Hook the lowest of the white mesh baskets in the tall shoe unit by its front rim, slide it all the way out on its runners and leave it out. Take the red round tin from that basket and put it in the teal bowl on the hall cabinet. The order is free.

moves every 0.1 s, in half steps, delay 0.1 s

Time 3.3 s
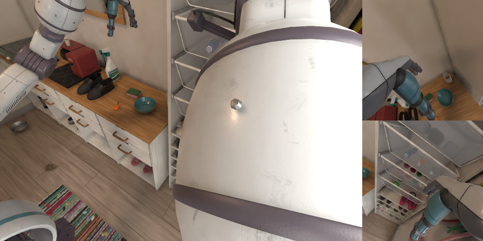C546 R539565332500600500553500585119t521486652i530630654m506630655e500559210 L439570457500600500447500415119t521514652i530370654m506370654e349599424

hold
E489497
E464490
E433481
E410475
E407474
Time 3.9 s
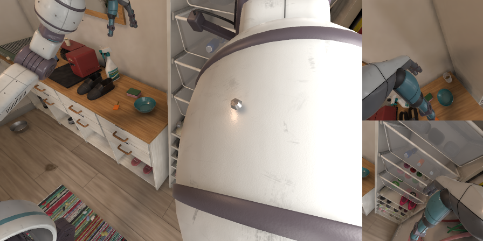C546 R539565332500600500553500585119t521486652i530630654m506630655e500559210 L439570457500600500447500415119t521514652i530370654m506370654e349599424

E426480
hold
hold
hold
hold
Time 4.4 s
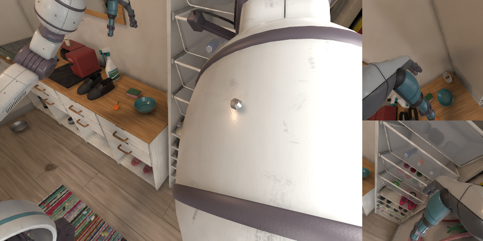C546 R539565332500600500553500585119t521486652i530630654m506630655e500559210 L439570457500600500447500415119t521514652i530370654m506370654e349599424

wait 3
Rt506503501i500503499m500501500
Rt542529502i502516493m500510499
Rt570565487i505533481m500527494
Rt566598462i507541470m500545482
Rt521608443i505529477m501541479
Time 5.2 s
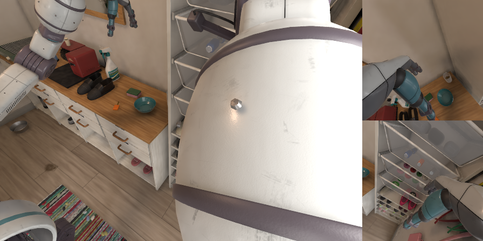C546 R539565332500600500553500585111t563512654i532645647m506642653e500559210 L440570457500600500447500415119t521514652i530370654m506370654e349599424

Rt485581452i503516485m501529480
Rm501515487
Rt486513493i500499500m500506494
Rt496502499i499481511m500490508
Rt503497502i497453514m500459520
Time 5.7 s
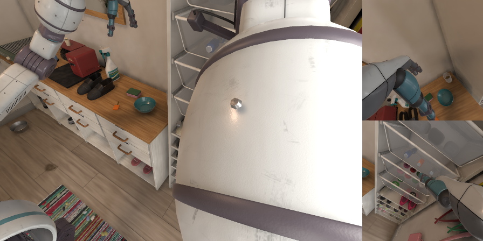C546 R539565332500600500553500585034t578624594i537670628m506687628e500559210 L440570457500600500447500415119t521514652i530370654m506370654e349599424

Rt504495504i497440504m500434514
Rt505495503i498453494m500438501
Rt503496503i499477492m500461493
Ri500491495m500485496
Ri500495496m500492496
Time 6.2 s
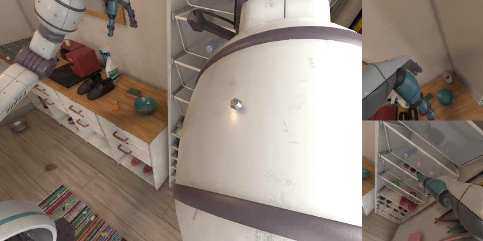C546 R539565332500600500553500585000t583619598i533604633m507610641e500559210 L439570457500600500447500415119t521514652i530370654m506370654e349599424

hold
E492503
E468513
E435528
E403541
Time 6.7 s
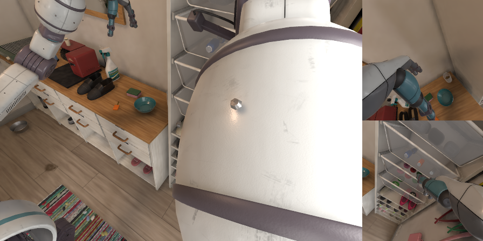C546 R539565332500600500553500585000t583618599i533600629m507605637e500559210 L439570457500600500447500415119t521514652i530370654m506370654e349599424

E385549
E386548
E407539
E442524
hold
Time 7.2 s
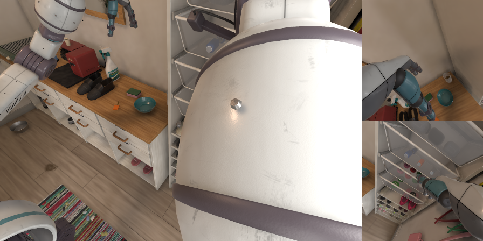C546 R539565332500600500553500585000t583618599i533600629m507605637e500559210 L439570457500600500447500415119t521514652i530370654m506370654e349599424

hold
hold
hold
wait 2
E503500
E521496
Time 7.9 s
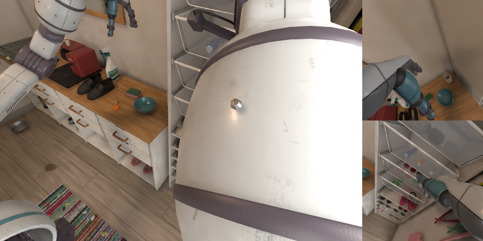C546 R539565332500600500553500585000t583618599i533600629m507605637e500559210 L439570457500600500447500415119t521514652i530370654m506370654e349599424

E552489
E586482
E610477
E617475
E603478
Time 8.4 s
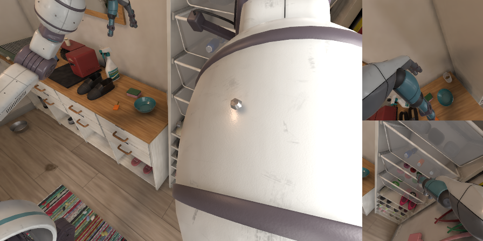C546 R539565332500600500553500585000t583618599i533600629m507605637e500559210 L439570457500600500447500415119t521514652i530370654m506370654e349599424

E572485
hold
hold
hold
hold
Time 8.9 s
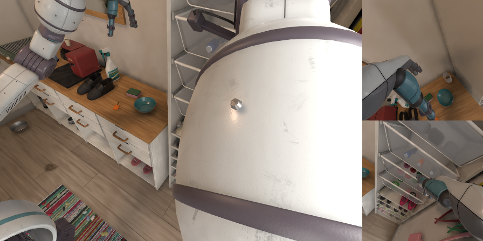C546 R539565332500600500553500585000t583618599i533600629m507605637e500559210 L439570457500600500447500415119t521514652i530370654m506370654e349599424

hold
hold
R497510501505500498500
R496518501511500493500
R496526501514500490500
R496530501517500489500
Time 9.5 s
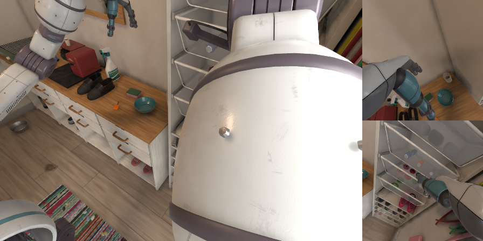C546 R539568333504600506553493584000t583618599i533600629m507605637e501564206 L439570457500600500447500415119t521514652i530370654m506370654e349599424

R497534503519500490500
R496538505519500488500
R495542507519500488500
R495546509522500487500
R497548509524500485500
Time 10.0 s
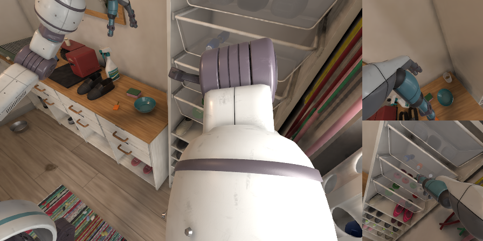C546 R538578335515596523551472581000t583618599i533600629m507605637e507583197 L439570457500600500447500415119t521514652i530370654m506370654e349599424

R498550510524498485500
R502550511525498484500
R503554514525500484500
R502556518525500484500
R503556520525500484500
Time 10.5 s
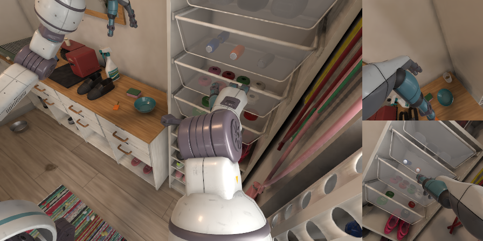C546 R539589338527586543546450573000t583618599i533600629m507605637e513611196 L440570457500600500447500415119t521514652i530370654m506370654e349599424

R505556523527500484500
R505558521527500484500
R508560520526500482500
R510560520526500482500
R514562520526500482500
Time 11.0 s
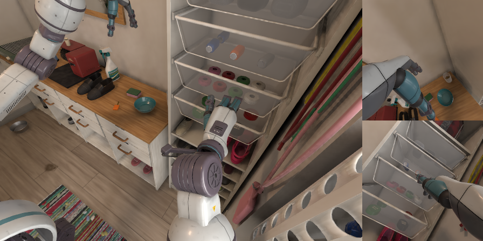C546 R541605345540567563535425556000t583618599i533600629m507605637e512660206 L440570457500600500447500415119t521514652i530370654m506370654e349599424

R516562521525500484500
R518562526525500484500
R523560532525500484500
R525558537524500485500
R526554539522500487500
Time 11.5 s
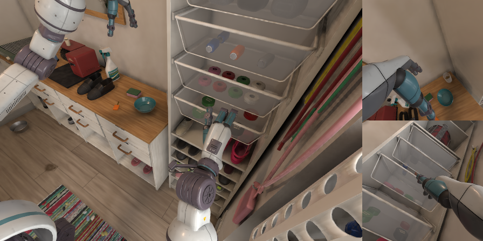C546 R546619353547544576524410538000t583618599i533600629m507605637e498692215 L440570457500600500447500415119t521514652i530370654m506370654e349599424

R522552540522500487500
R522550540520500486500
R522546538519500488500
R524542534519500490500
R521538529516500491500
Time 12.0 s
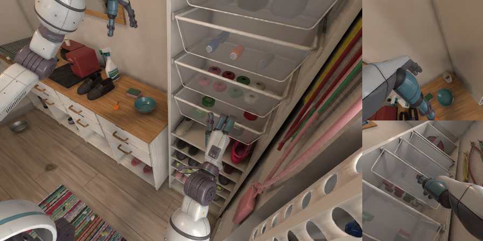C546 R552630363551525582513403521000t583618599i533600629m507605637e486711229 L440570457500600500447500415119t521514652i530370654m506370654e349599424

R519532524513502492500
R510518514
R504508506503500499500
R500498500
hold
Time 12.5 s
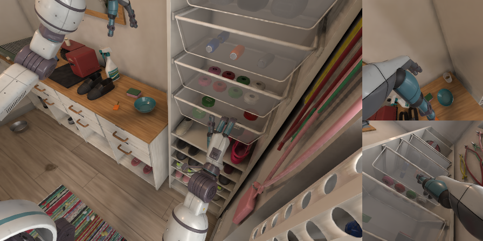C546 R554634366552518583510402515000t583618599i533600629m507605637e482716234 L440570457500600500447500415119t521514652i530370654m506370654e349599424

R500500500
R503502503
R506502506
R507502509
R507502509
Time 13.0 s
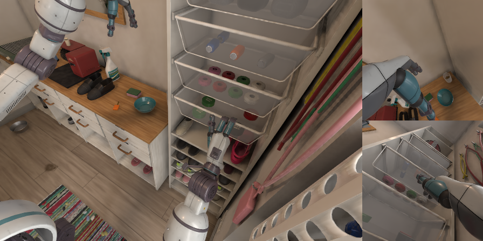C546 R555634367552518583510402515000t583618599i533600629m507605637e482716235 L440570457500600500447500415119t521514652i530370654m506370654e349599424

R507502509
R507502509
R507504511
R507504511
R507504511
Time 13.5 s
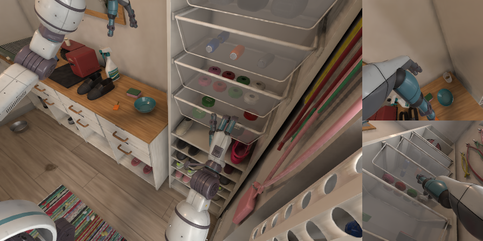C546 R557635370552518583510402515000t583618599i533600629m507605637e483715237 L440570457500600500447500415119t521514652i530370654m506370654e349599424

R505502508
R505502510
R505502510
R507502511
R507502511
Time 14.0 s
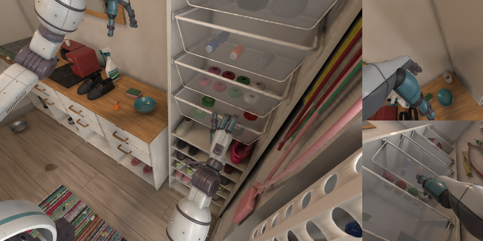C546 R558636372552518583510402515000t583618599i533600629m507605637e484715239 L440570457500600500447500415119t521514652i530370654m506370654e349599424

R507502511
R505502508
R505500508
R507500511
R507502511
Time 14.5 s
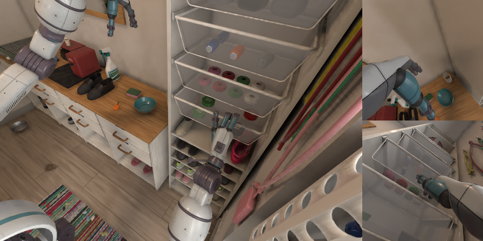C546 R560636375552518584510402515000t583618599i533600629m507605637e485714242 L440570457500600500447500415119t521514652i530370654m506370654e349599424

R507502509
R507500509
R505500510
R505502510
R507502509
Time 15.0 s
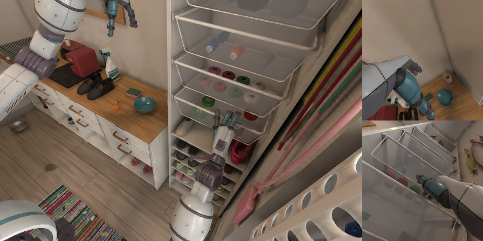C546 R562636378552518583510402515000t583618599i533600629m507605637e486714244 L440570457500600500447500415119t521514652i530370654m506370654e349599424

R507502509
R507502509
R505502510
R505504510
R504508508
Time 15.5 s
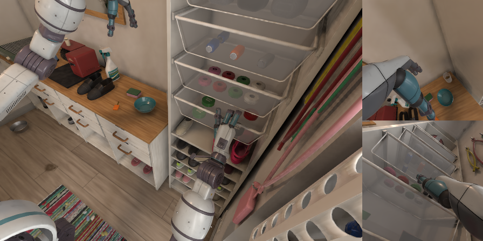C546 R564637381552518583510402515000t583618599i533600629m507605637e487713247 L440570457500600500447500415119t521514652i530370654m506370654e349599424

R504510506
R502510505498500499500
R502510505
R501510503497500501500
R501510503497500503500
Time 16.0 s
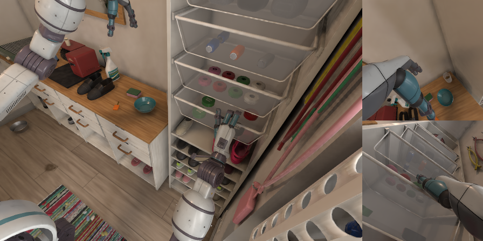C546 R564640382552519583510402516000t583618599i533600629m507605637e487713247 L440570457500600500447500415119t521514652i530370654m506370654e349599424

R501510503497500503500
R501510503497500501500
R500510500497500501500
R499510497495500502500
R499510497495500502500
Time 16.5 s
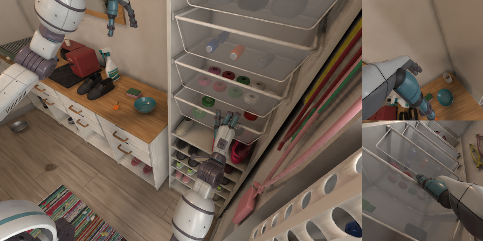C546 R564642382552522583511402518000t583618599i533600629m507605637e487713246 L440570457500600500447500415119t521514652i530370654m506370654e349599424

R497510497497500503500
R498512495497500503500
R498510495497500503500
R499506497497500501500
hold
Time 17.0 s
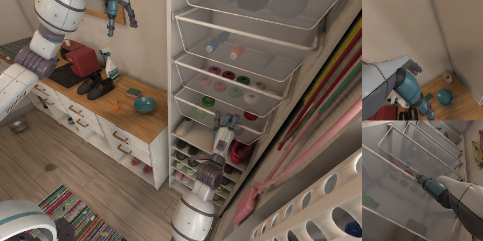C546 R564645381551526582514403522000t583618599i533600629m507605637e487713244 L440570457500600500447500415119t521514652i530370654m506370654e349599424

hold
hold
Rt500499500
hold
R502502501t501499500
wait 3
R501502498
R498502495t501499501
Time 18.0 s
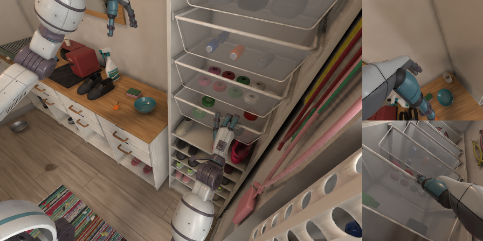C546 R564645381551526582514403522000t583618598i533600629m507605637e487713243 L439570457500600500447500415119t521514652i530370654m506370654e349599424

R495502492
R493500491t501499501
R493500489
R493500489
R493502489
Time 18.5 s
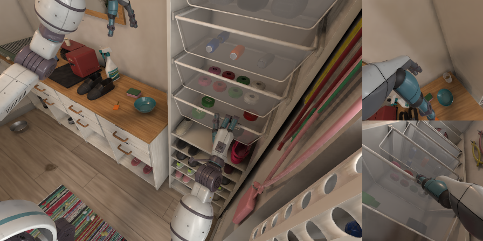C546 R563646379551526582514403522000t584617599i533600630m507605637e486713241 L440570457500600500447500415119t521514652i530370654m506370654e349599424

R493502489
R493502489
R493500489t500501500
R495500490
R495500490
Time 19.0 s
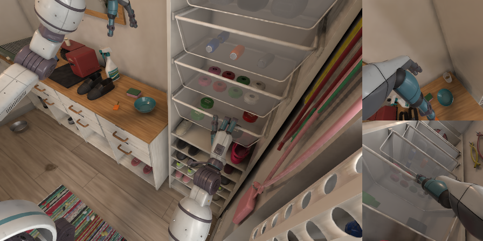C546 R561646376551526582514403522000t584617599i533601630m507605637e485714239 L439570457500600500447500415119t521514652i530370654m506370654e349599424

R493500489t501499500
R493500489t499500500
R493500489t500499500i500499500
R493500489
R493500489
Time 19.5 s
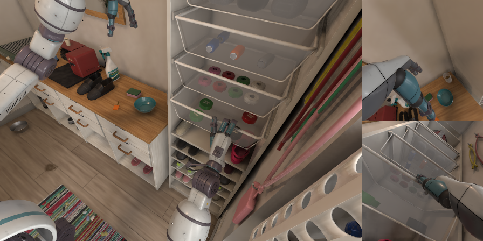C546 R559646374551526582514403522000t584618598i533601630m507605637e484714236 L439570457500600500447500415119t521514652i530370654m506370654e349599424

R493500489
R493500489i499499500
R493500489t499500500
R495500490
R495500490
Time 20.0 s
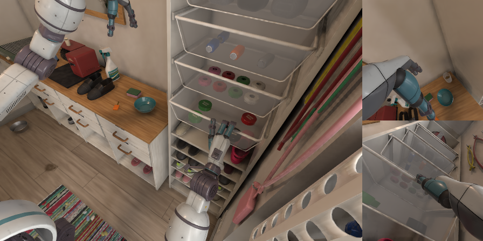C546 R558646371551526582514403522000t584617598i533601630m507605637e483715233 L439570457500600500447500415119t521514652i530370654m506370654e349599424

R493500489
R493500489
R493500489t501500500i501500500
R493500489
R493500489
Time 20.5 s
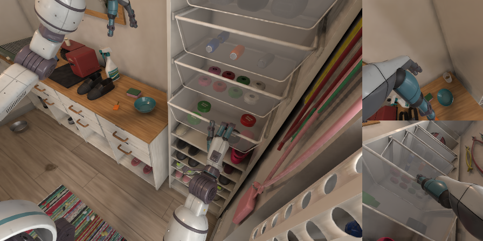C546 R556646368551526582514403522000t583618598i533600630m507605637e481715231 L440570457500600500447500415119t521514652i530370654m506370654e349599424

R493500491
R493500491
R493500489
R493500489
R493500489i500499499
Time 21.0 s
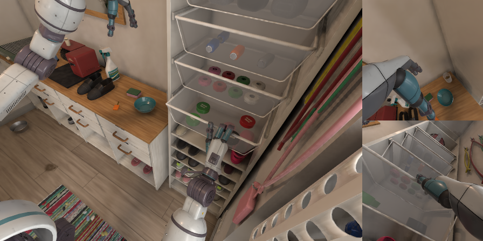C546 R554646365551526582514403522000t584618598i533601630m507605637e480716228 L440570457500600500447500415119t521514652i530370654m506370654e349599424

R491502488
R491502488
R493500489
R493500489
R493500489
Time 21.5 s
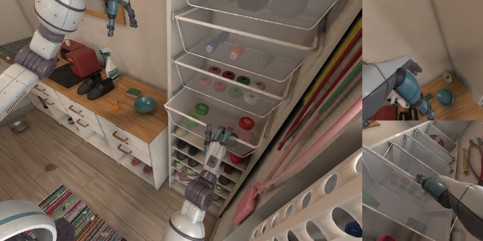C546 R553646363551526582514403522000t584618598i533601629m507605637e478716226 L440570457500600500447500415119t521514652i530370654m506370654e349599424

R493500489
R493500489
R493498489
R493498489i499499500
R493500491
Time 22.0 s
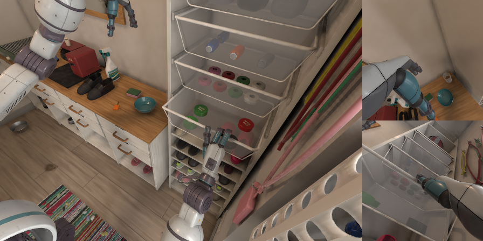C546 R551645360551526582514403522000t584618598i533600629m507605637e477716223 L440570457500600500447500415119t521514652i530370654m506370654e349599424

R493500491
R493500489
R493500489
R493500489i501499500
R493500491
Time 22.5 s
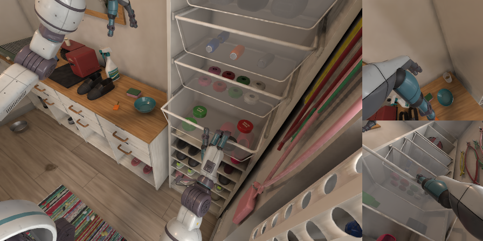C546 R549645358551526582514403522000t584618598i532600630m507605637e475716220 L440570457500600500447500415119t521514652i530370654m506370654e349599424

R493500491
R493502491
R493500489
R493500489
R493500489
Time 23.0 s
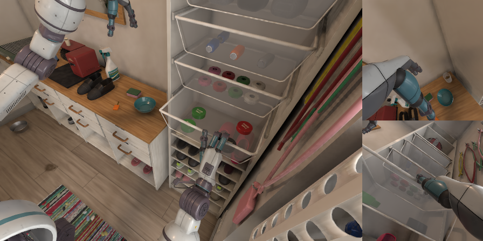C546 R547645355551526582514403522000t584618598i533600630m507605637e473717217 L440570457500600500447500415119t521514652i530370654m506370654e349599424

R493502489
R493502489i500500501
R493502489i499500500
R493502489
R493500489i500499499
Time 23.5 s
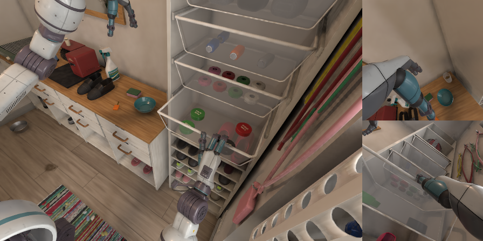C546 R546646352551526582514403522000t584618598i533601630m507605637e472717215 L439570457500600500447500415119t521514652i530370654m506370654e349599424

R493500489
R493500489
R493500489
R495500492
hold
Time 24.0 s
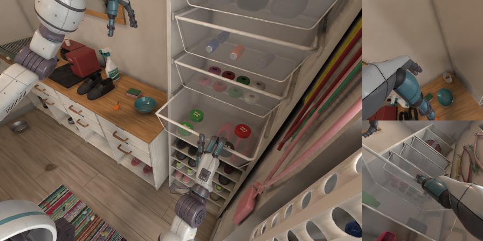C546 R544646350551526582514403522000t584618598i533601630m507605637e470717212 L440570457500600500447500415119t521514652i530370654m506370654e349599424

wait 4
Rt500500501
hold
Rt499500501
hold
hold
R497500497
R496500492
R493500489
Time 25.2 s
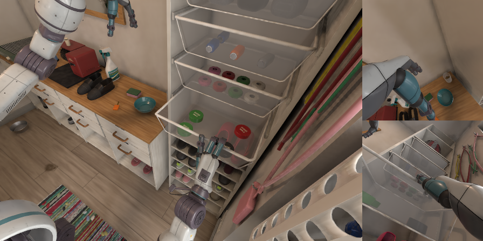C546 R544646349551526582514403522000t583618599i533601630m507605637e470717212 L440570457500600500447500415119t521514652i530370654m506370654e349599424

R494500487
R493500489t501499500
R493500489
R493500489
R493500489
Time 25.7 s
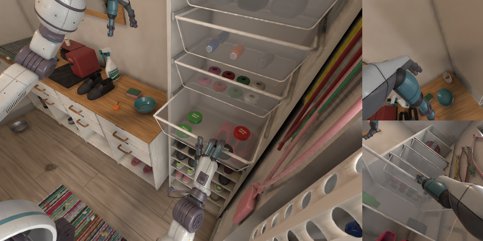C546 R542646346551526582514403522000t583618598i533601630m507605637e468716208 L440570457500600500447500415119t521514652i530370654m506370654e349599424

R493500491t501500500
R493500491
R493500489
R493500489i499499500
R493500489
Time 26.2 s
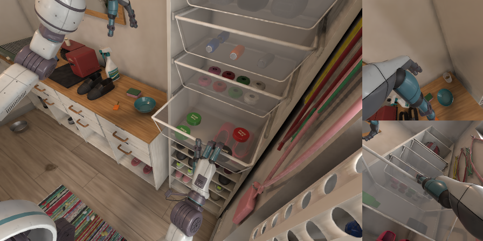C546 R540646344551526582514403522000t584618598i533601630m507605637e466716206 L440570457500600500447500415119t521514652i530370654m506370654e349599424

R493500489
R495500490
R495500490i500499499
R493500489
R493500489i501499499
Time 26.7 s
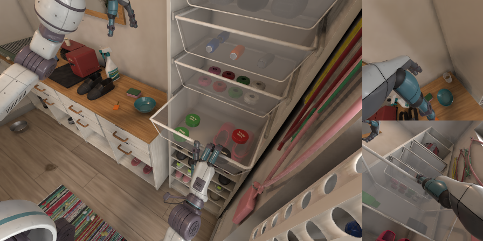C546 R539646341551526582514403522000t584618598i532600630m507605637e465716204 L440570457500600500447500415119t521514652i530370654m506370654e349599424

R493500489t499500500
R493500489
R493500489
R493500489
R493500489
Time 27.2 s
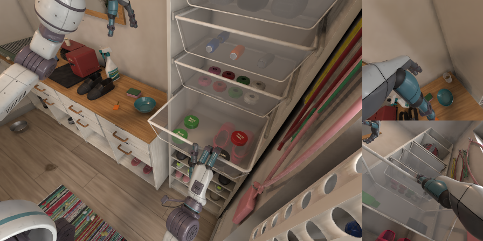C546 R537646338551526582514403522000t583618598i533600629m507605637e462715200 L440570457500600500447500415119t521514652i530370654m506370654e349599424

R493500489i500500501
R493500489
R493502491
R493500491
R493500489
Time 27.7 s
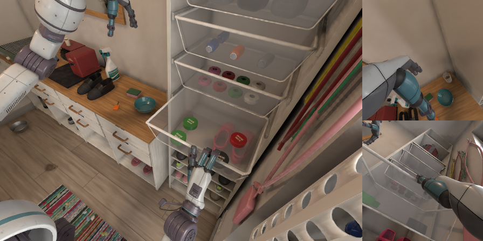C546 R535646335551526582514403522000t583618598i533601630m507605637e460715198 L440570457500600500447500415119t521514652i530370654m506370654e349599424

R493500489i500500499
R493500489
R493500489
R493498489
R493498489
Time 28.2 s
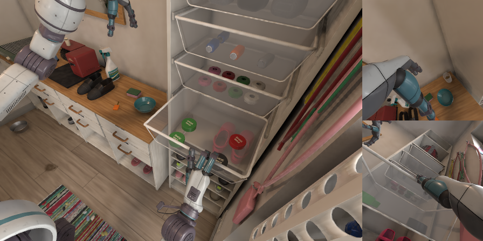C546 R534646333551526582514403522000t583618598i533601630m507605637e458715195 L440570457500600500447500415119t521514652i530370654m506370654e349599424

R493500489i499499500
R493500489
R493500489
R493500489
R493500489
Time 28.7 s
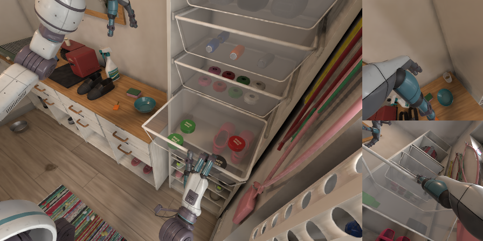C546 R532645330551526582514403522000t583618598i533601630m507605637e456714193 L439570457500600500447500415119t521514652i530370654m506370654e349599424

R493500489i500499499
R493502489
R493502489i501499500
R493502489
R493502489
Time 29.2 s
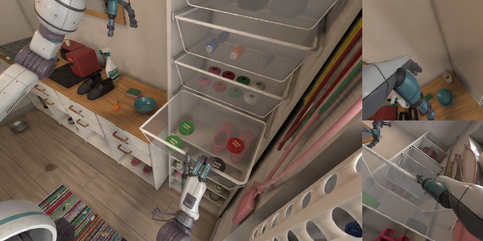C546 R530646328551526582514403522000t583618598i533600629m507605637e454713190 L440570457500600500447500415119t521514652i530370654m506370654e349599424

R493502489
R491502488
R500500500i500496498
Ri500494497
hold
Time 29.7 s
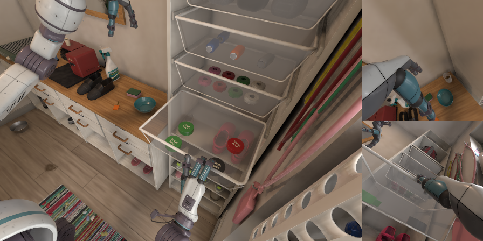C546 R530646327551527581515404523000t583618598i534602630m507605637e453713189 L439570457500600500447500415119t521514652i530370654m506370654e349599424

hold
Ri499495498
hold
R497500497
R496500494
R495500492i500495499
R493500489i500494499
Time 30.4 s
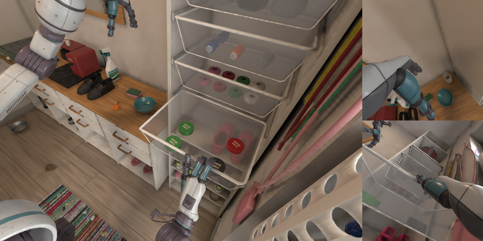C546 R530646327551527581515404523000t583618598i533602630m507605637e453712188 L440570457500600500447500415119t521514652i530370654m506370654e349599424

R492500487
R492500487
R501498498503500499500i499492497
R500498500i499491496
hold
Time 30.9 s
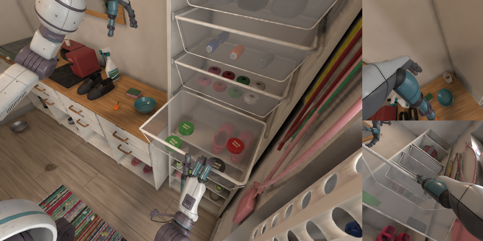C546 R530646327551529581516404524000t583618598i533600630m507605637e453712188 L439570457500600500447500415119t521514652i530370654m506370654e349599424

hold
R498502495
hold
R498500495503498497500
R499496496
R501490498
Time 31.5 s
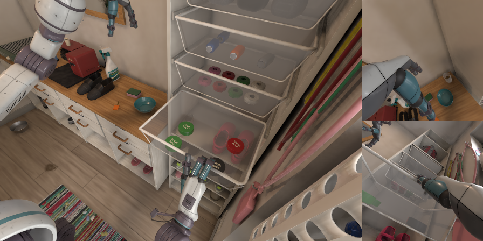C546 R530646327551528581515404524000t583618598i533600630m507605637e454712188 L439570457500600500447500415119t521514652i530370654m506370654e349599424

R502484501i500495498
R502478501
R500476500i500500499
R501474498503500499500i500501500
R499472496i500502501
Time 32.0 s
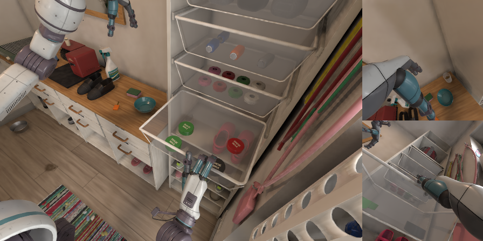C546 R530642327551527581514404523000t583618598i533595628m507605637e457711190 L440570457500600500447500415119t521514652i530370654m506370654e349599424

R500470489i500504502
R499474480
R498482470i500503501
R495490460
R494494451
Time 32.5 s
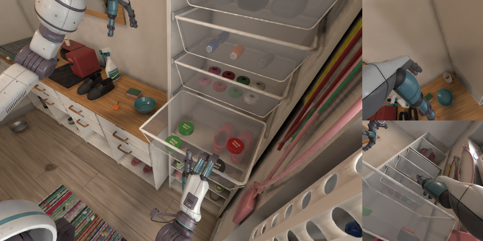C546 R530635323551526582514404523000t583618598i533600630m507605637e458708186 L440570457500600500447500415119t521514652i530370654m506370654e349599424

R494500445
R495508443
R493514449
R492518457
R491520465
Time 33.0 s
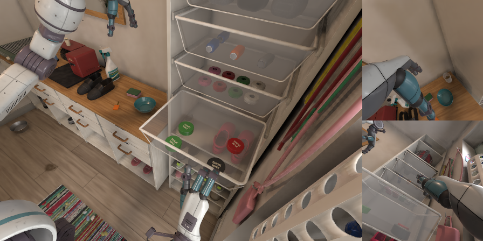C546 R528636310551526582514404522000t583618598i533600630m507605637e449700171 L439570457500600500447500415119t521514652i530370654m506370654e349599424

R492516476
R496510488
hold
hold
hold
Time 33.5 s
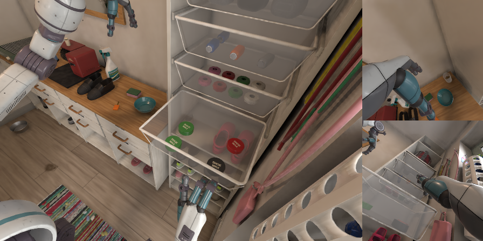C546 R527639304551526582514403522000t583618598i533600630m507605637e442696166 L440570457500600500447500415119t521514652i530370654m506370654e349599424

L500504483501502498500e486500503
L503506463501504498500t500499500e477494505
L503508450501506496500m500501500e470494506
L503508446499506496500i500501500e468488506
L505510440499506496500e458480504
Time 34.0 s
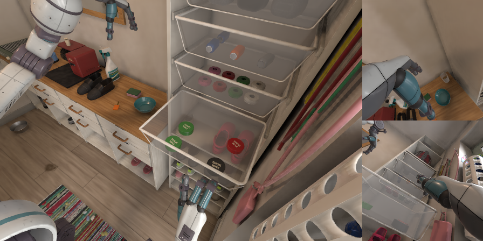C546 R527639304551526582514403522000t583618598i533600630m507605637e442696166 L440571447502600501444502417119t521512652i530371654m506370654e343597426

L506510436499508496500t500499500i500501500m500502500e459476502
L510510431499508496500e462470499
L515512429498508495500t500499501i500501501e463468497
L518514428498508495500m500501500e463466495
L518520428498508495500t500499501i500502501m500501500e474478497
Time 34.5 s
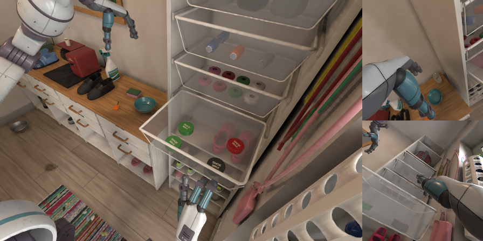C546 R527639304551526582514403522000t583618598i533600630m507605637e442696166 L444575430506600502439505421119t521512652i530372654m506372654e333589425

L523526432496510494500e496500501
L530524434496510492500t500498500i500502500m500502500
L538524437496510492500
L541520438498508495500i500499500
L549522441497508497500t500498501i500501500
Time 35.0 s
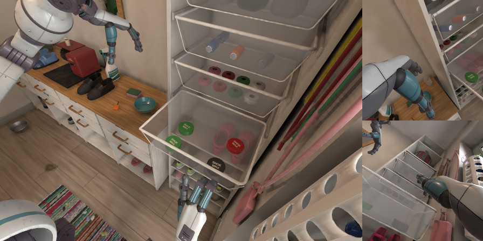C546 R527639304551526582514404522000t583618598i533600630m507605637e442696166 L451580414511599499433507426115t521510653i530375655m506374654e335591425

L555524448498510495500m500502500e540508495
L560526451496510494500t500498501i500503501m500501500
L562526452494510494500t500493501i500505501m500503500
L566526452493510495500t500499500i500501500m500501500
L570526453496510494500t500496501i500503501m500503501
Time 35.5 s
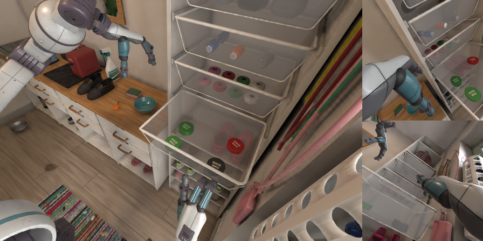C546 R527639304552526582514404522000t583618598i533600630m507605637e442696166 L466586400515599495428507431106t522504654i530379656m506376654e346594424

L570526453496510494500t500504499i500497499m500501500e551516489
L571530451494510494500t500499500i500501500m500502500e549518488
L571530451494510494500t500490501i500506501m500504500
L573534452494510494500t500501499i500500499m500501500
L575532452494508494500t500501500i500499500m500501500
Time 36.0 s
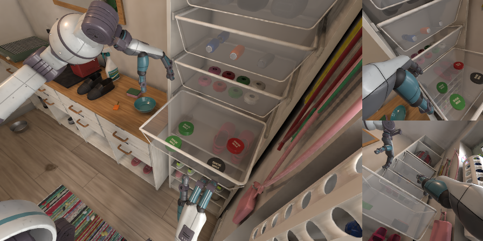C546 R527639304552526582514404522000t583618598i533600630m507605637e442696166 L485594388518598489422507438099t522500655i530381656m506380655e361598420

L575532452493508495500t500497500i500502500m500503500
L575534452493508495500t500501499i500500499m500499500e555522477
L574540454495508496500t500497500i500502500m500501500e553522477
Re500500500 L569540455495506496500t500505499i500496499m500499500e549520475
R500500500 L566536458495504496500t500502500i500499500
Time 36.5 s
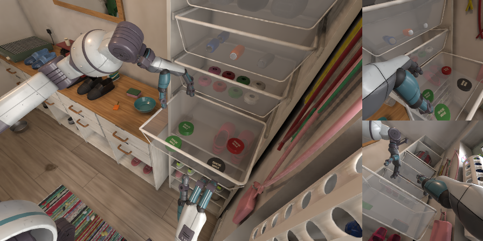C546 R527639304552526582514404522000t583618598i533600630m507605637e442697166 L506604374520596481417506444100t522501654i530381655m506381655e379605413

L565530462496504494500t500497500i500503500m500501500
L565540468497504497500t500501500i500500499
L566538471497504497500i500499500
L565538474497504497500t500494501i500504501m500503500e535498474
L559538477497504497500t500501499i500502500m500501500e519474481
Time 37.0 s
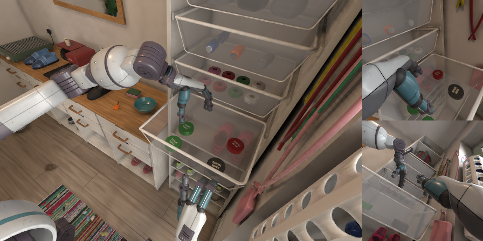C546 R527639304552526582514404522000t583618598i533600630m507605637e442696166 L522612366521595478416506447102t521503654i530380655m506382655e389609407

Re503502499 L554536479497504497500t500499499i500503500m500501500e515458482
Re501498498 L554542481t500498500i500501500m500502500e516460480
L554532486497502497500t500487501i500508501m500506500e515450476
L551536489t499500500i500499500m499500500e516456474
L548532490t500496500i500502500m500501500e519462471
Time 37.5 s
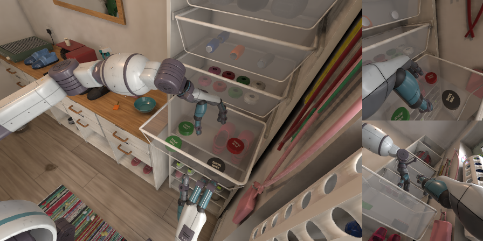C546 R527639304552526582514404522000t583618598i533600630m507605637e442696166 L536622360521594475414505449086t522494654i530388656m506387655e395600400

L546528491499500497500t500506499i500497499m500498500e522466470
L541530493499502497500t500503499i500498499m500501500e520478473
L537526496t500503500e524492475
L534524495498500499500t500496500i500501500m500502500
L520514497t500499500i500502500m500500499
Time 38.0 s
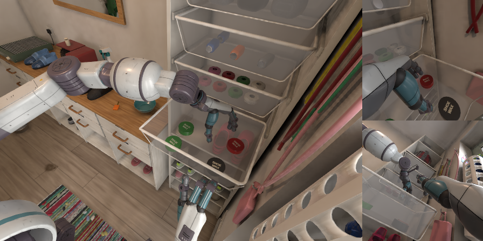C546 R527639304552526582514404522000t583618598i533600630m507605637e442696166 L547630358521594473413505450093t521499654i530384654m506386655e402593393

L507506498m500499500
Lt500502500m500499500
Lt500502500
hold
hold
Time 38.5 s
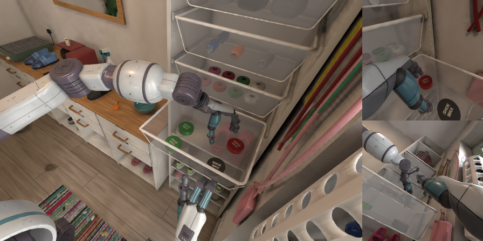C546 R527639304551526582514404522000t583618598i533600630m507605637e442696166 L549631358521594473414505450092t521498654i530386655m506385654e404595391

L504506501500502500500
L508514501
L513520500500504500500
L516524502500504500500
L518524502500504500500
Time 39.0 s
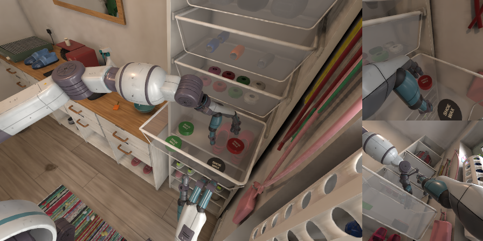C546 R527639304551526582514404522000t583618598i533600630m507605637e442696166 L552635358521594472412505452092t521498654i530386655m506385654e405598390

L519524505500504500500
L521524507501506498500
L522526510501506498500
L523526508500506500500
L523522508500504500500e514514484
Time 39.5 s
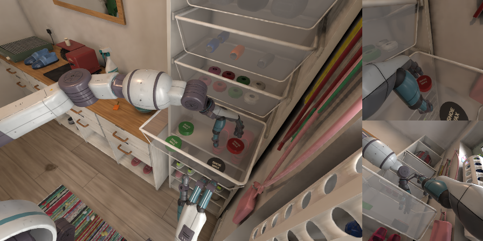C546 R527639304552526582514404522000t583618598i533600630m507605637e442696166 L557641360519594471410505457092t521498654i530386655m506385654e410604387

L524520509500504500500
L526516509501506498500
L526518509500506500500
L526516511
L524516509
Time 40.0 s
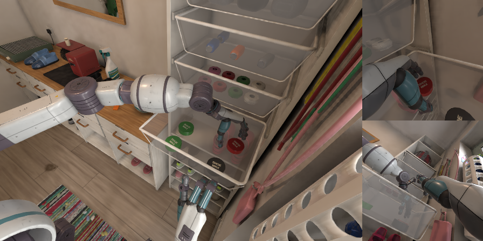C546 R527639304552526582514404522000t583618598i533600630m507605637e442696166 L563646362517594470408504461092t521498654i530386655m506385654e416609380

L521514507501500498500
L518512504
L513510505
L508506501
hold
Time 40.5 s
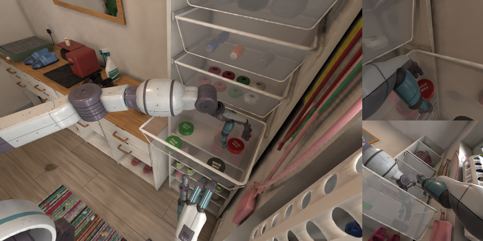C546 R527639304552526582514404522000t583618598i533600630m507605637e442696166 L567649364518594470408505461092t521498654i530386655m506386654e419611376

hold
L499500502
hold
hold
L500500500e500490500
Le501476498
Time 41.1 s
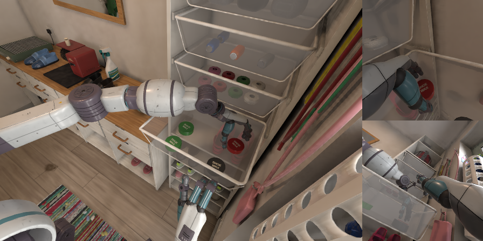C546 R527639304551526582514404522000t583618598i533600630m507605637e442696166 L568649364518594470408505461092t521498654i530386655m506386654e419611376

Le494466498
Le499462496
Le499466491
hold
hold
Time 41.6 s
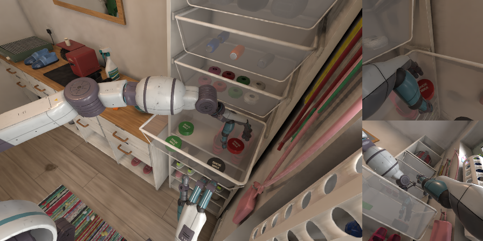C546 R527639304551526582514404522000t583618598i533600630m507605637e442696166 L568649363518594470408505461092t521498654i530386655m506386655e419604375

hold
hold
hold
hold
L500502500
L502506501
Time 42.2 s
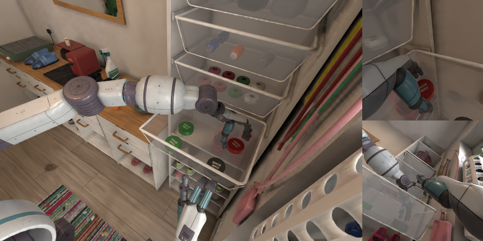C546 R527639304551526582514404522000t583618598i533600630m507605637e442696166 L568649364518594470408505461092t521498654i530386655m506386655e418603375

L502508501
L502510501e499516502
L500512500
L499514502
L499510502
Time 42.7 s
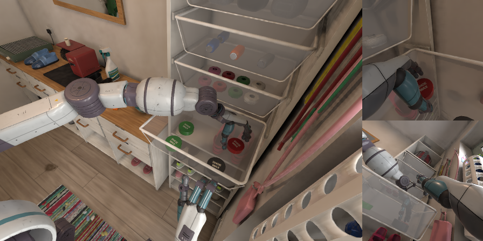C546 R527639304551526582514404522000t583618598i533600630m507605637e442696166 L568651364518594471408506461092t521498654i530386655m506386655e419605375

L498512499
L499512497
L501512498
L500512500e503520503
L499512502e502526505
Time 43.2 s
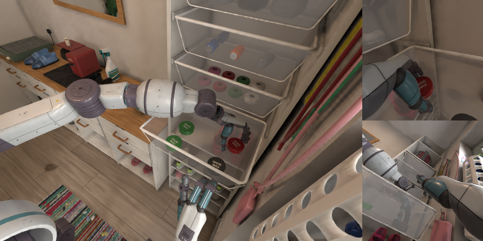C546 R527639304551526582514404522000t583618598i533600630m507605637e442696166 L568654363518594471408506461092t521498654i530386655m506386654e418608376

L499510502
hold
hold
hold
L501500498t500498500i500503500m500503500
L501502498t500499500i500501500m500501500
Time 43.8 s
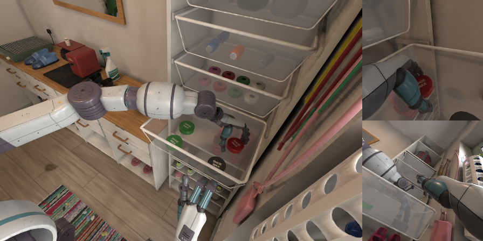C546 R527639304551526582514404522000t583618598i533600630m507605637e442696166 L568655364518594470408505461092t521498654i530386655m506386655e418610377

L499502497t500495500i500504500m500502500
L499502497t500491501i500506501m500503500
Lt500487501i500509501m500505500
Lt501487500i500509500m500506500
Lt501490499i500507499m500505499
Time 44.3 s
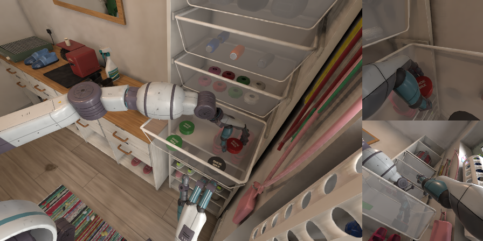C546 R527639304551526582514404522000t583618598i533600630m507605637e442696166 L567656363518594470408505461078t521490654i530393655m506390655e418610377

Lt500491498i500508499m500505499
Lt500490499i500510500m500507500
Lt500488499i500511500m500507500
Lt501487499m500507500
Lt501486499
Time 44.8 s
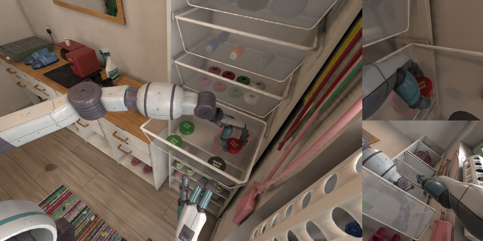C546 R527639304551526582514404522000t583618598i533600630m507605637e442696166 L567656363518594470408505461069t521486653i530398655m506396654e418610377

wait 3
L498488499
L497476497
L494468498
L491468497
L486470497
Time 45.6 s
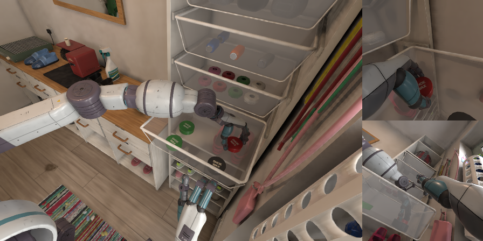C546 R527639304551526582514404522000t583618598i533600630m507605637e442696166 L567652363518594470408505461069t521486653i530398655m506396655e418608377

L481472495
L472472494
L467472490
L462474488e469468532
L460476486e468468531
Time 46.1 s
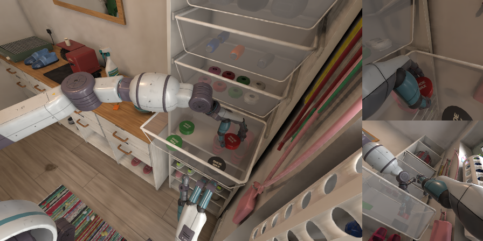C546 R527639304551526582514403522000t583618598i533600630m507605637e442696166 L561644361518594471408506461069t521486653i530398655m506396655e413602383

L464474489e469472527
L467466490e474470520
L468464488499498502500
L469462487499496502500
L471460487499494502500
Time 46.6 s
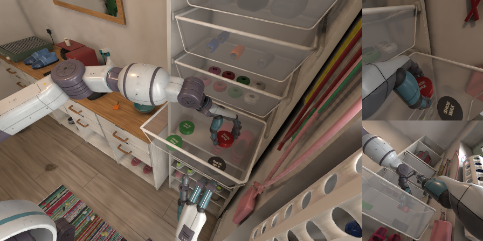C546 R527639304551526582514404522000t583618598i533600630m507605637e442696166 L552637358519594471409506460069t521486653i530398655m506396655e405594389

L469460493500494500500
L465460496500494500500
L465460498e473462511
L466460500499496502500
L468462499
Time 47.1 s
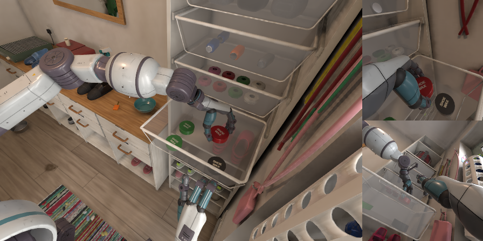C546 R527639304551526582514403522000t583618598i533600630m507605637e442696166 L543625356520594472411506455069t521486653i530398655m506396655e396583393

L469464504499498502500
L470466506500498500500
L471466511500496500500
L469466510
L469468510499498502500
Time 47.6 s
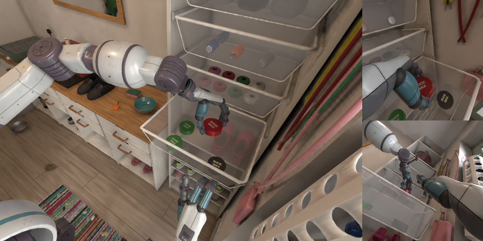C546 R527639304551526582514403522000t583618598i533600630m507605637e442696166 L535616358521594472412506452069t521486653i530398655m506396655e389577397

L470472513e473478509
L474474512
L475476510500498500500
L477480511
L481482510
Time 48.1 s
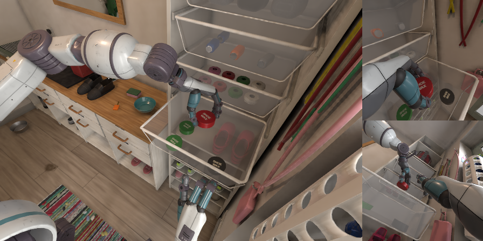C546 R527639304551526582514403522000t583618598i533600630m507605637e442696166 L528610360521594472413505451069t522486653i530398655m506396655e384574399

L489490507
hold
hold
hold
L484500509500498500500
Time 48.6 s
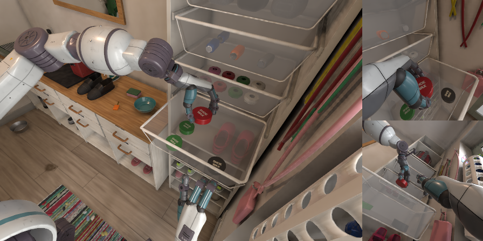C546 R527639304551526582514404522000t583618598i533600630m507605637e442696166 L525608361521594473413505451069t522486653i530398655m506396655e381573400

L467500520
L456500527500498500500e458492523
L454500528500498500500
L453500525500496500500
L450504527499496502500
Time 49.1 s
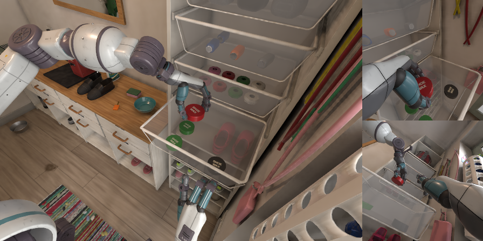C546 R527639304551526582514403522000t583618598i533600630m507605637e442696166 L516608367522594473414506449069t522486653i530398655m506396655e371572406

L448502532499496502500e449496524
L447502536e447496523
L445500535500496500500e442498524
L444504533499496502500e442502524
L441504534499496502500e441500521
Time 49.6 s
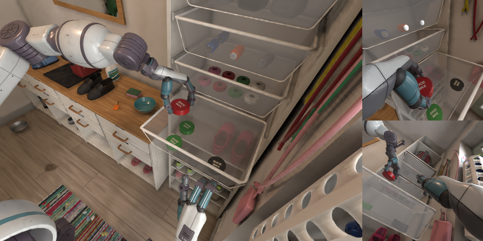C546 R527639304551526582514403522000t583618598i533600630m507605637e442696166 L502608375523594474416506446069t522486653i530398655m506396655e356571412

L438506537499496502500
L436508541500494500500
L434510542
L433512544499496502500e429508519
L432512546499494502500e426506516
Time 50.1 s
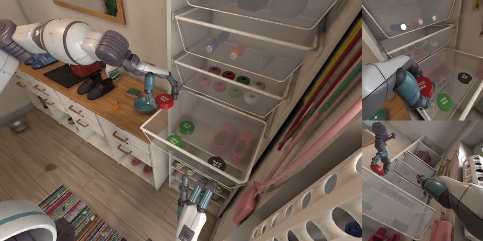C546 R527639304551526582514403522000t583618598i533600630m507605637e442696166 L488610384525594475418506442069t522486653i530398655m506396655e342573418

L431512545499494502500e427510514
L430514547499494502500e427516514
L431514550499494502500e428516512
L433516550502494501500e428518510
L439526552502494501500e433524510
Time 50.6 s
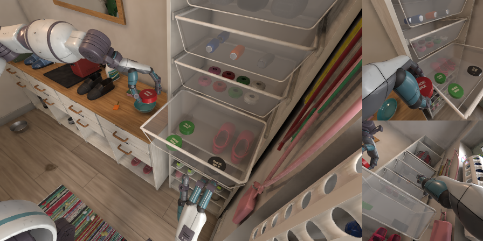C546 R527639304551526582514403522000t583618598i533600630m507605637e442696166 L470614397525594476422505438069t522486653i530398655m506396655e323577421

L444534556499494502500e437530509
L445540565499494502500e437536509
L444544573499494502500e436534507
L448544573500494500500e441532504
L455544567500494500500
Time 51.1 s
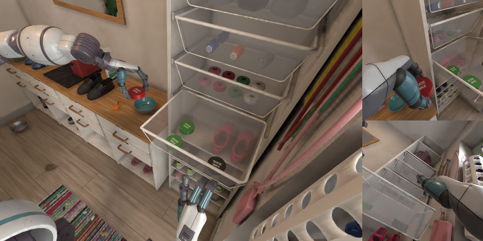C546 R527639304551526582514404522000t583618598i533600630m507605637e442696166 L453624414526594478426505433069t522486653i530398655m506396655e302586424

L464548566500494500500
L469548568499494502500
L475552563501494503500e473530503
L480550556502496501500e480522501
L486552561500496500500
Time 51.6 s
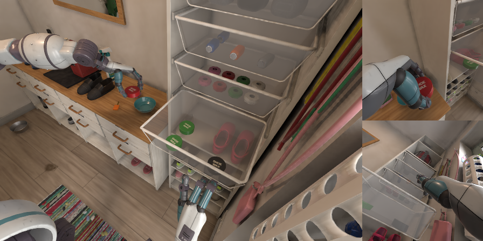C546 R527639304551526582514404522000t583618598i533600630m507605637e442696166 L444637431527594479429505430069t522486653i530398655m506396655e294595425

L491554567500496500500
L495554573500496500500
L494550575501496498500e502524505
L500548572501496498500
L502550566
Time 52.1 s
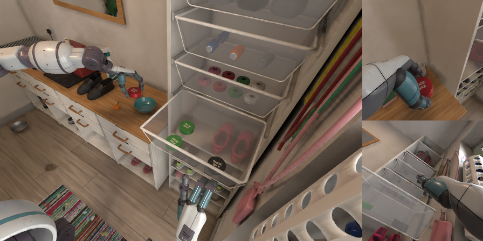C546 R527639304551526582514404522000t583618598i533600630m507605637e442696166 L442649448528594479431505428069t522486653i530398655m506396655e294601426

L507554562502498501500
L511554559502496501500
L509552552e519524507
L507550545e515522505
Re499502502 L505546538e515520505
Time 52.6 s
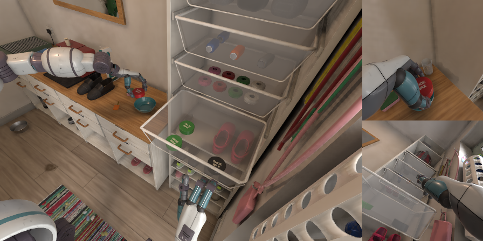C546 R527639304551526582514404522000t583618598i533600630m507605637e442697166 L444664465528594480433505426069t521486653i530398655m506396655e299610428

L507546534i499510499m501506499e519520505
L509544533e518522504
L509556529e519528505
L508552526e518524504
L509542522
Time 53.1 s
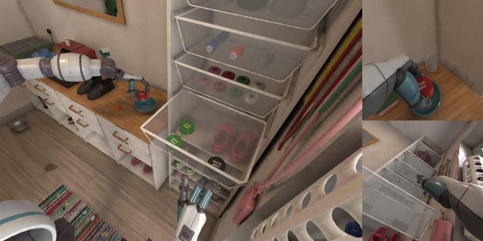C546 R527639304552526582514404522000t583618598i533600630m507605637e442696166 L446677473528594480433505426069t521487653i530398655m506397654e304615430

L507542517
L505536515
L503522510
L501510504
hold
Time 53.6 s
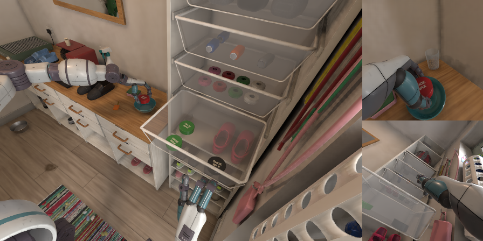C546 R527639304551526582514404522000t583618598i533600630m507605637e442696166 L448686477528594481433505426069t521487653i530398655m506397654e307620430

hold
L498502499
L497506501
L497510501
L497510501
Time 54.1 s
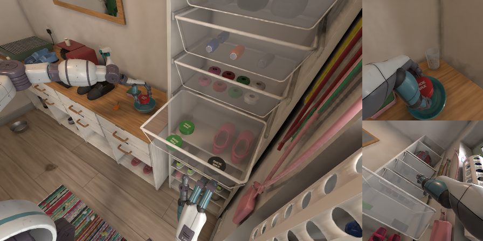C546 R527639304551526582514404522000t583618598i533600630m507605637e442696166 L447686477528594481433505426069t521487653i530398655m506397654e307620430

L498510499
L498510499
L498512499
L498512499
L500512500e502502501
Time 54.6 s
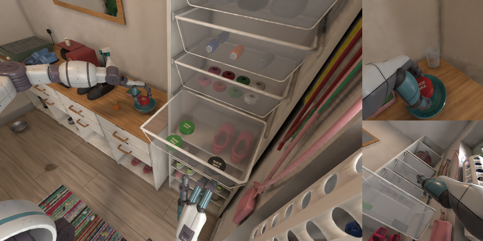C546 R527639304551526582514404522000t583618598i533600630m507605637e442696166 L447689477528594481433505426069t521487653i530398655m506397654e307622430

L500510500e502498501
L503510499e500502500
L503510499e500506500
L501514498e502506501
L500510500e501500498
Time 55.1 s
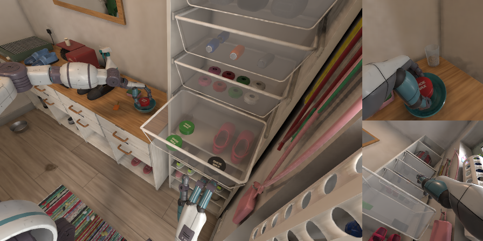C546 R527639304551526582514404522000t583618598i533600630m507605637e442697166 L447692477528594481433505426069t521487653i530398655m506397654e307623430

L500510500
L499510502
L498516499
L502512501
L502510501
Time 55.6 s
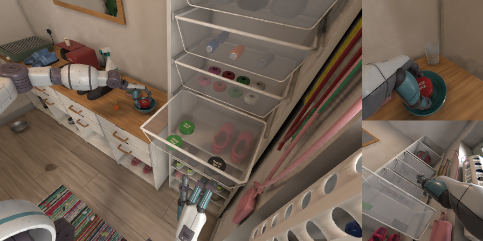C546 R527639304552526582514404522000t583618598i533600630m507605637e441696166 L447695477528594481433505426069t521487653i530398655m506397654e307623430

L500510500
L500510500
L500512500
L502514501
L501512503
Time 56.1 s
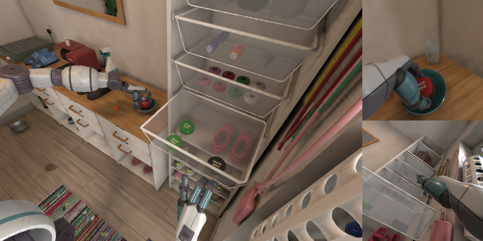C546 R527639304551526582514404522000t583618598i533600630m507605637e441696166 L447698477528594481433505426069t522487653i530399655m506397654e308625430

L499512502
L500510500
L500500500500500500500
hold
hold
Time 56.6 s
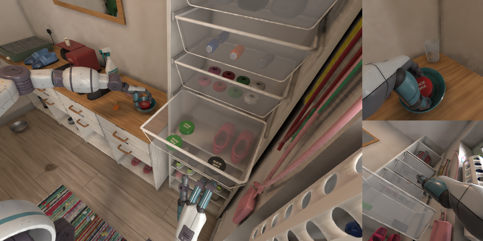C546 R527639304551526582514403522000t583618598i533600630m507605637e441696166 L447699477528594481433505426068t522487653i530399655m506397654e308626430

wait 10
L498502499
L499504497
L497508497
L500500500
L500498500
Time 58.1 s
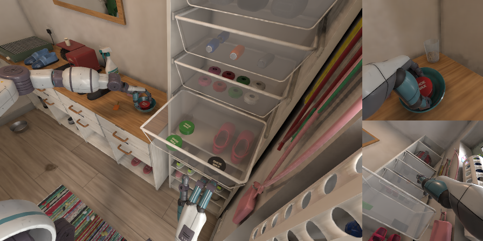C546 R527639304551526582514403522000t583618598i533600630m507605637e441696166 L447699477529594481433506426068t522486653i530398655m506397654e308626430

hold
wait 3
Lt500487499i500509499
L499500497t500494500i500504500m500503500
Lt500499500i500499500m500499500
Lt500501500
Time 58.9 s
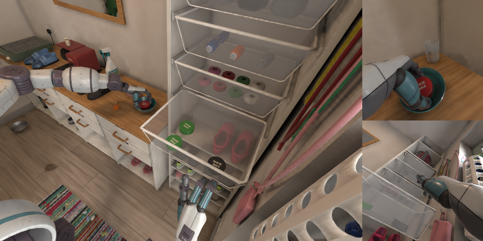C546 R527639304551526582514404522000t583618598i533600630m507605637e441696166 L447699477528594481433506426069t522487653i530398655m506397654e308626430

Li500499500m500499500
Lt500502500m500499500
Lt500503500i500499500m500498500
Lt500504500i500499500m500497500
Li499499500
Lt500505500m500496499
Li500501500m500497499
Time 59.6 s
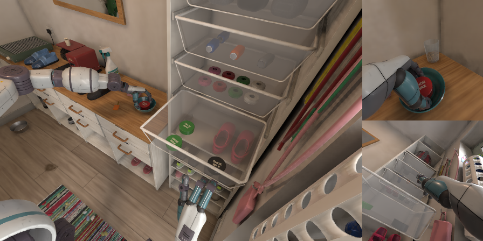C546 R527639304551526582514404522000t583618598i533600630m507605637e441696166 L447699477529594481433506426071t522487653i530395655m506395655e307626430

L500500500t501509500i500498500m500493500
L500498500t501507500i500501500m500496500
L500496500t501511500i500497500m500492500
L500492500t500509500i500501500m500494500
L500488500t500513499i500497500m500490500
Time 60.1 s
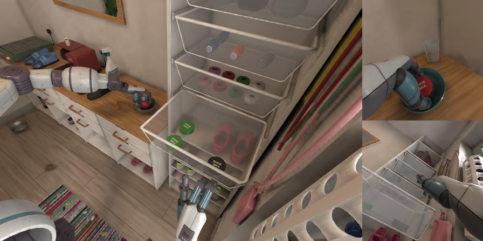C546 R527639304551526582514404522000t583618598i533600630m507605637e441696166 L447699477529594481433506426073t522488654i529394655m506395654e307626430

L502484501t500511499i500499500
L502480501t500514498i500496500m499488500
L500476500i500498500m499491500
L497470501t500512499i500495500m499495500
L495464502t500510499i500495500
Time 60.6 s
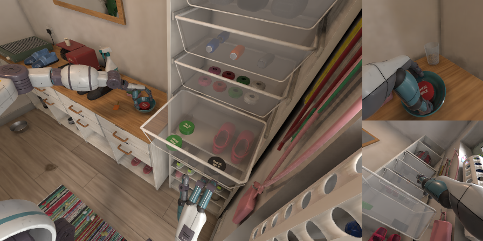C546 R527639304551526582514404522000t583618598i533600630m507605637e441696166 L447694477529594481433506426092t522499653i529391655m506383654e307624430

L493452502498500499500t500510499i500493500m500499500e492474499
L492442499t500499501m500501500
L483434494i500494500m500499500
L472430488t500494501i500497500
L462426482t500500501i500495500m500496500e454468492
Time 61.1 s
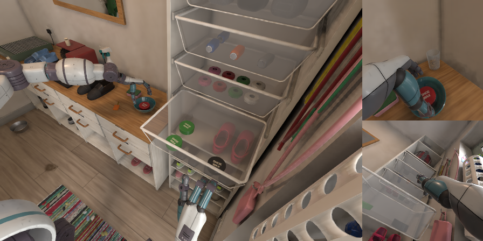C546 R527639304551526582514404522000t583618598i533600630m507605637e441696166 L445682477529594481433505426105t521507653i530382655m506381654e303619429

L452426479t500500501i500498500m500499500e446464489
L451432472t500503500i500496500m500496500e445468487
L451434470t500503500i500497500m500498500e448470485
L453444470t500504499i500496500m500495500
L457456472t500506498i500495499m500493500
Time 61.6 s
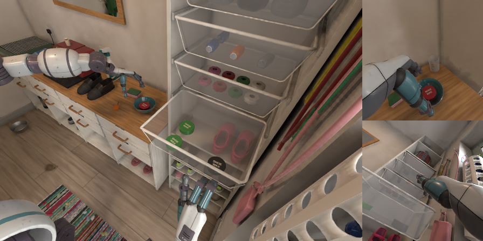C546 R527639304551526582514403522000t583618598i533600630m507605637e441696166 L433663471529594481433506426111t521508653i530376655m505377654e290610426

L466464475i500496499
L477472481
L486482491
L495492496t500501500
hold
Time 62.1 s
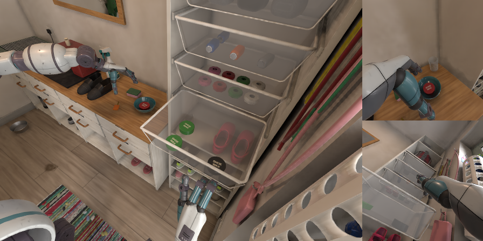C546 R527639304551526582514403522000t583618598i533600630m507605637e441695166 L425654465529594481433506426119t521513652i530371654m505370654e281608424

hold
L500502500
hold
R501498503
R506494513
R513490524
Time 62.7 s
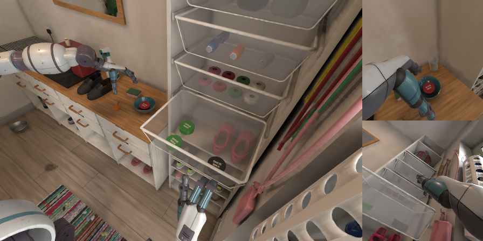C546 R527639304551526582514404522000t583618598i533600630m507605637e441696166 L425654465529594481433505426119t521514652i530371654m505370654e281608424

R519488535
R523488542
R525490547
R528492546
R529500542
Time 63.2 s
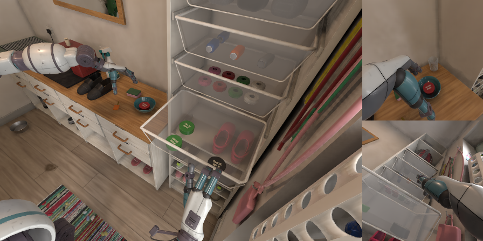C546 R533636315551526582514404522000t583618598i533600630m507605637e455702178 L425654465529594481433505426119t521514652i530371654m505370654e281608424

R527506537
R523514530
R515518523
R509522516
R507522511
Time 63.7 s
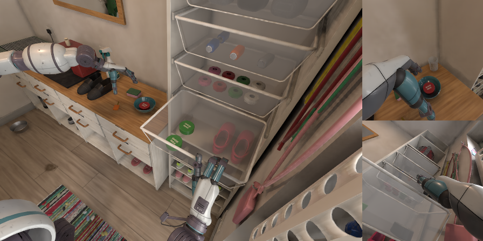C546 R538638323551526582514404522000t583618598i533600630m507605637e460705185 L425654465529594481433505426119t521514652i530371654m505370654e281608424

R504524506
R501522503
R497520497
R495516496
hold
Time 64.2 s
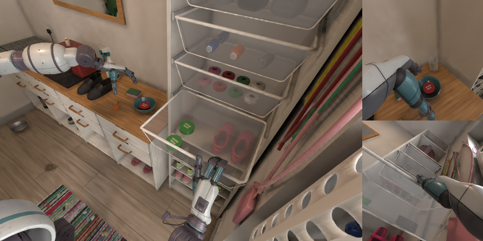C546 R539645324552526582514403522000t583618598i533600630m507605637e457707186 L425654465529594481433505426119t521514652i530371654m505370654e281608424

R498502499
hold
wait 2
R499504497
R498506495
R496504492
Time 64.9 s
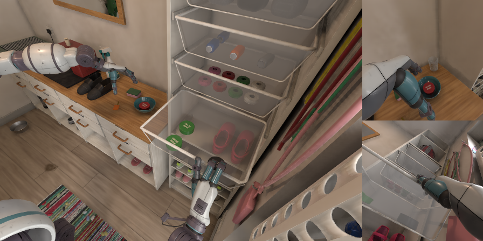C546 R538646324551526582514404522000t583618598i533601630m507605637e456707185 L425654465529594481433505426119t521514652i530371654m505370654e281608424

R495502492t501500500
R496502492
R496502492
R498500493i501498499
R497500490
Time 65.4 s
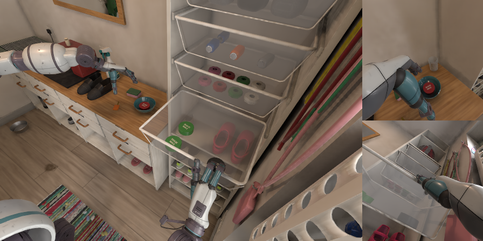C546 R537646322551527581514404523000t584618598i533603630m507605637e455706183 L425654465529594480433505426119t521514652i530371654m505370654e281608424

R500500500
Ri500496499
Ri499496499
Ri499496499 L500500500
R499500497
hold
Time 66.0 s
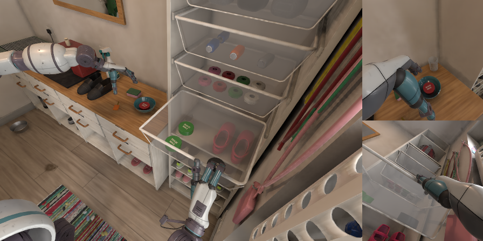C546 R538646322551527581514404523000t584618598i533601630m507605637e455706183 L425654465529594480433505426119t521514652i530371654m505370654e281608424

R501498496i500496499
R501494498
R502488501
R504484501
R504478501
R501476503i499500500
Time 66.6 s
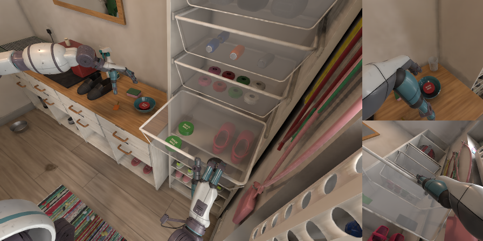C546 R538643322552527581514404523000t584618598i533598629m507605637e458705184 L425654465529594481433505426119t521514652i530371654m505370654e281608424

R497474501i500502501
R497472497i500503501
R495472490
R492476480
R487484472
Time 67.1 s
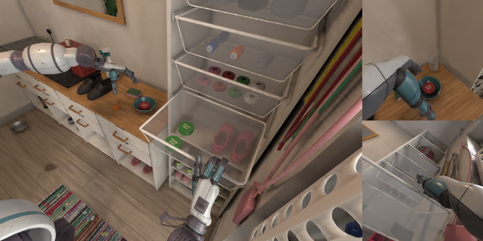C546 R538636321551526582514404522000t584618598i533600630m507605637e460703183 L425654465529594480433505426119t521514652i530371654m505370654e281608424

R482492462
R476500455
R474508448
R473514446
R473524446
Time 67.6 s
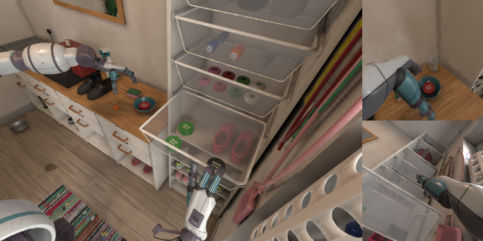C546 R532636310551526582514404522000t584618598i533600630m507605637e449697170 L425654465529594480433505426119t521514652i530371654m505370654e281608424

R475534446
R475542451
R479544458
R484542467
R491532478
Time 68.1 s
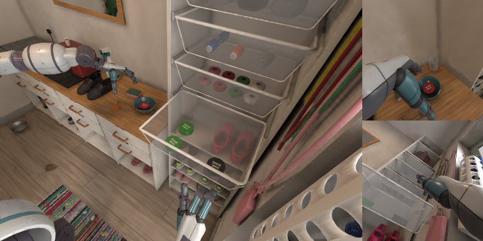C546 R526645297552526582514403522000t584618598i533600630m507605637e431690159 L425654465529594480433505426119t521514652i530371654m505370654e281608424

R497518490
hold
hold
hold
hold
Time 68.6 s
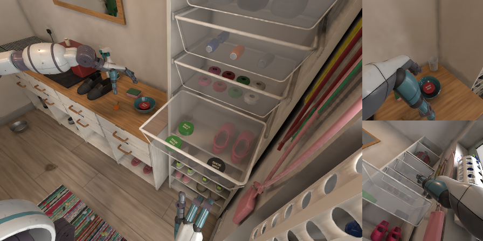C546 R525648295552526582514403522000t584618598i533600630m507605637e429689157 L425654465529594480433505426119t521514652i530371654m505370654e281608424

hold
hold
hold
hold
hold
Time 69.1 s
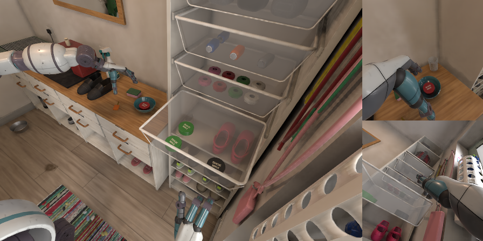C546 R525648295551526582514404522000t584618598i533600630m507605637e430689157 L425654465529594481433505426119t521514652i530371654m505370654e281608424

hold
hold
hold
hold
hold
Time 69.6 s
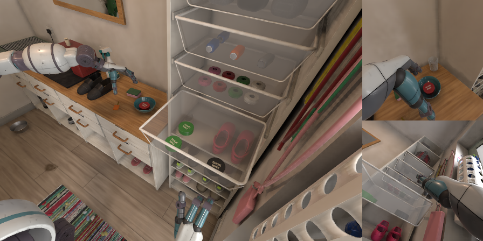C546 R525648295551526582514404522000t584618598i533600630m507605637e430689157 L425654465529594481433505426119t521514652i530371654m505370654e281608424

done
